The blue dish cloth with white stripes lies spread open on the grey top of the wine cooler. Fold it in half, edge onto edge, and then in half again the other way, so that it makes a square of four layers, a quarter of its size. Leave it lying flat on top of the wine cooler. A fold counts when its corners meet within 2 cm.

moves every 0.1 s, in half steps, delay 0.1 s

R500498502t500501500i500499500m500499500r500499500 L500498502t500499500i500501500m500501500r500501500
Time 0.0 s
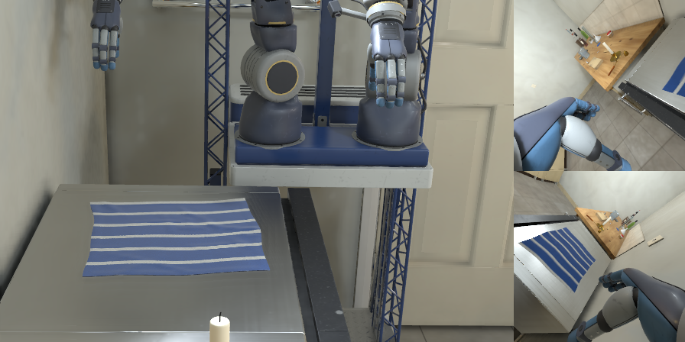C521 R434592639500600500504500400080t513490603i518589604m503590605r489590602e504517679 L557588574500600500496500600081t513510603i518411604m503411605r489410602e580517674

R501504492t500512501i500488501m500488500r500488500 L492504503t500489501i500512501m500512500r500512500
R503512473t500511501i500486501 L478514505i500514501
R503524449t500514501i500487501m500488500r500489500 L461528507t500486501i500513501m500512500r500512500
R505534429500498500500t500512500i500489500m500488500r500489500 L444538507500498500500t500488500i500511500m500512500r500512500
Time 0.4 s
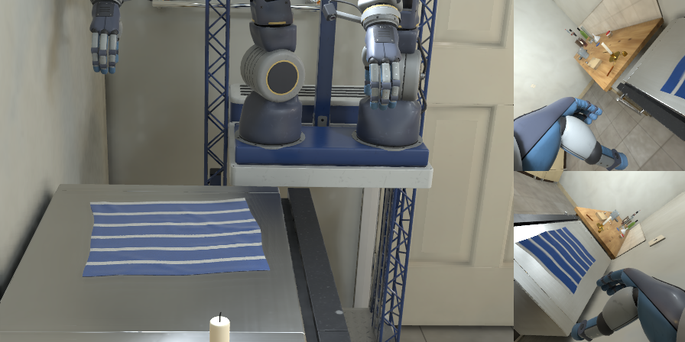C521 R434594635500600500504500400065t513500604i518577605m503579605r489579602e503517679 L553590574500600500496500600066t513501604i518423605m503421605r489421602e579517674

R507542414t500512500i500489500m500488500r500488500 L435548509t500488500i500511500m500512500r500512500
R508548408500498500500t500501500i500501500m500499500r500494500 L429554509500498500500t500499500i500499500m500501500r500506500
R508550404500496500500t501513498i500494499m500496499r500494500 L429556509500496500500t501487499i500506499m500503499r500506500
R508552404t500503500i500497500m500496500 L429558509t500496500i500503500m500504500r500503500
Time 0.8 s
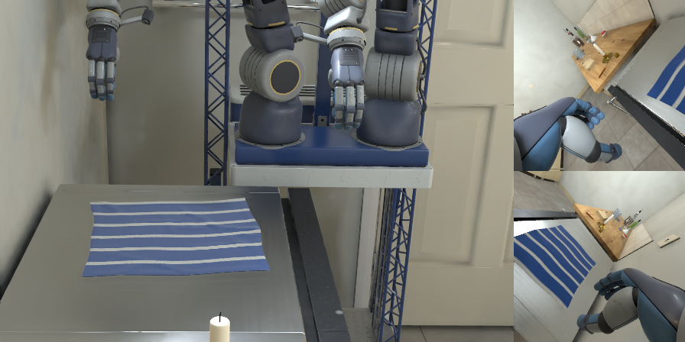C521 R436604616500600501506501400047t513509605i518569606m503570605r490569602e497518673 L539601575500600500494500600048t513491605i518431606m503430605r490432602e575518667

R508554406498498500500t500504500i500496500m500495500 L429560509i500504500m500505500
R508556408498496502500t500505500i500496500m500498500 L431562509500496500500t500497500i500502500m500501500
R507558410t501520496i500489498m500495499 L431564509t500501500i500501500m500501500
R505560413500498500500t500499500i500500499m500499500 L433568509500496502500m500501500
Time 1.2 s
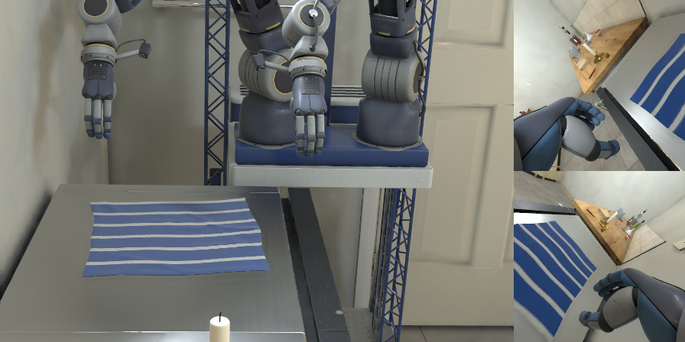C521 R437616595500600501508501400035t513517604i518563605m503566605r490565602e487523662 L524615577501600501492499600037t513484605i518435605m503434605r490435602e567522657

R507566416500496500500i500503500 L437572508500496502500
R508572420 L441576508500496500500
R507576431498496500500 L446580507500496500500
R505576445498494500500 L456580506500496500500
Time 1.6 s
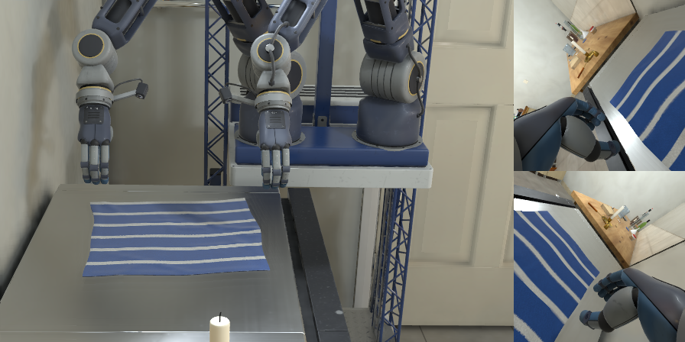C521 R438632577500600501510501401036t513515604i518564605m503564605r490565602e477531649 L510631578500600501489499599038t513486605i518436605m503435605r490435602e554529648

R503568463 L472572506500496500500
R502552482500496500500 L486554504498496502500
R501532496 L496532502
L500512502
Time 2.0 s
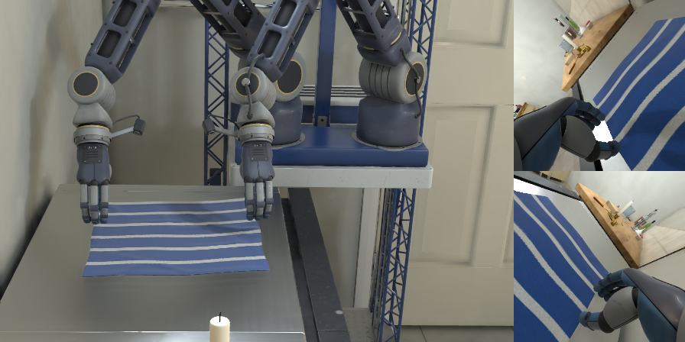C521 R439645570501600501514501401037t513515604i518564605m503565605r490565602e468540641 L504645578500600501486499599038t513486605i518436605m503435605r490435602e543537643

L500500502500500500500
hold
R500498502
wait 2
R501496504 L502496504
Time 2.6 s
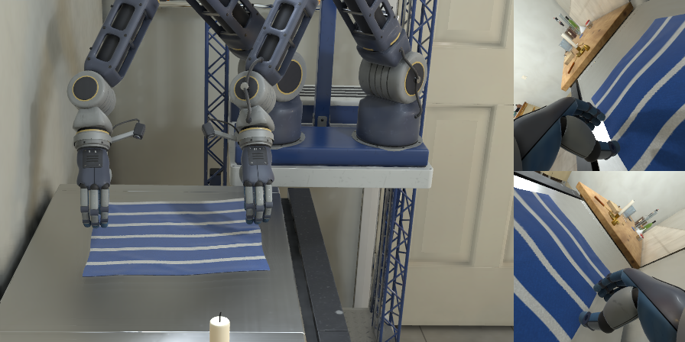C521 R439646570500600501514501401037t513514604i518564605m503565605r490565602e467542640 L504646578500600501486499599038t513486605i518436605m503435605r490435602e541538642

hold
hold
hold
R502504502500500502500 L500506502
R502518502 L500518502
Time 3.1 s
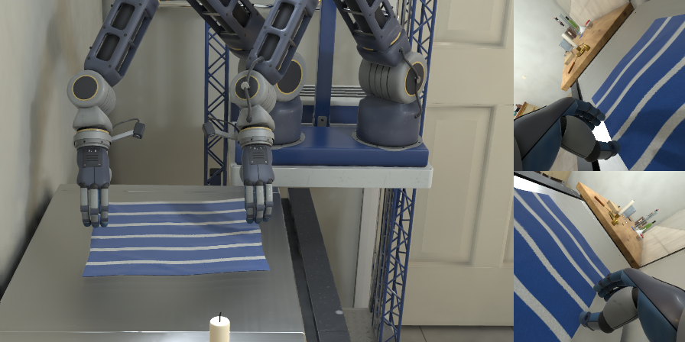C521 R439646570500600501514501401037t513514604i518564605m503565605r490565602e467541641 L505646578500600501486499599038t513486605i518436605m503435605r490435602e542537642

R502526502 L500524502
R502524502 L500524502
R502518502 L500516500
R501516504
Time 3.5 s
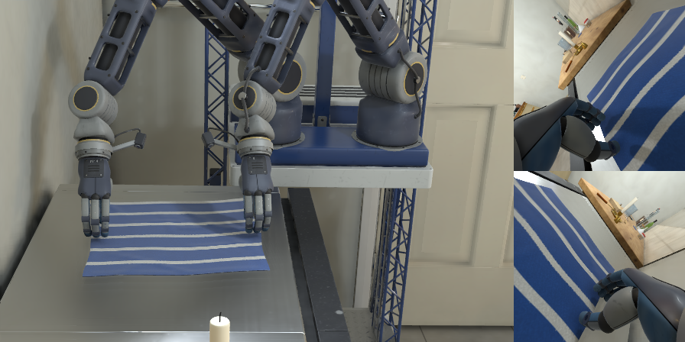C521 R439651570500600501514501401037t513514604i518564605m503565605r490565602e465544640 L504651578500600501486499599038t513486605i518436605m503435605r490435602e539540641

R501512504 L500500502
R502508502 L502502502
R502508502
R502508502 L500502502
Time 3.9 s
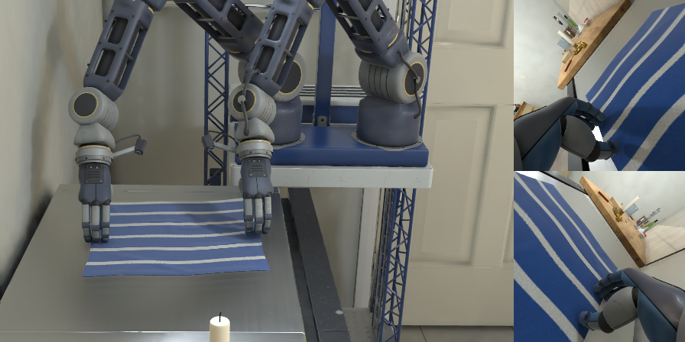C521 R439654570499600501514501401036t513514604i518564605m503564605r490565602e463546640 L504652578500600501486499599038t513486605i518436605m503435605r490435602e538541641

L500502502
Ri500502501 L500502502
Rm500502501
L500500502
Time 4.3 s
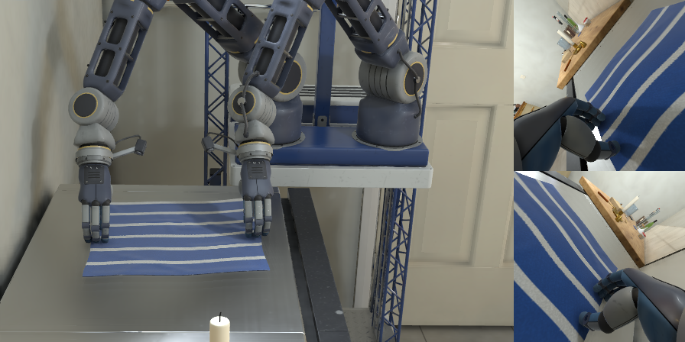C521 R439654570500600501514501401036t513514604i518563605m503563605r490565602e462546640 L504653578500600501486499599038t513486605i518436605m503435605r490435602e537541640

Ri500503500
Rm500503501
Ri500504500
Ri500504501 L502498502
L502502502
R501506504 L500504502
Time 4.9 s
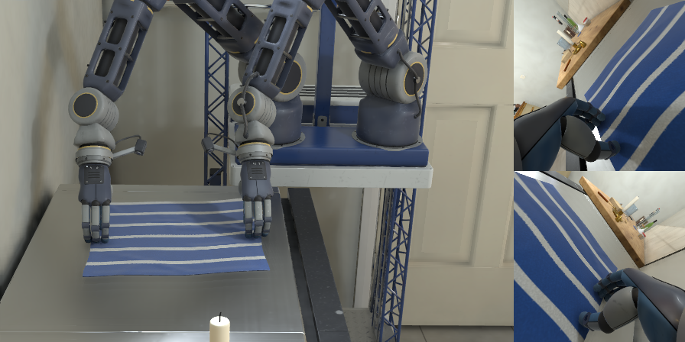C521 R439654570499600501514501401037t513514604i518564605m503564605r490565602e462546640 L504653578500600501486499599038t513486605i518436605m503435605r490435602e537542640

Rm500503501
L501502504i500499500
R502506504m500503501
hold
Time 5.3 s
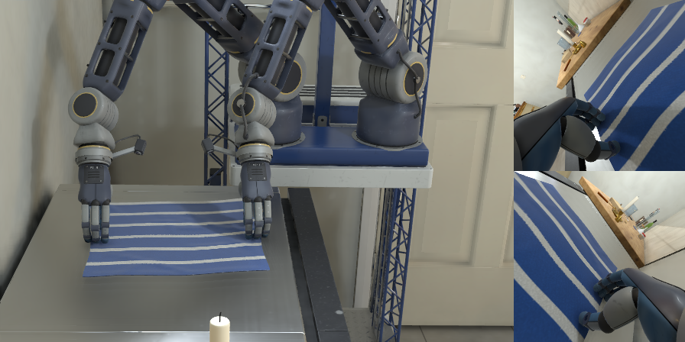C521 R439654570500600500514500401037t513514604i518564605m503565605r490565602e462546640 L504654578500600501486499599038t513486605i518436605m503435605r490435602e537542640

hold
Rt500505500i500496500m500496501r500495500 Lt500495500i500505500m500505500r500505500
Ri500495500m500496500
Rt500505500i500494500m500495500r500494500 Li500505500r500505500
Rt500504500i500494500m500495500r500494500 Lt500496500i500505500m500504500r500505500
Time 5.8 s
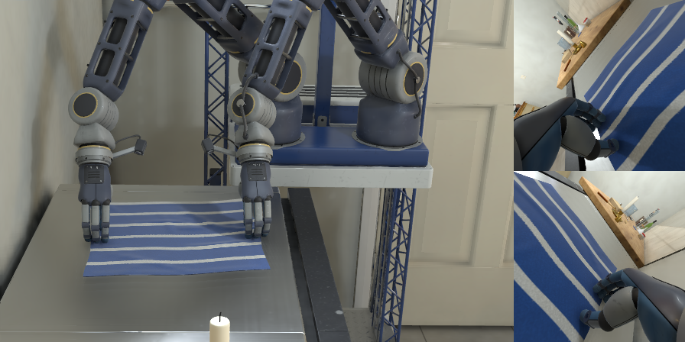C521 R439654570500600500514500401031t513518604i518562606m503562605r490561602e462546640 L504654578500600501486499599031t513482605i517439605m503439605r490439602e537542640

Rt500504500i500494500m500495500r500494500 L502504504t500496500i500505500m500504500r500505500
Rt500504500i500494500m500495500r500494500 Lt500496500i500505500m500504500r500505500
Rt500504500i500494500m500495500r500494500 Lt499495500i500505500m500504500r500505500
Rt500504500i500494500m500495500r500494500 Lt499495500i500505500m500504500r500505500
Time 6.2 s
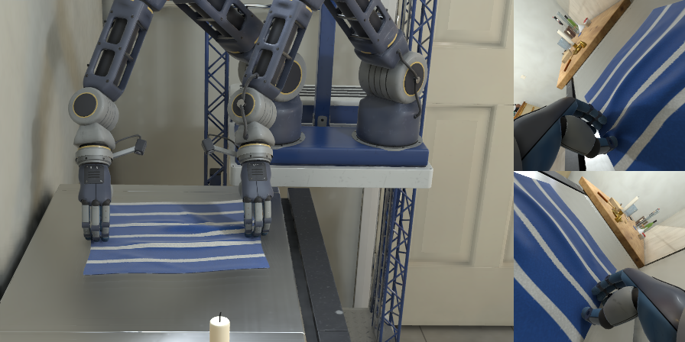C521 R439654570500600500514500401022t513522605i518556606m503556605r490554602e462546640 L504654578500600500486499599023t513479605i517444605m503443605r490444602e537542640

Rt500504500i500494500m500495500r500494500 Lt500495500i500505500m500504500r500505500
Rt500504500i500494500m500495500r500494500 Lt500495500i500506500m500504500r500505500
Rt500505500i500494500m500495500r500494500 Lt500495500i500505500m500504501r500505500
Rt499505500i500494500m500495500r500494500 Lt500495500i500506500m500504501r500506500
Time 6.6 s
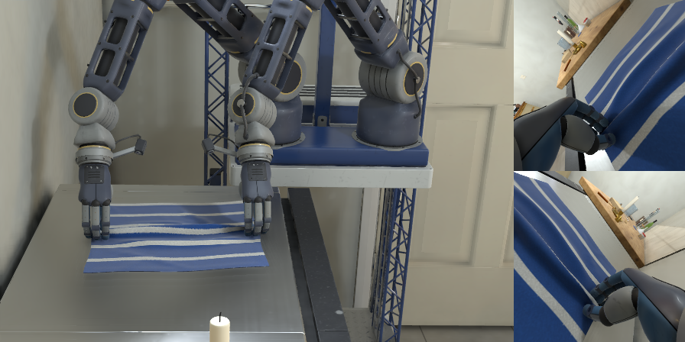C521 R439654570500600501514501401011t513526605i517549606m503550605r489547603e462546640 L504654578499600501486499599012t513473605i517450606m504448605r490450602e537542640

Rt499505500i500494500m500495500r500494499 Lt500494500i500506500m500505500r500506500
Rt500506500i500494499m500495500r500494499 Lt500494500i500506500m500505500r500506500
Rt500506499i500493498m500495500 L501504504t500494500i500506499m500505500r500506500
Rt500506500m500495500 Lt500493499i500507498m500505500r500506500
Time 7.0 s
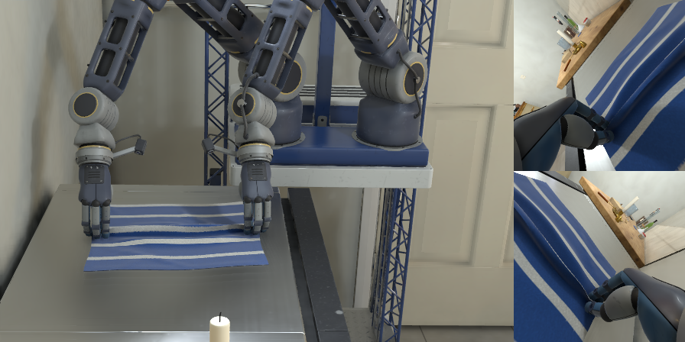C521 R439654570500600501514501401001t513531605i518544606m503544605r489540602e462546640 L504653578499600501486499599002t513469605i518455606m504453605r489457603e537542640

Rt500502499m500495500 Lt500493499m500506500
Rt500504499i500498500m500499500 Lt500497499i500503499m500506500
Rt502520492i499489496m500495497 Lm500504499
R501506504t504534483i498481491m501491495 L502504504t502478492i498512495m500505497
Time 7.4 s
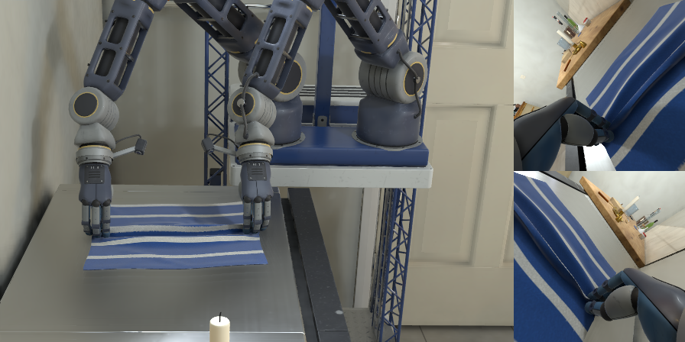C521 R439654570499600501514501401000t512531605i518543606m503541606r489538602e463546640 L504653578500600501486499599000t513469606i518456606m503458606r489462603e537542640

Rt506541475i497476487m501488493 Lt504464482i497520490m501508494
R501504504 Lt506456473i497526486m501511493
Ri497476486
hold
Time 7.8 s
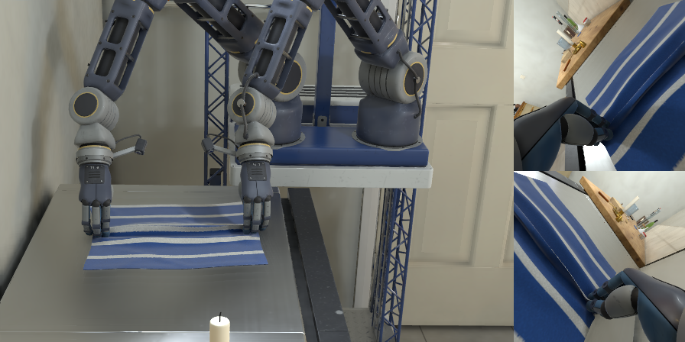C521 R439654570499600501514501401000t512534605i518542605m504541605r489538602e463546640 L504653578499600501486499599000t513466605i518456606m505457606r489462603e537542640

hold
hold
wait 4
R502490498 L504488498
R501472494 L503470492500500498500
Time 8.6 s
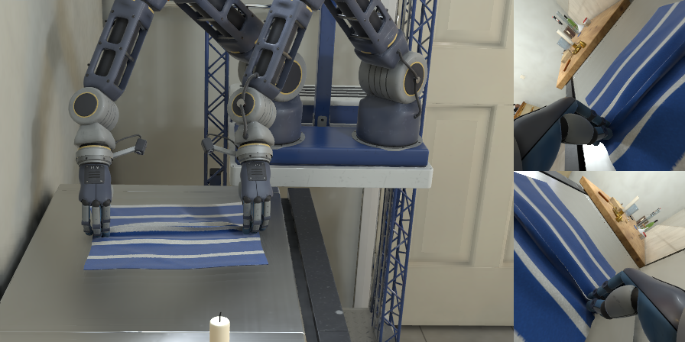C521 R439654570500600501514501401000t512534605i518542606m504541605r489538602e463546640 L504653578500600501486499599000t513465605i518456606m504458605r489462603e537542640

R502448486496502501500 L502448484496502499500
R504430481492502499500 L503432477492502499500
R503424475486502498500 L504424469486502498500
R504422467480504499500 L505422459479502497500
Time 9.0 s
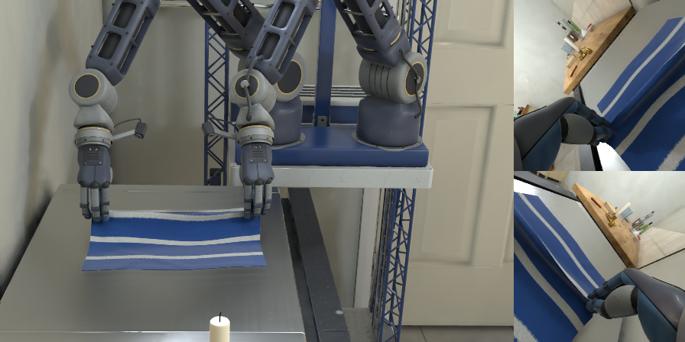C521 R439642567500600497513497401000t512534605i518542606m504541605r489538602e467541641 L505642574501600497487503599000t512464605i519456606m504458605r489462603e541538642

R506428457475504497500 L505428449475504497500
R507434449473504497500 L506436441475504497500
R507444443475504497500 L506444435475504497500
R506452441477502497500 L506452435478502499500
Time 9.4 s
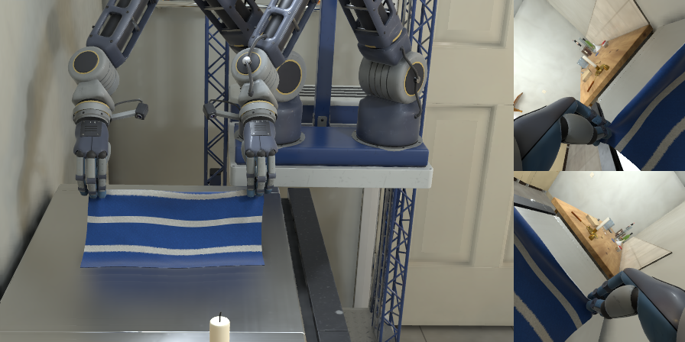C521 R441627556502598480510480403000t512534605i518542605m504541605r489538602e469538645 L506627561503598480490520597000t512464605i518456606m504458605r489462603e544535645

R504458451480502499500 L505458447480502499500
R502460467482502498500 L506460465482500498500i496527485
R502460498484500498500 L502462498484500498500
R499466526486500500500 L499466526486500498500
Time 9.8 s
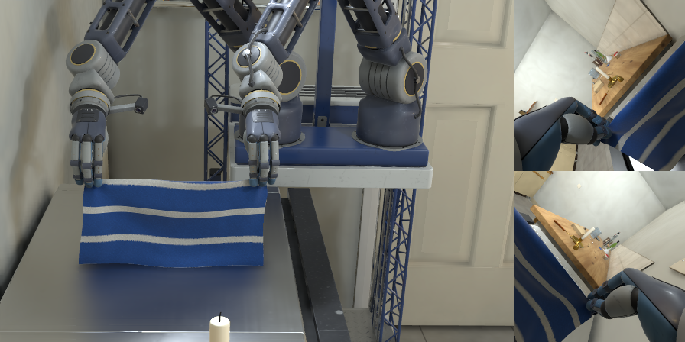C521 R442619546503594466508466406000t512534605i518542605m504541605r489538602e467539645 L507618551504594466491534594000t512463605i519456606m504458605r489462603e544535644

R497482551488500500500 L497482551488500500500
R496502565490500499500 L496502565490500499500
R494522575494500499500 L494524575
R494538579 L494538581
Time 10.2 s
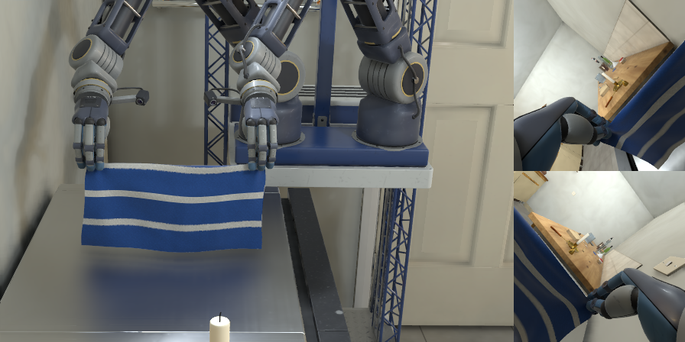C521 R440617557503591459508459409000t512534605i518542605m504541605r489538602e466535654 L506616562505591458492542591000t512463605i519456606m504458605r489462603e544532651

R494546581 L494546581
R496548581 L494548579
R494550579 L494550579
R494552575 L494552577
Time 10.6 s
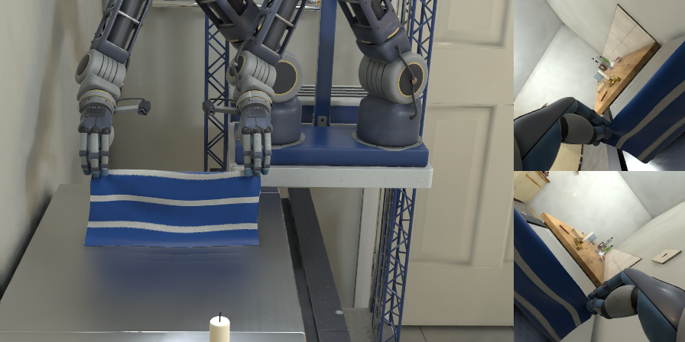C521 R439627574504591458508458410000t512534605i518542605m504541605r489538602e463535661 L504626579505591458492542590000t512463605i519456606m504458605r489462603e541531655

R495554573 L496556575
R495558573 L495558573
R495558573 L495558573
R495556573 L495556571
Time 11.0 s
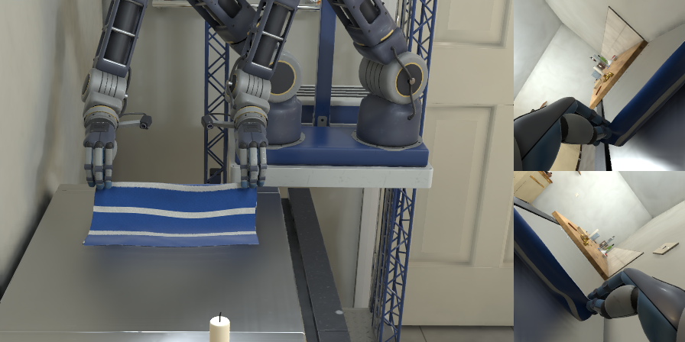C521 R437639589504591458508458409000t512534605i518542605m504541605r489538602e458538665 L502639594505591458492542590000t512463605i519456606m504458605r489462603e534535657

R494552565 L496552565
R497546557 L497546557
R498534545 L498536545
R498524533 L498524533
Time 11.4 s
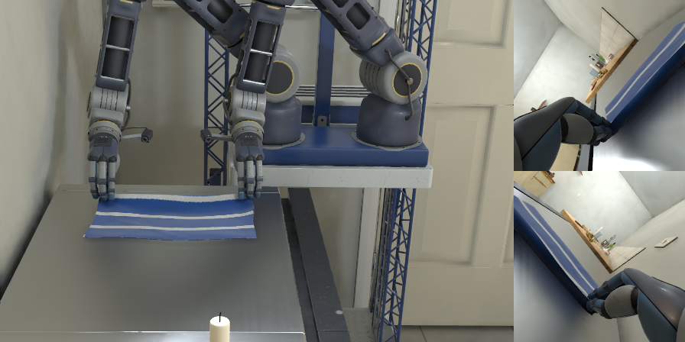C521 R436650602504591458508458410000t512534605i518542605m504541605r489538602e451544669 L501650607505591458492542590000t512463605i519456606m504458605r489462603e525541659

R498512518 L500512518
R501502506
hold
hold
R500496502502500502500t505534479i497480489m500491494r500502501 L500496500504500501500t506466479i497523488m500509494r500497500
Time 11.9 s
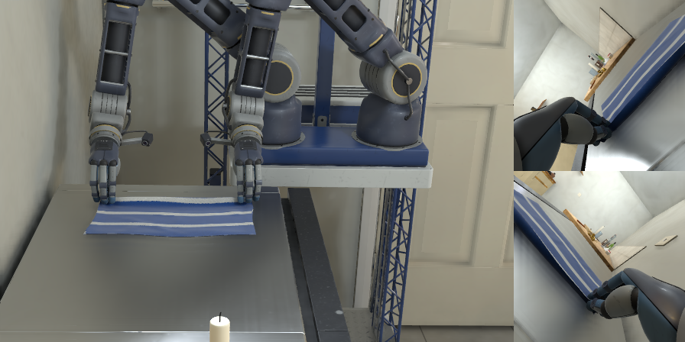C521 R436653605504591458508458409000t512534605i518542605m504541605r489538602e448546671 L501652610505591459492542591000t512463605i519456606m504458605r489462603e522543660

R500492502508500501500t502514492i499496497m499504498r499508501 L500494502508500501500t503486492i499504497m500496498r499487502
R502490502516500502500t500489500i500517501m499517501r498522501 L500492502514500502500t501513500i499487500m500482501r498478501
R502490502523500503500t500479501i500522500m499521501r499523500 L502490502521500503500t500523500i499481499m500479500r500475501
R501488504525500503500t501475501i499522499m499518500 L502488504525500503500t501527500i499480498m500481500r501484499
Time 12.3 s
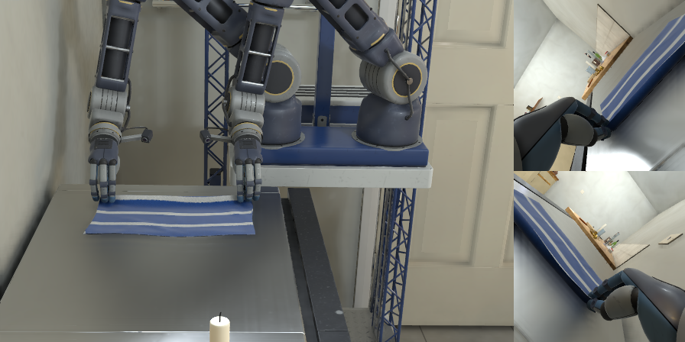C521 R436652605503593464508464407000t512535603i518546606m504547605r489546603e451543669 L501652610504593464492536593000t512463603i518453606m503452605r489451604e525541659

R501486508524500501500t500484500i499512499r502509499 L501488508525500503500t500517500i500488499m500491499r501492498
R502488514524500501500t500495499i500504499 L500490514525500503500t500506500i500496500m500497500
R500490518525498503500m500501500 L500492518525500503500r500499499
R499492522525498503500t500501500i500499500r500501500 L501494522525500503500
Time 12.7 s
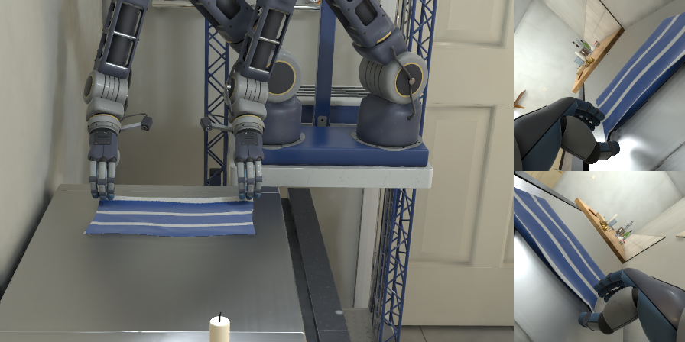C521 R436650607502598482509482402039t513513604i517566605m503565605r489564602e459537666 L501650612502598482491518598040t513487604i518435605m503435605r489436602e533535658

R499496524525500503500 L499496524524500501500
R499500522520500501500 L499500522522500501500
R500504518516500502500 L498504518518500502500
R500512514512500500500 L500512512510500503500
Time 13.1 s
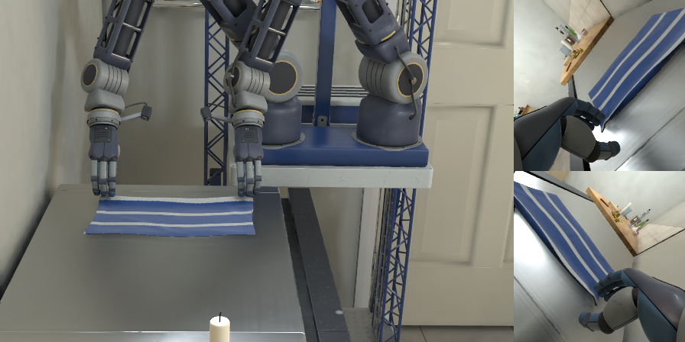C521 R435650612500600499510499400038t513514604i517565605m504565605r489565602e464534663 L500650617500600499491501600039t513486604i518435605m503435605r489435602e538532657

R501516508506500501500 L501516508506500501500
R501516504 L503516506
R502512504 L501512504
hold
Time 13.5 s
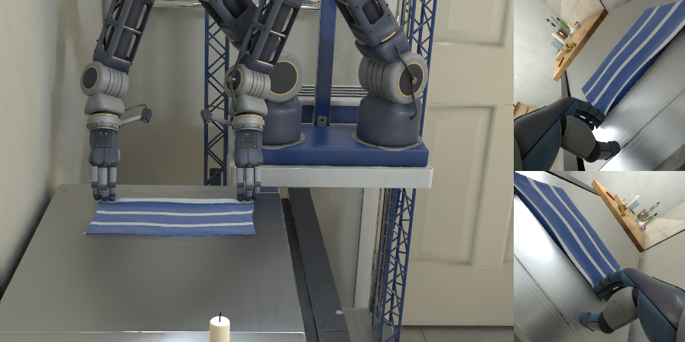C521 R435653614499600505510505401038t513514604i517565605m504565605r489565602e463535661 L500653619500600505491495599039t513486604i518435605m503435605r489435602e537533656

hold
R504484501 L500484500
R506466501i500500501 L498466498500502500500
R512460500500492500500 L495460495500508500500
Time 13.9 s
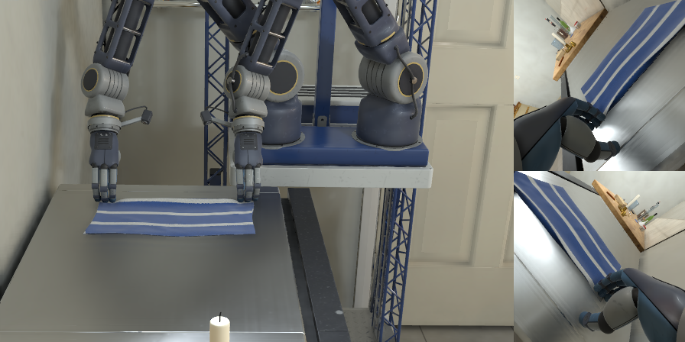C521 R435652614499600505510505401038t513514604i517565605m504565605r489565602e464535662 L500652619500600505491495599039t513486604i517435605m503435605r489435602e538533656

R516464498500482500500 L493464491500518500500
R522466495500474498500 L488468485498526500500
R528468494500470498500 L483468480498532502500
R533472494500466500500 L481472474500536502500
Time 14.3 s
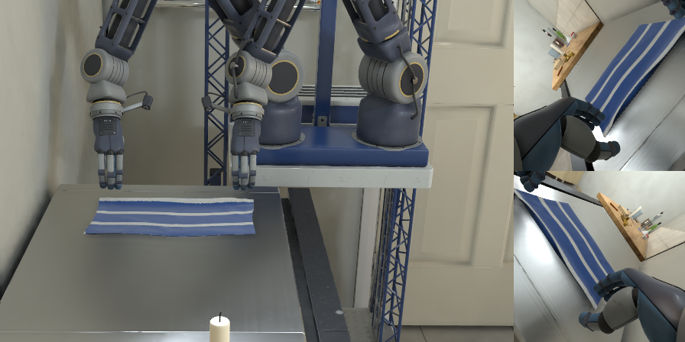C521 R438645613499600504521505402038t513514604i517565606m504565605r489565602e470531662 L498645616500600505503495600039t513486604i517435605m503435605r489435602e543529657

R537476493500464500500 L476476471500538500500
R539482491500464498500 L472480467498536500500
R539484491500466498500 L471484465498536502500
R539488491498466500500 L469488462498536502500
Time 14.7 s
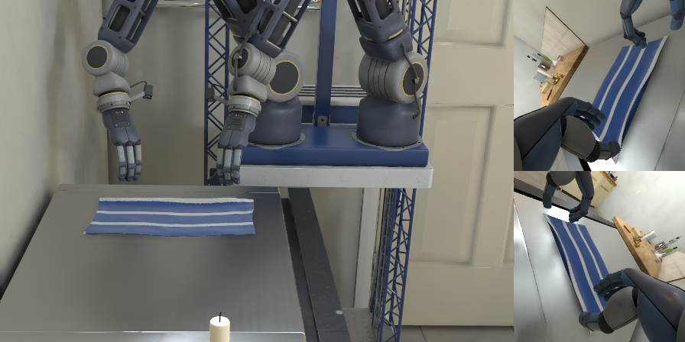C521 R446640611499600504545504411038t513514604i517565606m504565605r489565602e473529661 L493640610501600504529496596039t513486604i517435605m503435605r489435602e547528656

R539492493498466500500 L467492460498536502500
R537494493500466498500 L466494458500536500500
R537496491500464498500 L466496458500536500500
R533500492500464498500 L464498458500538502500
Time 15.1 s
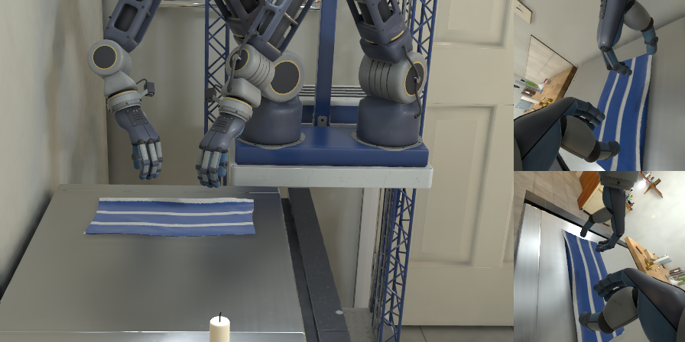C521 R454638609498600503566504425038t513514604i517565606m504565605r489565602e475528659 L486638601502600503554496584039t513486604i517435605m503435605r489435602e547531649

R529500494500466500500 L464500458498538502500
R528502494500466500500 L466502458498536500500
R526504497500466498500 L469504460498536500500
R522506497500466498500 L471506461498536502500
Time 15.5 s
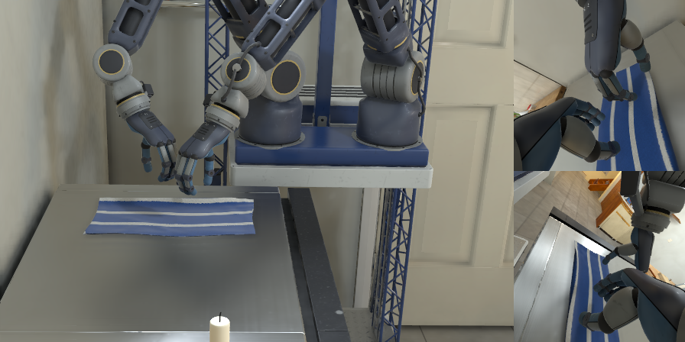C521 R461639607498600503584503445038t513514604i517565606m504565605r489565602e475530656 L478639592502600503575497567039t513486604i517435605m503435605r489435602e552537635

R518506498498464500500 L471506465498538502500
R514508498498464500500 L474508467500538500500
R510510499500466498500 L476508469500538500500
R508510499500466498500 L481510476498538502500
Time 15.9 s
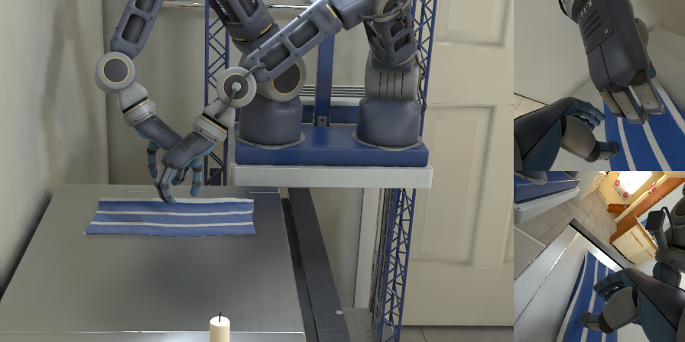C521 R464641606498600501595503469038t513514604i517565606m504565605r489565602e473532652 L472641583502600502590497544039t513486604i517435605m503435605r489435602e561552615

R506510501500466500500 L486512482498536502500
R504510501500468500500 L490512485498534502500
R502510502500472500500 L493510491498530502500
R500508502500478500500 L496508497500524500500
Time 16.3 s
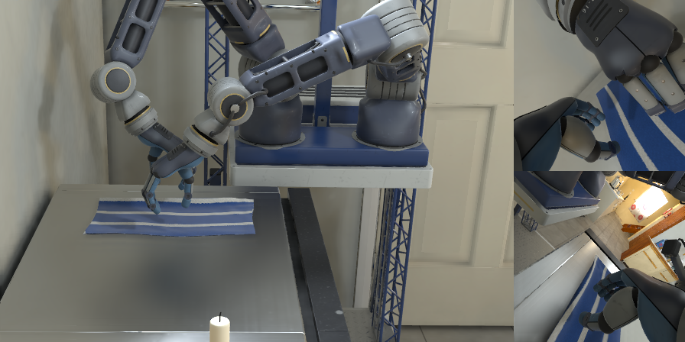C521 R466643606498600501600502494038t513514604i517565606m504565605r489565602e470535648 L468643578501600501598499519039t513486604i517435605m503435605r489435602e566569603

R500506502500484500500 L498506500500516500500
L500504502500508500500
R502500502
hold
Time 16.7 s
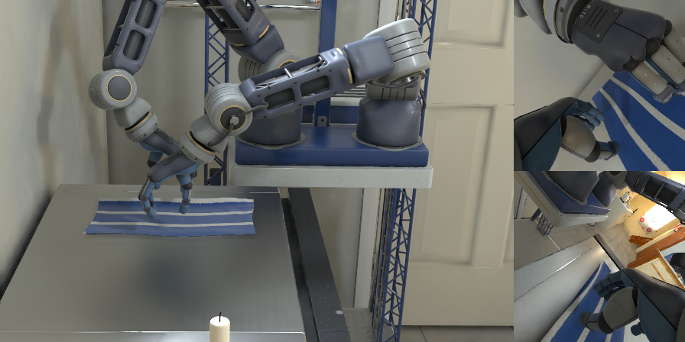C521 R466645606498600501600502506038t513514604i517565606m504565605r489565602e469537646 L467645578501600501600499506039t513486604i517435605m503435605r489435602e567576600

hold
R500512502498498498500 L501512504498500500500
R498526502 L501526504
R498532502 L499534504
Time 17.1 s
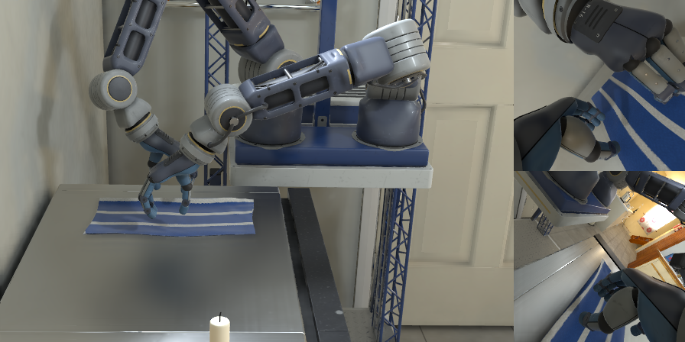C521 R466646606499600500600501506038t513514604i517565606m504565605r489565602e469537646 L467646578501600500600499506039t513486604i517435605m503435605r489435602e567576600

R501532504 L500530502
R502526504 L500524502
R502516502 L502516502
R500506502 L502508502
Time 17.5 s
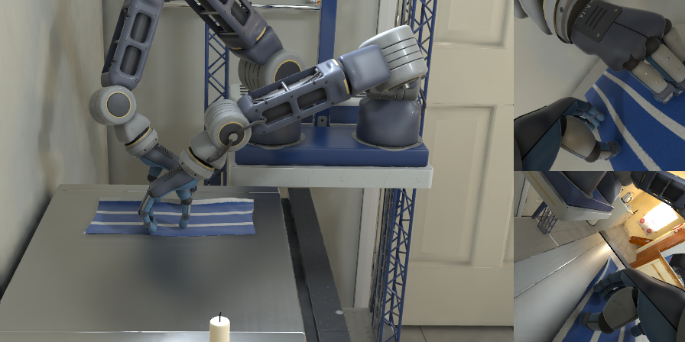C521 R466653606499600500600501506038t513514604i517565606m504565605r489565602e465541643 L467653578501600500600499506039t513486604i517435605m503435605r489435602e566579600

Ri500500499 L502504502
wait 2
Lt500499500
Rt500505500i500496500m500496500r500495500 Lt500495500i500505500m500504501r500505500
R500502502
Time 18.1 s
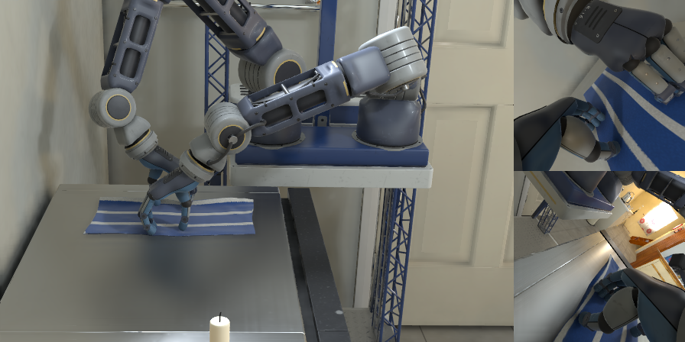C521 R466654606499600500600501506038t513514604i517565605m504565605r489565602e465542643 L467653578501600500600499506038t513486604i517436605m503435605r489435602e566580600

R500504502m500496500r500495500 Lt500495500i500505500m500505500r500505500
Rt500504500i500496500m500496500r500495500 Lt500495500i500505500m500505500r500505500
Rm500496500r500495500 Li500505500m500505500r500505500
Rt500504500r500495500 Lt500496500i500505500m500504500r500505500
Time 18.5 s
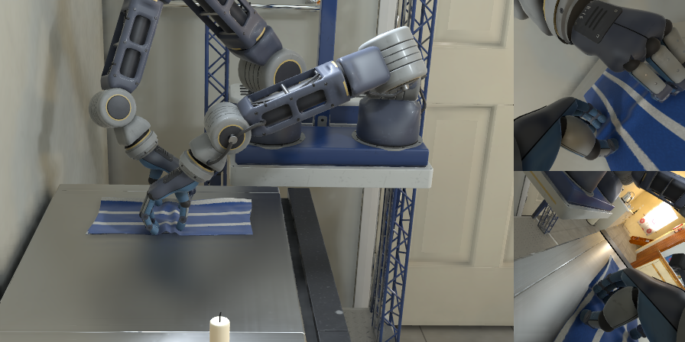C521 R466654606499600500600501506030t513518604i517561605m504560605r489559602e465542643 L467653578501600500600499506029t513482605i517441605m503440605r489441602e566580600

Rt500504500i500497500m500496500r500495500 Lt500495500i500505500m500504500r500505500
Rt500504500i500497501m500496501r500495500 Lt500495500i500505500m500504500r500505500
Rt500504500r500495500 Lt500495500i500505500m500504501r500505500
Rt500499500i500497500m500496500r500495500 Lt500495500i500505500m500504501r500505500
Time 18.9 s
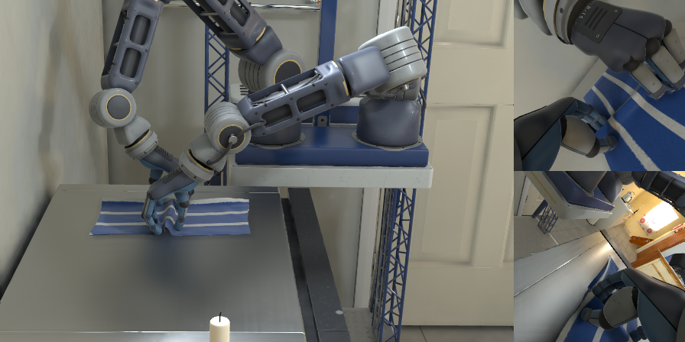C521 R465654606499600500600501506023t513520604i517557605m504556605r489553602e465542643 L467653578501600500600499506019t513478605i517446605m503446605r489447602e566580600

Ri500495500m500495500r500495500 Lt500495500i500505500m500505500r500505500
Rt500498500i501495500m500495500r500495500 L502506502t500494500i500506500m500505500r500505500
Rm500495500r500495500 Lt500494500i500506500m500505500r500505500
Ri500496500m500495500r500495500 L502504502t500494500i500506500m500505500r500505500
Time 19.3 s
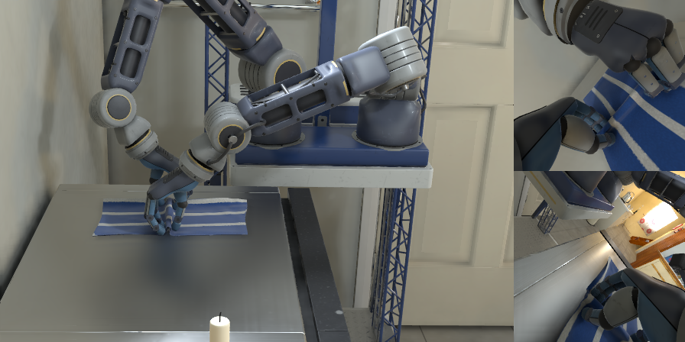C521 R466654606499600500600501507018t512521604i517552605m504551605r489547602e465542643 L467653578501600500600499506008t513473605i517452606m503452605r489453602e566580600

Ri500496500m500495500r500495500 Lt500494499i500507499m500505500r500505500
Ri500496500m500495500r500494500 Lt500492499i500507498m500505500r500506500
Ri500496500m500496500 Lt500497499i500503499m500506500
Ri500497500m500496500 Lm500506499
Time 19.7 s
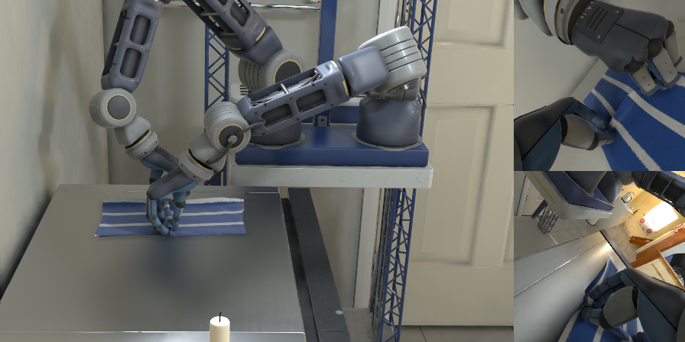C521 R466654606499600500600501506012t513521604i518547605m504545605r489541603e465542643 L467653578501600500600499506003t513471606i518456606m503456606r489459602e566580600

Ri500497500m500496500 Lt501480493i499512496m501505497
Ri500497500m500496500 Lt503466484i498520491m501508494
Ri500497500m500496500 Lt506457474i497526486m501511492
Ri500497500 Li496525486
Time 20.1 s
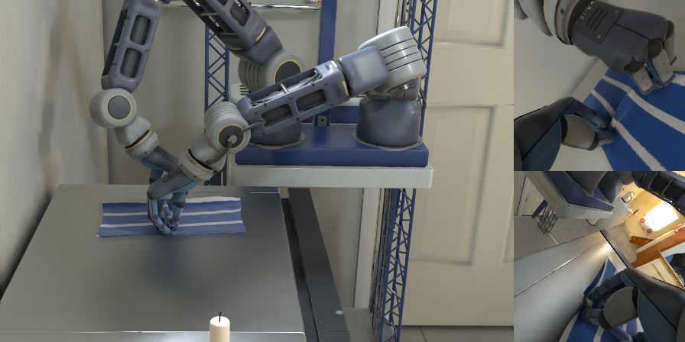C521 R466654606499600500600501507007t512521604i517542605m504540605r489539602e465542643 L467653578501600500600499506000t513470605i519457606m503458606r489462602e566579600

R500506502
Rt500502500m500501500
R498504502t502518496i499494497m500497498
Rt503532488i499487493m501493496
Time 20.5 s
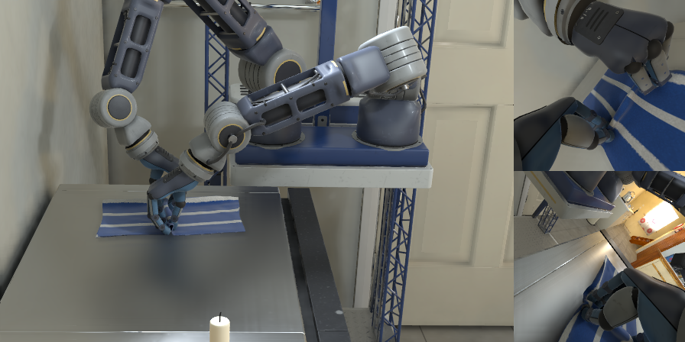C521 R466654606499600500600501506005t512521604i517539604m504538605r489538602e465542643 L467653578501600500600499506000t514469605i518457606m505458605r489462602e566579600

R501504504t505540480i498481489m501489494
hold
Rt506538480i498479488m503489494
Rt506538479m502488493
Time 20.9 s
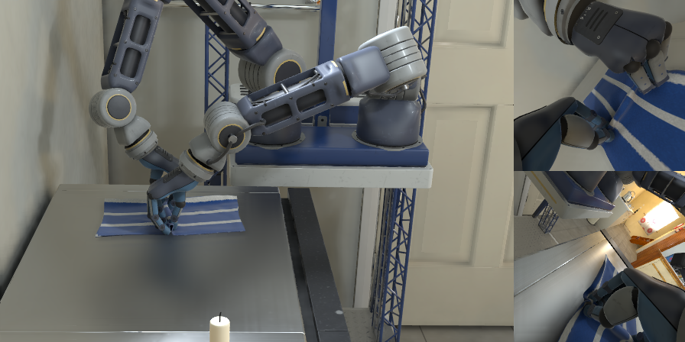C521 R465654606499600499600501506000t512526604i517539604m503538605r489538602e465542643 L467653578501600500600499506000t514469605i518457606m505458605r489462602e566579600

Rt506539479i497479487
Rt506540478i497479487
R501502504 L502502502
R499488504 L500488502
R494470503500500500500 L494470503
R492448501499500506500i496478486 L488446502499500506500
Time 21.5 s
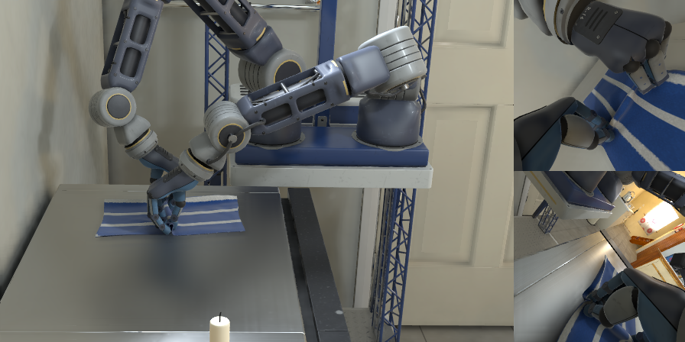C521 R465653606499600500600501506000t512526604i518539604m503538605r489538602e465541643 L467653578501600500600499506000t514469605i518457606m505458605r489462602e566579600

R488430502500500512500t506540478 L484428502500500512500
R484420500499500520500 L478418501499500522500
R476416499500500528500 L470416500498500531500
R464420499498502533500 L462420501498500534500
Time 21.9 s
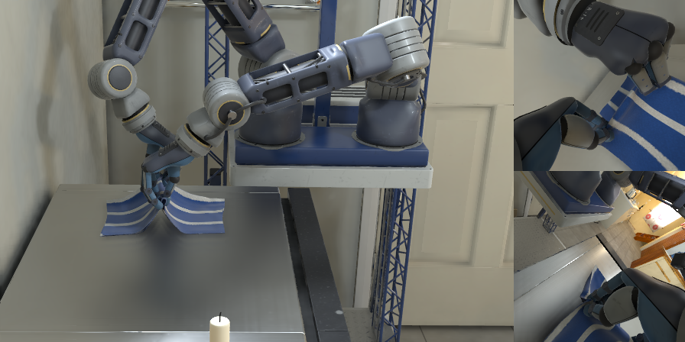C521 R462639606490600499599510506000t513526604i518539604m503538605r489538602e473533649 L463639578492600499600508506000t514469605i518457606m505458605r489462602e568575601

R455428498498502533500 L454428500498500534500
R454436500498500531500 L454438500498500533500
R462444499500500528500 L462446499498500531500
R486454502499500524500 L486452502497500527500e519522489
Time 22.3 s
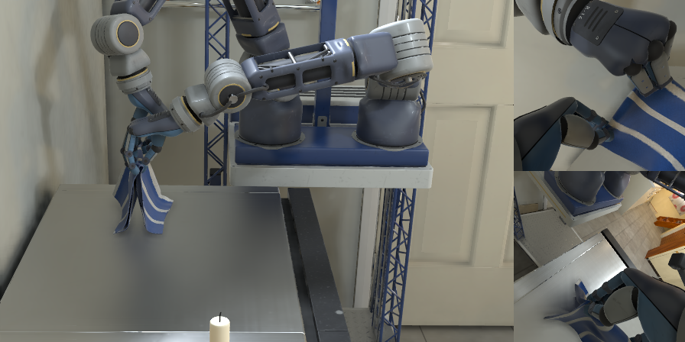C521 R452624605467594498594533505000t512526604i518538604m503538605r489538602e484526655 L453623577468595498595532506000t514469605i518457606m505458605r489462602e569576600

R514462502499500522500 L514460502499500522500e541516489
R543476505499500520500 L545476504499500520500
R563494506500500518500 L563494506498500518500
R575518506500500512500 L575520506500500514500
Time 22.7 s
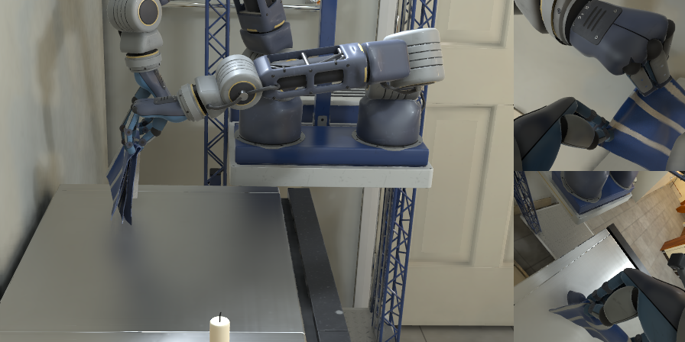C521 R454616605452588497587548505000t512526604i518538604m503538605r489538602e493521659 L454615577452588497588548505000t514469605i518457606m505458605r489462602e577578598

R581536506499500508500t506540477 L579538506499502510500
R582546508 L581546506
R580546508 L580546508
R578550508 L578550508
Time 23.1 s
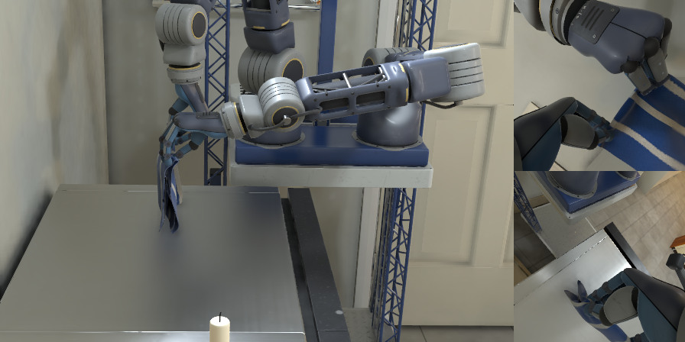C521 R470622606446584497584555505000t512527604i518538604m503538605r489538602e501519661 L470622578446584496584555504000t514469605i518456606m505458605r489462602e595584597

R577554506 L575554506
R575556506 L575556504
R573556507 L573556505
R573556507 L573558507
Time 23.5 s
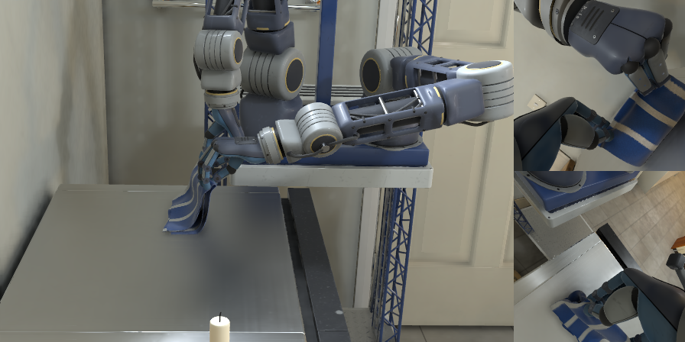C521 R487634607446584497584554505000t512527604i518538604m503538605r489538602e502520657 L487633579446584496584555504000t514469605i518456606m505458605r489462602e611594600

R571556507 L571558507
R565552506 L565552506
R557544505 L557544505
R545534504 L545534504
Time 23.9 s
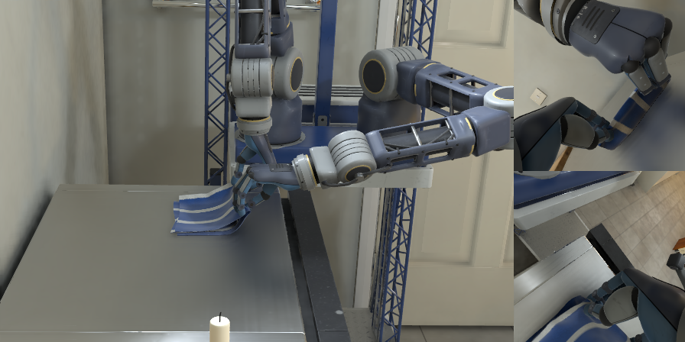C521 R502646608446584497584554505000t512527604i518538604m503538605r489538602e504523647 L502645580446584496584555504000t514469605i518456606m505458605r489462602e625607605

R533524504 L533524504
R517512504 L516512502e513522510
Le504510503
hold
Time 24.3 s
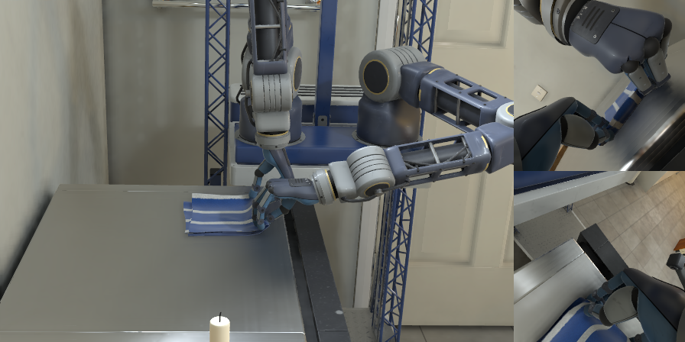C521 R509652608446584497584554505000t512527604i518538604m503538605r489538602e506526641 L509651581446584497584555504000t514469605i518456606m505458605r489462602e632615609

hold
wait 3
L498500502
hold
hold
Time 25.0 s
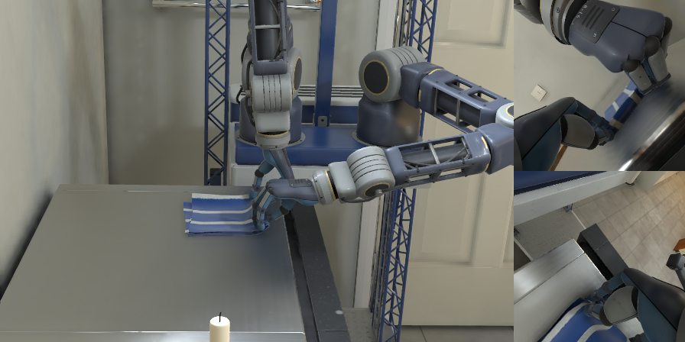C521 R509652608446584497584554505000t512527604i518538604m503538605r489538602e506526642 L509651581446584497584554504000t514468605i518456606m505458605r489462602e632615609

hold
R498498500500498500500 L498498502500498500500
R496498501500496500500 L498498502500496500500
R494500503500494500500 L498498502500494500500
R492500503500492500500 L498498502500492500500
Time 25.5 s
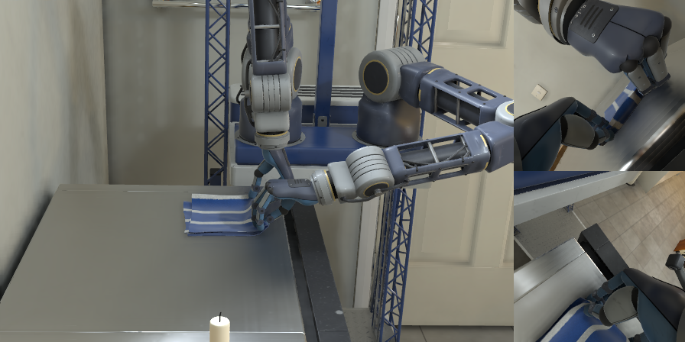C521 R508652608446584496584554506000t512527604i518538604m503538605r489538602e506526642 L509651581446584496584554505000t514468605i518456606m505458605r489462602e631613609

R490498501500492500500 L498498502500492500500
R492498501498494500500 L500498502500494500500
hold
hold
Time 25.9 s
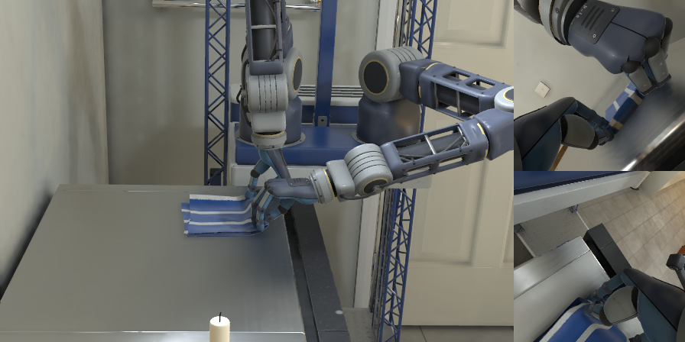C521 R507652608446584493583554510000t512527604i518538604m503538605r489538602e504526642 L509651581446584493583554510000t514468605i518456606m505457605r489462602e630606608

hold
R500496502501500494500t505536481i497483490m501491494r500502500 L498496502501500494500t504464479i497522488m499509494r500498500
R498492502502500486500t502519492i499501499m500505499r499512501 L498494502502500488500t501483492i499503498m499497498r499490501
R496490502503500477500t500496499i501519502m500522502r499520502 L498492502501500480500t499508499i499486500m499485500r498479501
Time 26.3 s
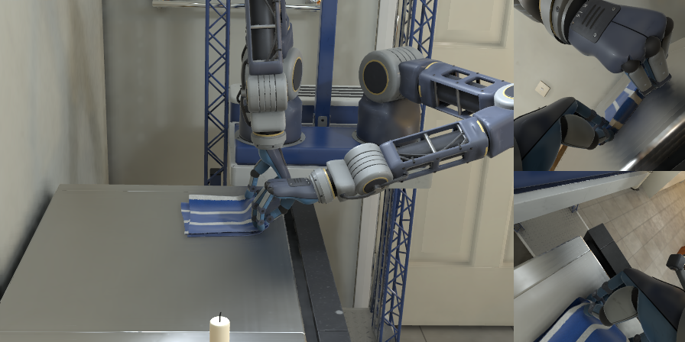C521 R507652608448585493584553511000t512527604i518538604m503539605r489539602e503526642 L509651581448585494584553510000t514468605i518456606m504457605r489462602e630603607

R499490504504500469500t500487500i500522501m499524500r499523500 L500490502502498471500t499518500i499485499m501482500r500479500
R501488504506500465500t500480502i500524500m500522499r501516499 L502486502504498469500t499523500i499480498m500483500r501486499
R502486504506500465500t500486501i499514499m500510498r501509498 L504486501504500469500t500516500i500487499m500489500r502491499
R506486503504500465500t500495500i500506499 L510488503504500467500t500506500i500494500m500495500r501494500
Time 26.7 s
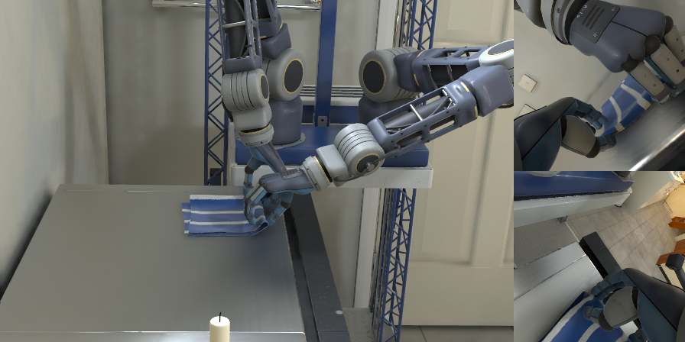C521 R507650609466594496593534512029t512519604i518559606m503562606r488561603e491527645 L509650581464593495592536512027t513481604i517441605m504440605r489441603e621582606

R509490507503500463500i499500500 L515488504504500467500e463440509
R513494508503500463500i500499500m500499500 L519492506504500467500r500498500
R515498508504500465500 L523498503504500469500t500499500
R513502508504500469500 L521500503503500473500
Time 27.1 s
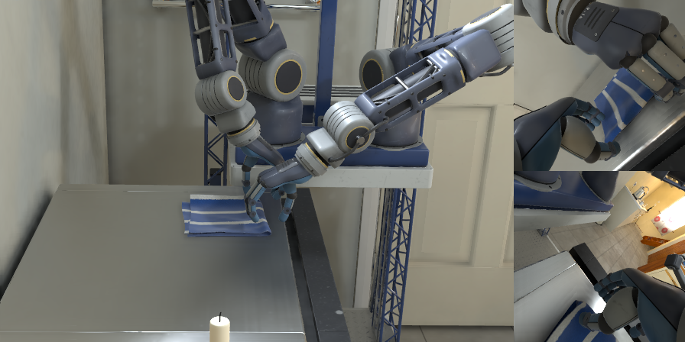C521 R510648610492600499599508513039t513514604i517565605m503565605r489565602e477532647 L513648581487599498598513513039t513487604i517435605m503435605r489435602e613568608

R511506507503500475500 L517504504503500477500
R509514505502500484500 L511514505502500484500
R505520505501500492500 L506524503
R502518504501500496500 L502522502500500498500
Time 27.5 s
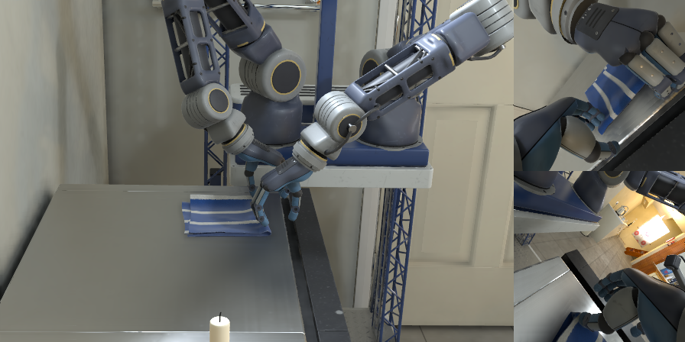C521 R513650611510599501599489513038t513514604i517565605m503565605r489565602e466539646 L517650582504600501599496513039t513486604i517435605m503435605r489435602e607563609

R500512502 L502514502500500498500
R500506502
Rt500500501
hold
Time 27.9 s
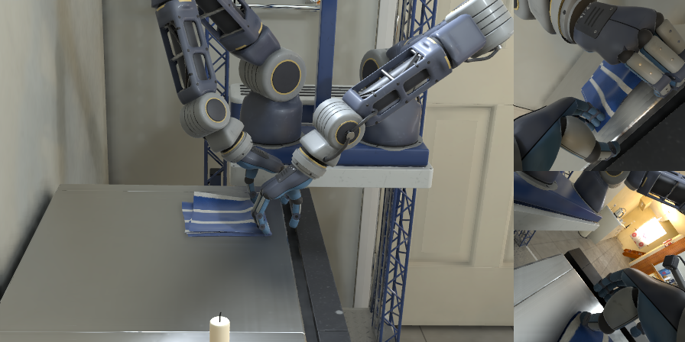C521 R513653611512599502598488513037t512515604i517565605m503565605r489565602e463542644 L517653582505600500599495513038t513486604i517435605m504436605r489435602e606563608

Rt501499501 Lm500500501
hold
R500498502 Li501500500
R498496502
R496494501
R494494501 Lm499499500
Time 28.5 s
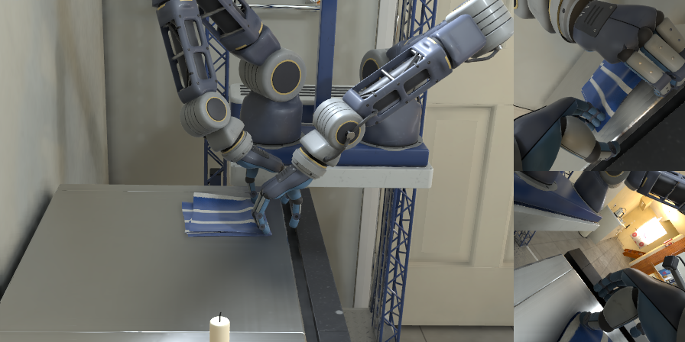C521 R513652611512599502598488513037t512514605i517565605m503565605r489565602e464542644 L517653582505600500599495513038t513486604i518435605m504436605r489435602e606563608

R490494501t501499500
R488496502
R488498502
R488500502 Lm500499501
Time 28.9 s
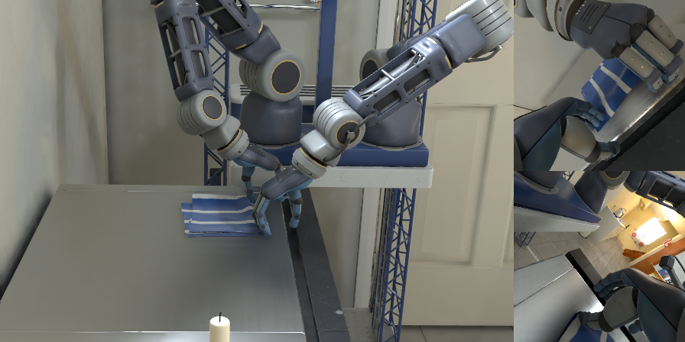C521 R511651611512599502598488513038t513514605i517565605m503565605r489565602e464541645 L517653582505600500599495513038t513486604i518435605m503436605r489435602e606563608

Rt500500499
R498498500 Li500501500m500498501
hold
hold
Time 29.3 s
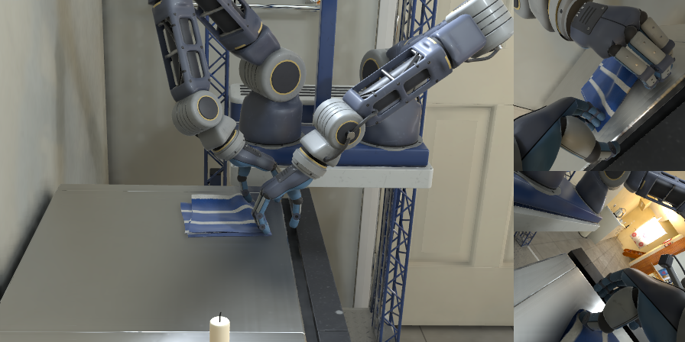C521 R510651611512599502598488513038t513514604i517565605m503565605r489565602e463541646 L518653582505600500599495513038t513486604i518435605m503436605r489435602e606563608

Li499500501
hold
R496498501
R490498499
R486500500
R484500498
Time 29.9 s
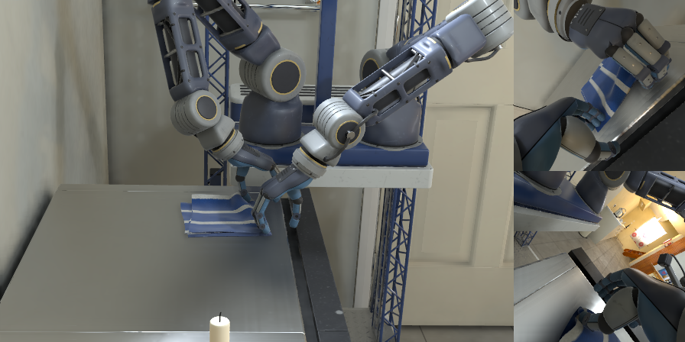C521 R509651610512599502598488513038t513514604i517565605m503565605r489565602e463541646 L517653582505600500599495513038t513486604i517436606m503435605r489435602e606563608

R484498498 Li500500499
R488498500
R494498501
hold
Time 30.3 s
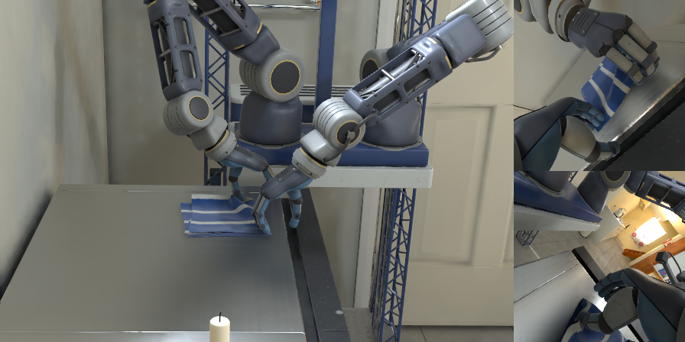C521 R505651610512599502598488513038t513514604i517565605m503565605r489565602e462542647 L518653582505600500599495513038t513486604i517435605m503435605r489435602e606563608

hold
R494498501499500496500
R486496500501500492500 Lm501498500
R478496501502500486500e480516503
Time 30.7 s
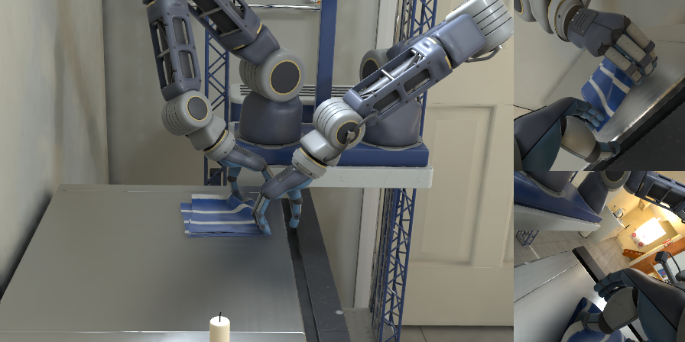C521 R505651609513599502598487513038t513514604i517565605m503565605r489565602e461542647 L518653582505600500599495513038t513486604i517435605m503435605r489435602e606563608

R474496499502500484500e476520505
R472496500500500486500e475520507
R472496500501500490500e479516507 Li501500501
R474496499e486510504 Lm500498501
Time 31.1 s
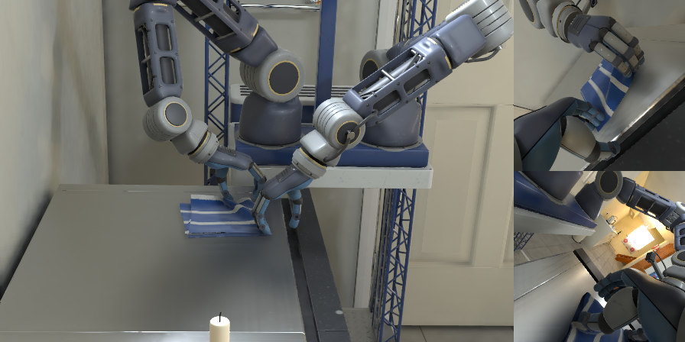C521 R500651609524597503596476513038t513514604i517565605m503565605r489565602e457546648 L518653582505600500599495513039t513486604i517435605m504435605r489435602e606563608

R478498501
R482498500
R486498500 Lm499499500
R492498501
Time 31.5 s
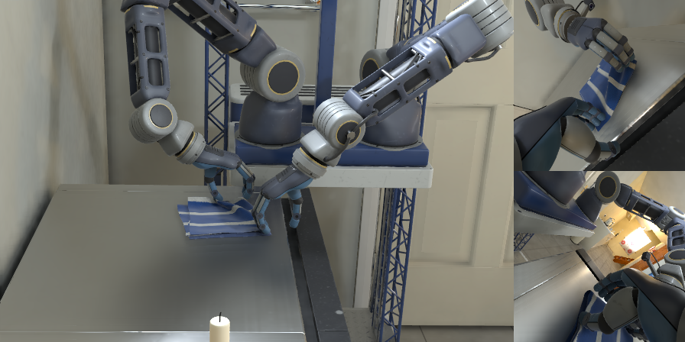C521 R495650609526597504596474512038t513514604i517565605m503565605r489565602e454547649 L518653582505600500599495513039t513486604i518435606m504435605r489435602e606563608

hold
R500498502 Li499500500
hold
Lm500499501
Rt500493500i500507500m500507500r500507500
R502492504498500502500t500486500i500514500m500514500r500514500
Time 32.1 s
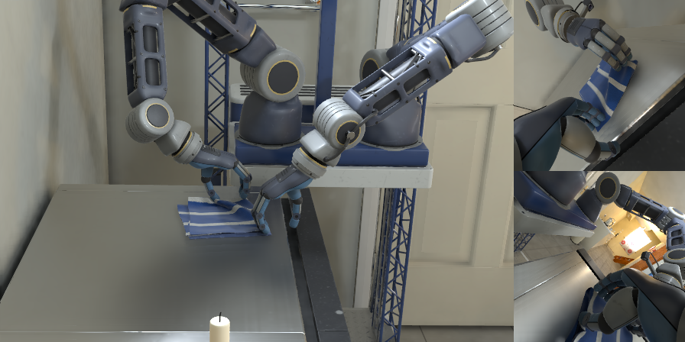C521 R494650609526597504596474512038t513514604i517565605m503565605r489565602e454547649 L517653582505600500599495513039t513486604i517436606m503435605r489435602e606563608

R503484506499500506500
R502478504498500512500t500491500i500508500m500508500
R504476499498500518500 Li500500499
R502480498497500523500
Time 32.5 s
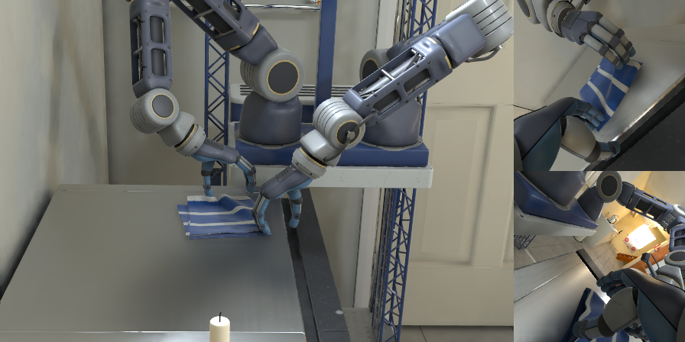C521 R494647609519598502597481513065t513501604i518578605m503578605r489578602e457543651 L517653582505600500599495513038t513486604i517436606m503435605r489435602e606563608

R497486494497500523500 Lm500499500
R493492495496500519500 Li501500500
R491496493498500516500
R493502495499500510500
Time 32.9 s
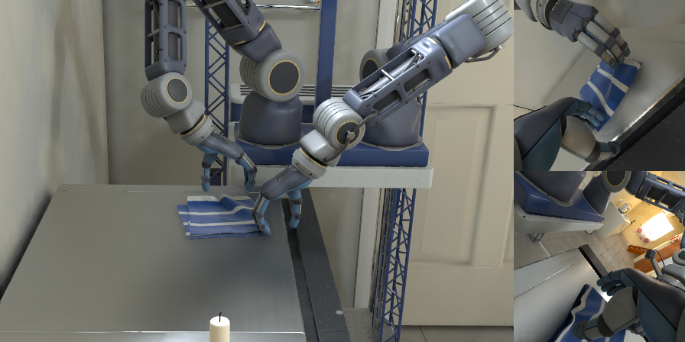C521 R492645607504600500599496513066t513500604i518579605m503578605r489579602e466537652 L517653582505600500599495513039t513486604i518435605m503435605r489435602e606563608

R496506497499500506500 Li500500501
hold
hold
Lm500500501
hold
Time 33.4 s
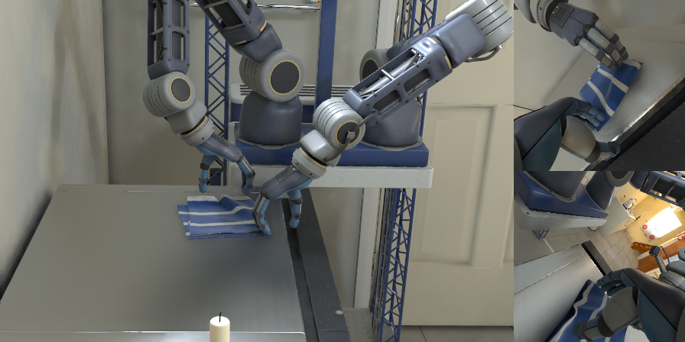C521 R491646606500600500599500513066t513500604i518579605m503578605r489579602e467536651 L518653582505600500599495513038t513486604i518436606m503435605r489435602e606563608

R502500502
R504508501
R506516503500500502500
R506520503
R506522503500500502500
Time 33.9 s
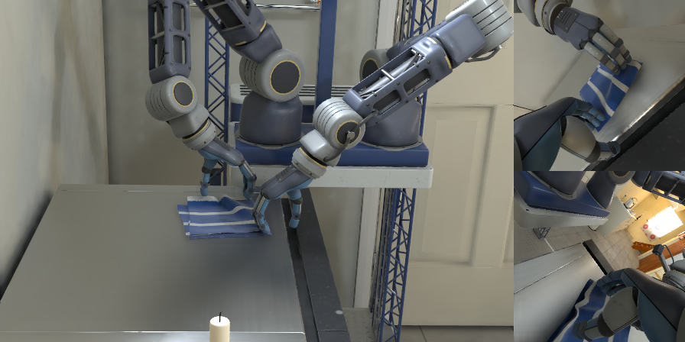C521 R492648607499600500599501513066t513500604i518579605m503578605r489579602e467537650 L517653582505600500599495513038t513486604i518436606m503436606r489435602e606563608

R502520504 Lm500499500
R500516502 Li500499500
R500512502
R500508502
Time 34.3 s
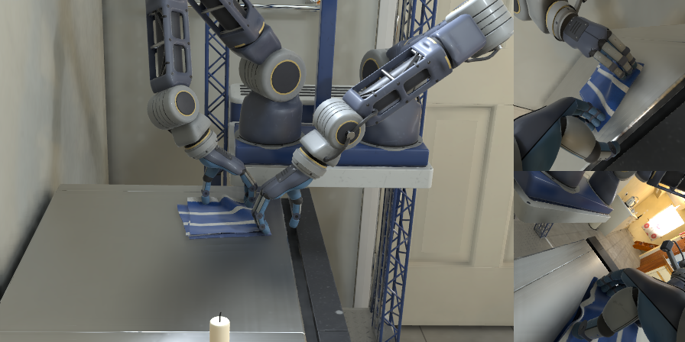C521 R493653607499600500599501513066t513500604i518579605m503578605r489579602e465539647 L517653582505600500599495513038t513486604i518436605m503435605r489435602e606563608

R500502502
hold
hold
Rt498490499
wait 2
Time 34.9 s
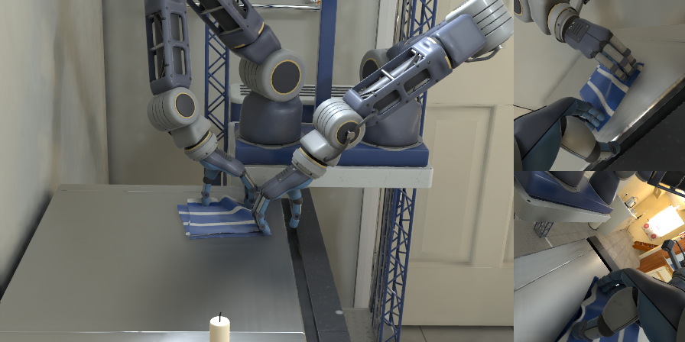C521 R493653607499600500599501513068t513498604i518579605m503578605r489579602e464540647 L518653582505600500599495513039t513486604i518435605m503435605r489435602e606563608

hold
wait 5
R500502502500500500500
R500504502499500496500
R500504502499500496500
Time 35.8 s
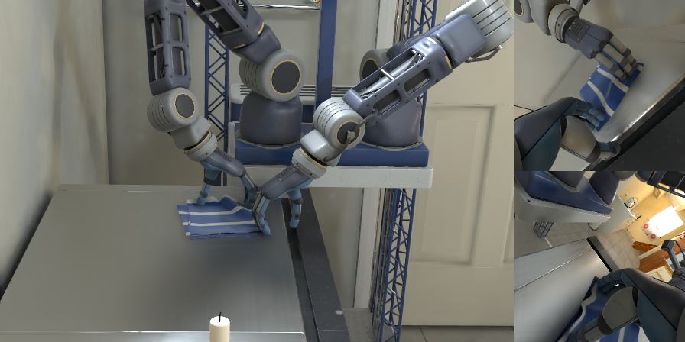C521 R493653607500600500599500513076t511490603i518579605m503578605r489579602e464540647 L518653582505600500599495513039t513486604i518435605m503435605r489435602e606563608

R500504502500500498500 Li499499499
hold
R500502502500500500500
hold
Li500500501
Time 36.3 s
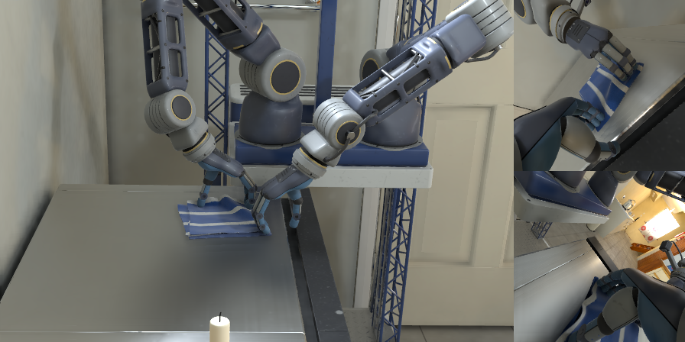C521 R493654607502600500599498513076t511489603i518579605m503578605r489579602e462541647 L518653582505600500599495513039t513486604i517435604m503435605r489435602e606563608

Rt502503501i500507500m500510501r500509500
R496504501t502501500i500513498m500515500r500511500
R494504501t503500500i500513497m501516499 Li501500501
R494504501i500509497m501514499
R494504501i500502499
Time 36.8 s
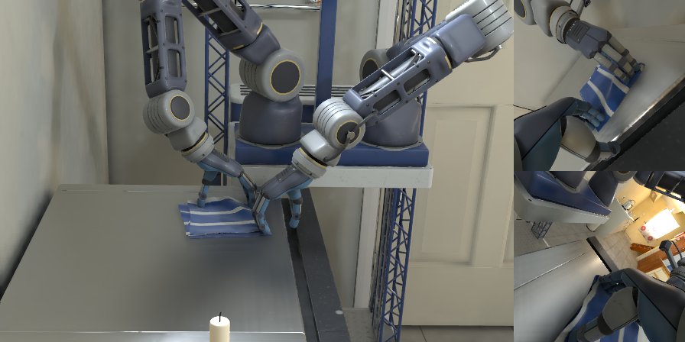C521 R492654607502600500599498513080t512492603i518590604m503589605r489589602e462541647 L517653582505600500599495513039t513486604i517435605m503435605r489435602e606563608

R492502501t502498500i500498501
R492502501i500496501m499497500
R492502501t502498499i500497501m499494500
R492502501m499494501
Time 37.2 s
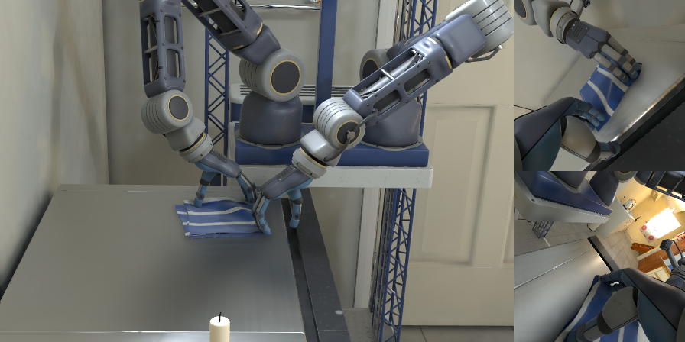C521 R491654606501600500599499513080t513490603i518591603m504596605r489589602e462542647 L518653582505600500599495513039t513486604i518435606m503435605r489435602e606563608

Rm500496501 Li500500499
Rm500497501
Rt501499500
Rt501500500m500497500 Lm500500501
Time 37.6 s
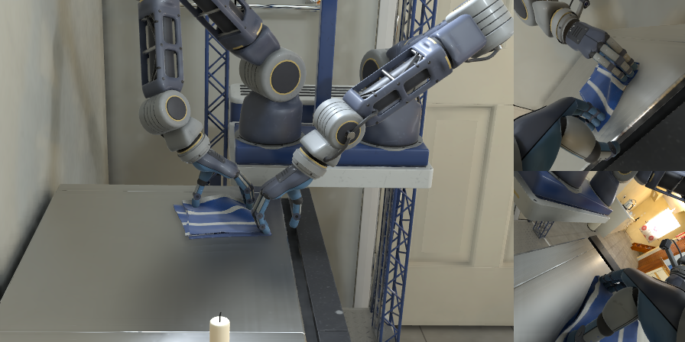C521 R490654606502600500599498513080t513490603i517589604m503591605r489589602e462542647 L518653582505600500599495513039t513486604i518435605m503435605r489435602e606563608

Rt501501500
Rt502502500m500497500
Rt502502501m500498501
Rt502503501
Rt502504501i501499500m501498501
Rt502505501 Li500500501
Rt502503501 Lm500499500
Rt501502500i500501500
Rt501501500
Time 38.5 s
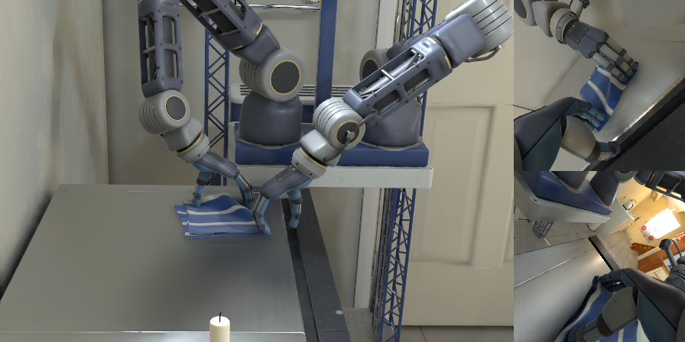C521 R490654606502600500599498513080t513493603i518589604m504590605r489589602e462542647 L517653582505600500599495513038t513486604i518435606m503436605r489435602e606563608

hold
hold
Li500501500
hold
Rm500498500
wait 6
Rt500501500
Rm500499501
hold
Li500500499
hold
hold
Lm499499500
hold
Rt500507503i500494501m500494500r500495500
R501496504t500508503i500490502m500489500r500490500 Li500501501
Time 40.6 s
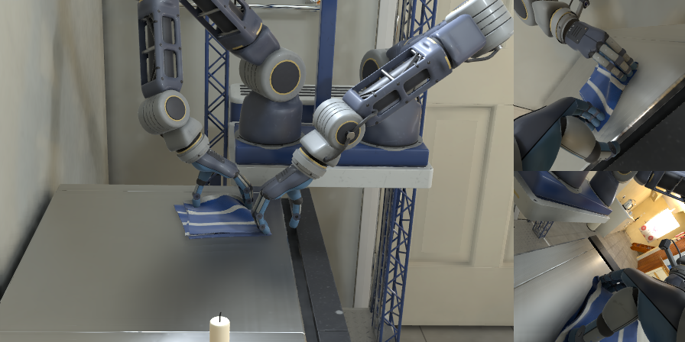C521 R490654606502600500599498513080t513493603i518589604m503590606r489589602e462542647 L517653582505600500599495513039t513486604i518435605m503435605r489435602e606563608

R501488504t500508502i500491501r500495500 Lm500499501
R502484502i500494500m500495500r500495500
R502484502t500504500i500497500r500494500
R502490502t500520500i499488501m500494500r500493500
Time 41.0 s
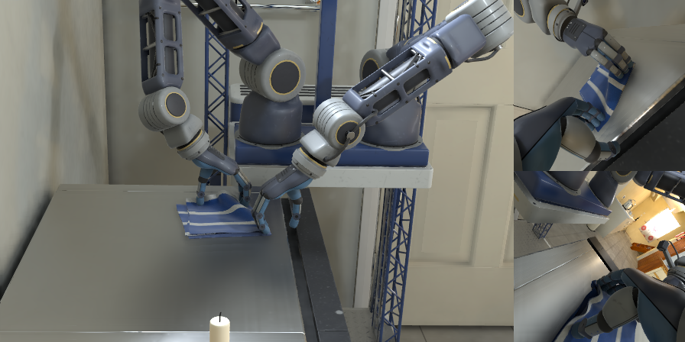C521 R490652606502600500599498513066t513500605i518579605m503580605r489582602e463541648 L517653582505600500599495513038t513486604i518436605m503435605r489435602e606563608

R502496502t501535496i499480500m500489499r500494500
R502500502t500496499i500502500m500500499r500502500 Lm501499500
R502502502m500504500
R502506502
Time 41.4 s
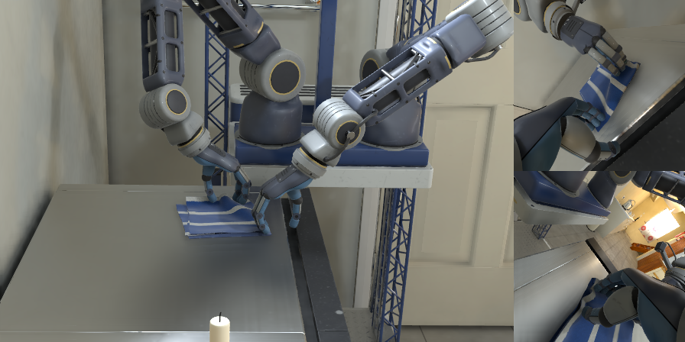C521 R491651606502600500599498513033t513523604i517565606m503572605r489575602e463540648 L517653582505600500599495513038t513486604i518436605m503435605r489435602e606563608

R500508502
R500510502
R500508502
R500506502
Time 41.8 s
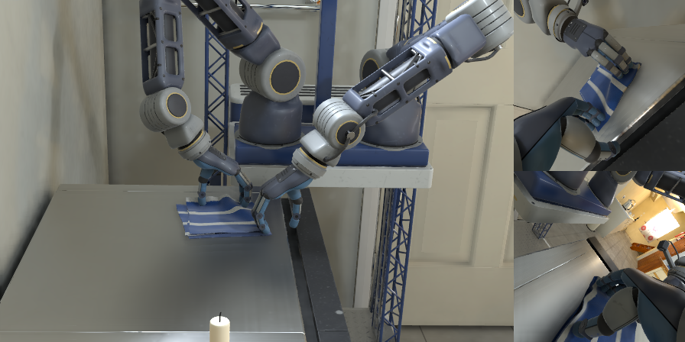C521 R491653606502600500599498513065t513501605i518578606m503578605r489579602e462541647 L517653582505600500599495513038t513486604i518436605m504435605r489435602e606563608

R500506502 Lm499499501
Rt500499500
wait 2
Rt498489499
Rt498488498
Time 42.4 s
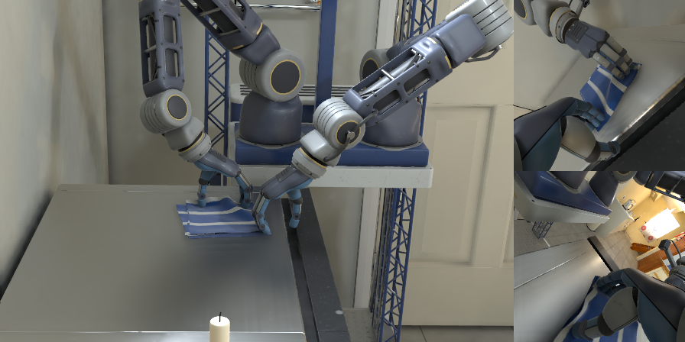C521 R491653606502600500599498513065t513500604i518578606m503578605r489579602e462542647 L517653582505600500599495513038t513486604i518436605m503435605r489435602e606563608

Lm500499500
hold
hold
Li500500499
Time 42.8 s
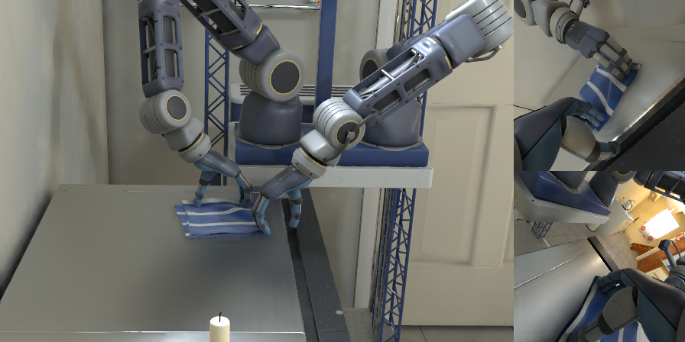C521 R491653606502600500599498513076t511490603i518578606m503578605r489579602e462542647 L517653582505600500599495513038t513486604i518436605m503435605r489435602e606563608

hold
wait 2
R500500502499500510500 Li500500501
R502496502498500516500 L500498502
R504492503496500517500 L502492504
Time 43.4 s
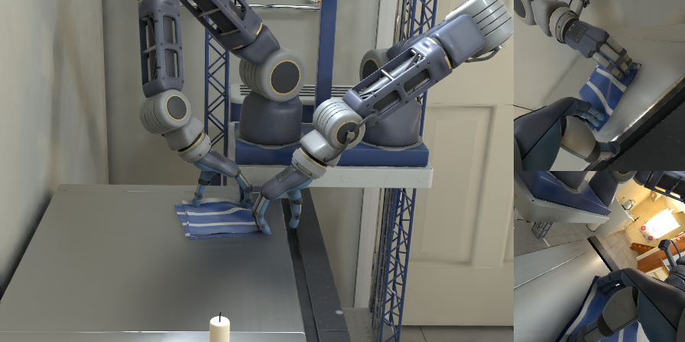C521 R491653606500600500599499513077t511489603i518579605m503579605r489579602e463541647 L517653582505600500599495513039t513486604i518435605m503435605r489435602e606563608

R502488504498500512500 L501486504
R502480502499500508500 L500476502
R500470502 L500468500m500501500
R500464502 L502464502
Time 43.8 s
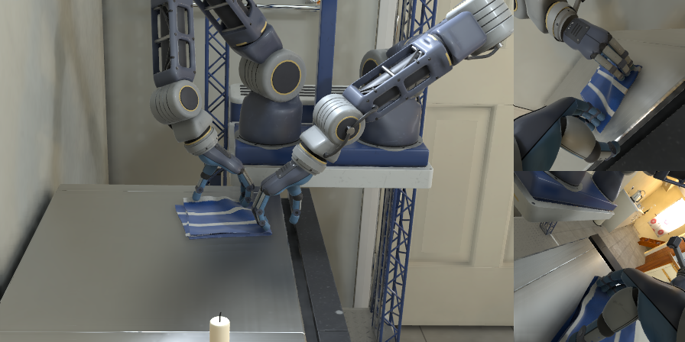C521 R491651606492600499599508513077t511489602i518578606m503579605r489579602e468536648 L518650582505600501599494513039t513486604i518435606m503435605r489435602e606562609

R500476502 L500476502
L500490502
hold
R500498502t501504502
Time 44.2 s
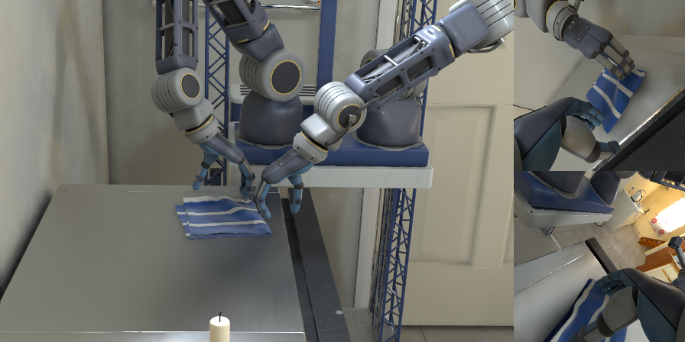C521 R491646606491600499599509513077t511488602i518578606m503579605r489579602e471533651 L518645582505600501599495513039t513486604i518435606m503435605r489435602e607560611

R504498501500500498500t502509503m500499500
R508498501499500496500t502519504i500494501m500496500
R510500501501500494500t501507501i500500499m500501500
R512502500501500492500i500501499m500501500
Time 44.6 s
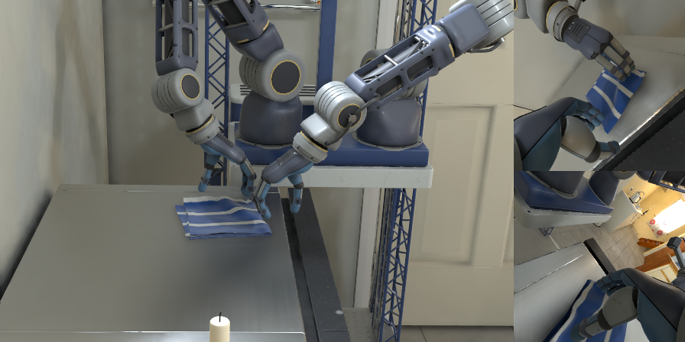C521 R492646606493600499599507513063t512500606i518576606m503577605r489579602e471534651 L518645582505600501599494513039t513486604i518435606m503436605r489435602e607560611

R510504501501500490500t500497498i500503499
R508508501501500490500t500503501i500497501m500498500
R504512501501500492500t500498500i500501501m500501500
R500516502t500500499i500501500m500501500
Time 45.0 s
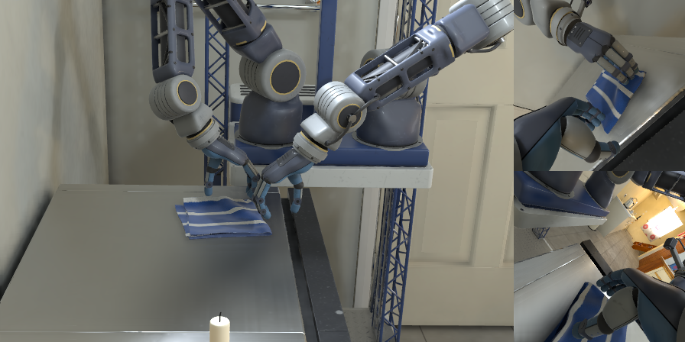C521 R494648606500600500599500513064t513501605i518577606m503578605r489579602e467536649 L518645582505600501599494513039t513486604i518435606m503436605r489435602e607560611

R498516502t500499499m500501500
R496514502
R494512501
R492510501
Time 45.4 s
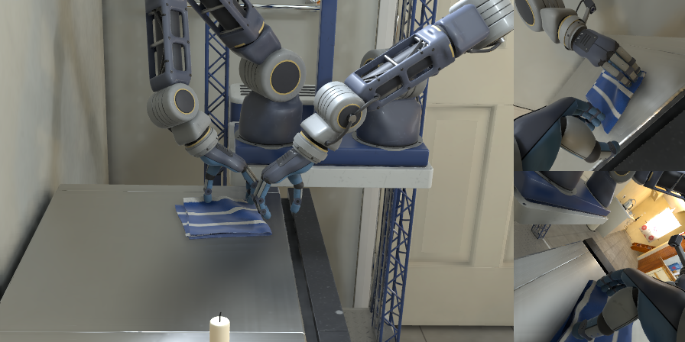C521 R494651606501600500599499513066t513500605i518578605m503579605r489579602e465539648 L518645582505600501599494513039t513486604i518435606m503436605r489435602e607560611

R490506501
R490504501
R492504501
R494506501
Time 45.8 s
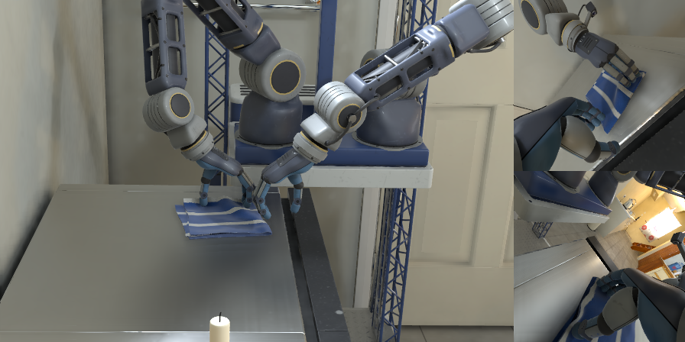C521 R492653606501600500599499513066t513500605i518578605m503579605r489579602e463541647 L518645582505600501599494513039t513486604i518435606m503436605r489435602e607560611

R498506500
R500504502
R500506502
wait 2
Rt498491499
Rt498489498
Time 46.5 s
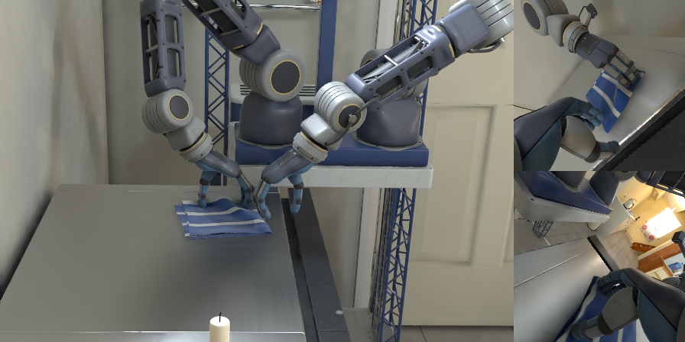C521 R491653606501600500599499513066t513500605i518579605m503579605r489579602e462541647 L518646582505600501599494513039t513486604i518435606m503436605r489435602e607560611

hold
hold
hold
R498504502500500500500
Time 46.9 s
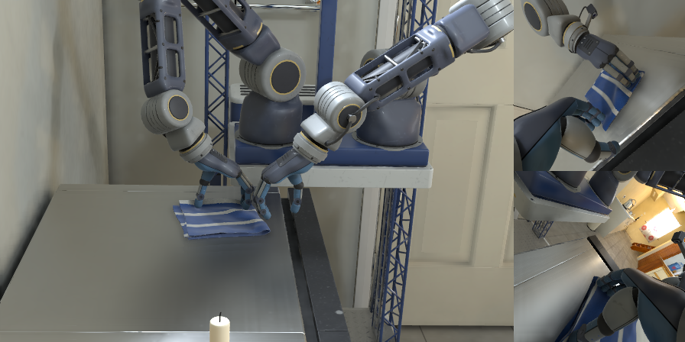C521 R491654606502600500599498513075t511491603i518578605m503579605r489579602e462542647 L518646582505600501599494513039t513486604i518435606m503436605r489435602e607560611

hold
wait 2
R500504502t502505501i500506500m500506500r500505500
R502504502t503506502i500507500m500507501
R504504501t503506502i500507500m500507501
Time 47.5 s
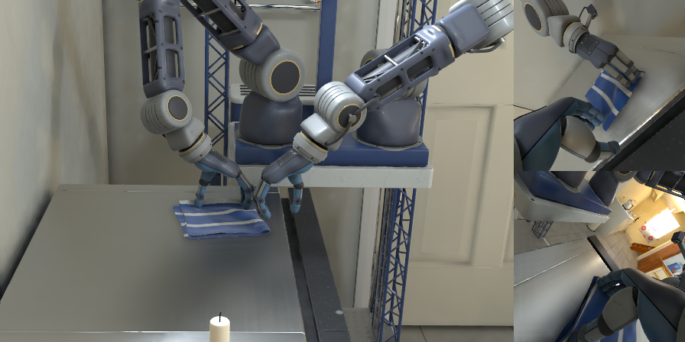C521 R491654606502600500599498513076t511492603i518581605m503580605r489581602e462542647 L518645582505600501599494513039t513486604i518435606m503436605r489435602e607560611

R506504503t503505501i500505499m500506500
R504504503t502505501
R504502503i500500499m500505500
R502498504i500500499
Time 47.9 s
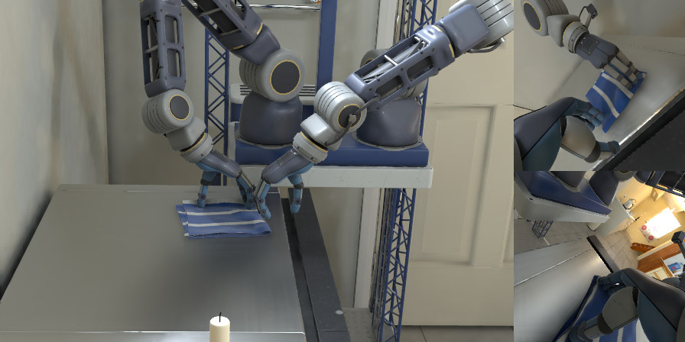C521 R492653606501600500599499513076t513496604i517585605m504584605r489584602e462541647 L518646582505600501599494513039t513486604i518435606m503436605r489435602e607560611

R502492504i500500499 L500496502
R501476504t500503501i500503499r500498500 L504484501
R501458504500502500500t500508501i501500500m500497500 L512470502
R497436508500506500500t500515501i500496501m500494500 L523454505499494508500
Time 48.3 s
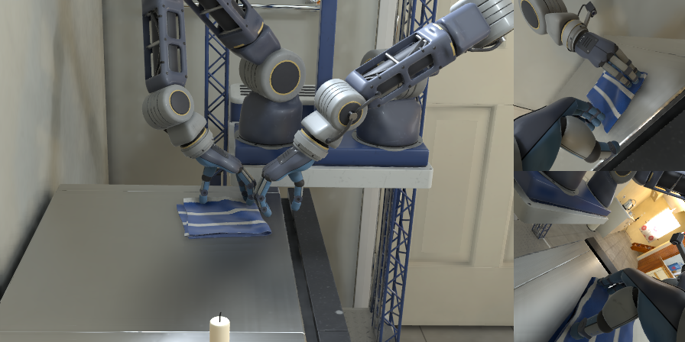C521 R492650606501600500599499513074t514499605i517583606m504588605r489583602e464540648 L518643582506600500599494513039t513486604i518435606m503436605r489435602e608560611

R494420513500510500500t500523500i500490502m500491501 L531442508496488515500
R487410522500514502500t499496499i500504499m499500500r500499500 L543436508494486519500
R484408528500516502500t499484498i500506498m500502500r500502500 L551436507497486521500
R482416531500514502500m500503499 L555440507498486518500
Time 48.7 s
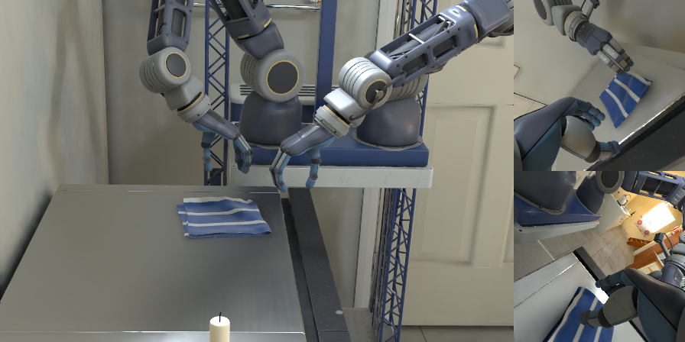C521 R490633609500600500600500504056t513511606i518579607m503582606r489582602e473530658 L526631583495600498598506521039t513486604i518435606m503436605r489435602e618555619

R482428531500512500500 L551448507496488515500
R483446526500510500500 L541460509498492512500
R486464520500508500500t500498500 L529472506499494508500
R493482511 L517486504
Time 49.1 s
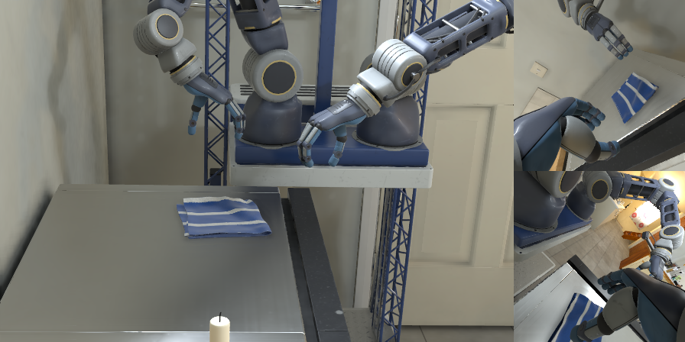C521 R486619615500600500600500496075t512496604i518584605m503584605r489584602e487521668 L535621584484599495594516529039t513486604i518435606m503436605r489435602e632554631

R499492506
hold
hold
hold
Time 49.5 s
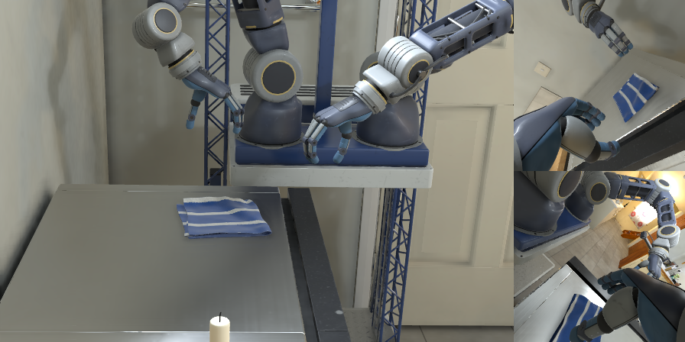C521 R486618616500600500600500495076t512495605i518584605m503584605r489584602e489520670 L536620584484599495594517529039t513486604i518435606m503436605r489435602e635554633

hold
hold
hold
hold
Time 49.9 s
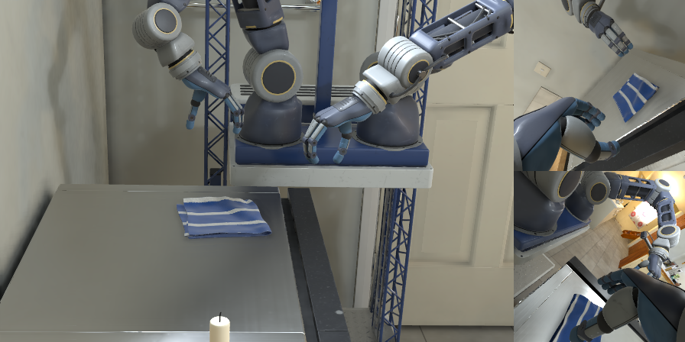C521 R485618616500600500600500495076t512495605i518584605m503584605r489584602e489520670 L536620584484599495594517529039t513486604i518435606m503436605r489435602e635554633

hold
hold
hold
hold
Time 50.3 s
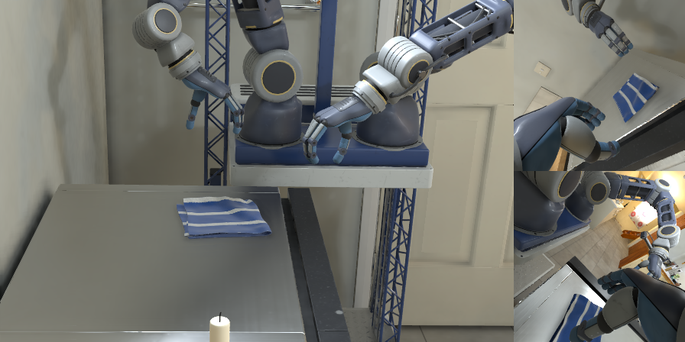C521 R485618616500600500600500495076t512495605i518584605m503584605r489584602e489520670 L536620584484599495594517529039t513486604i518435606m503436605r489435602e635554633

done
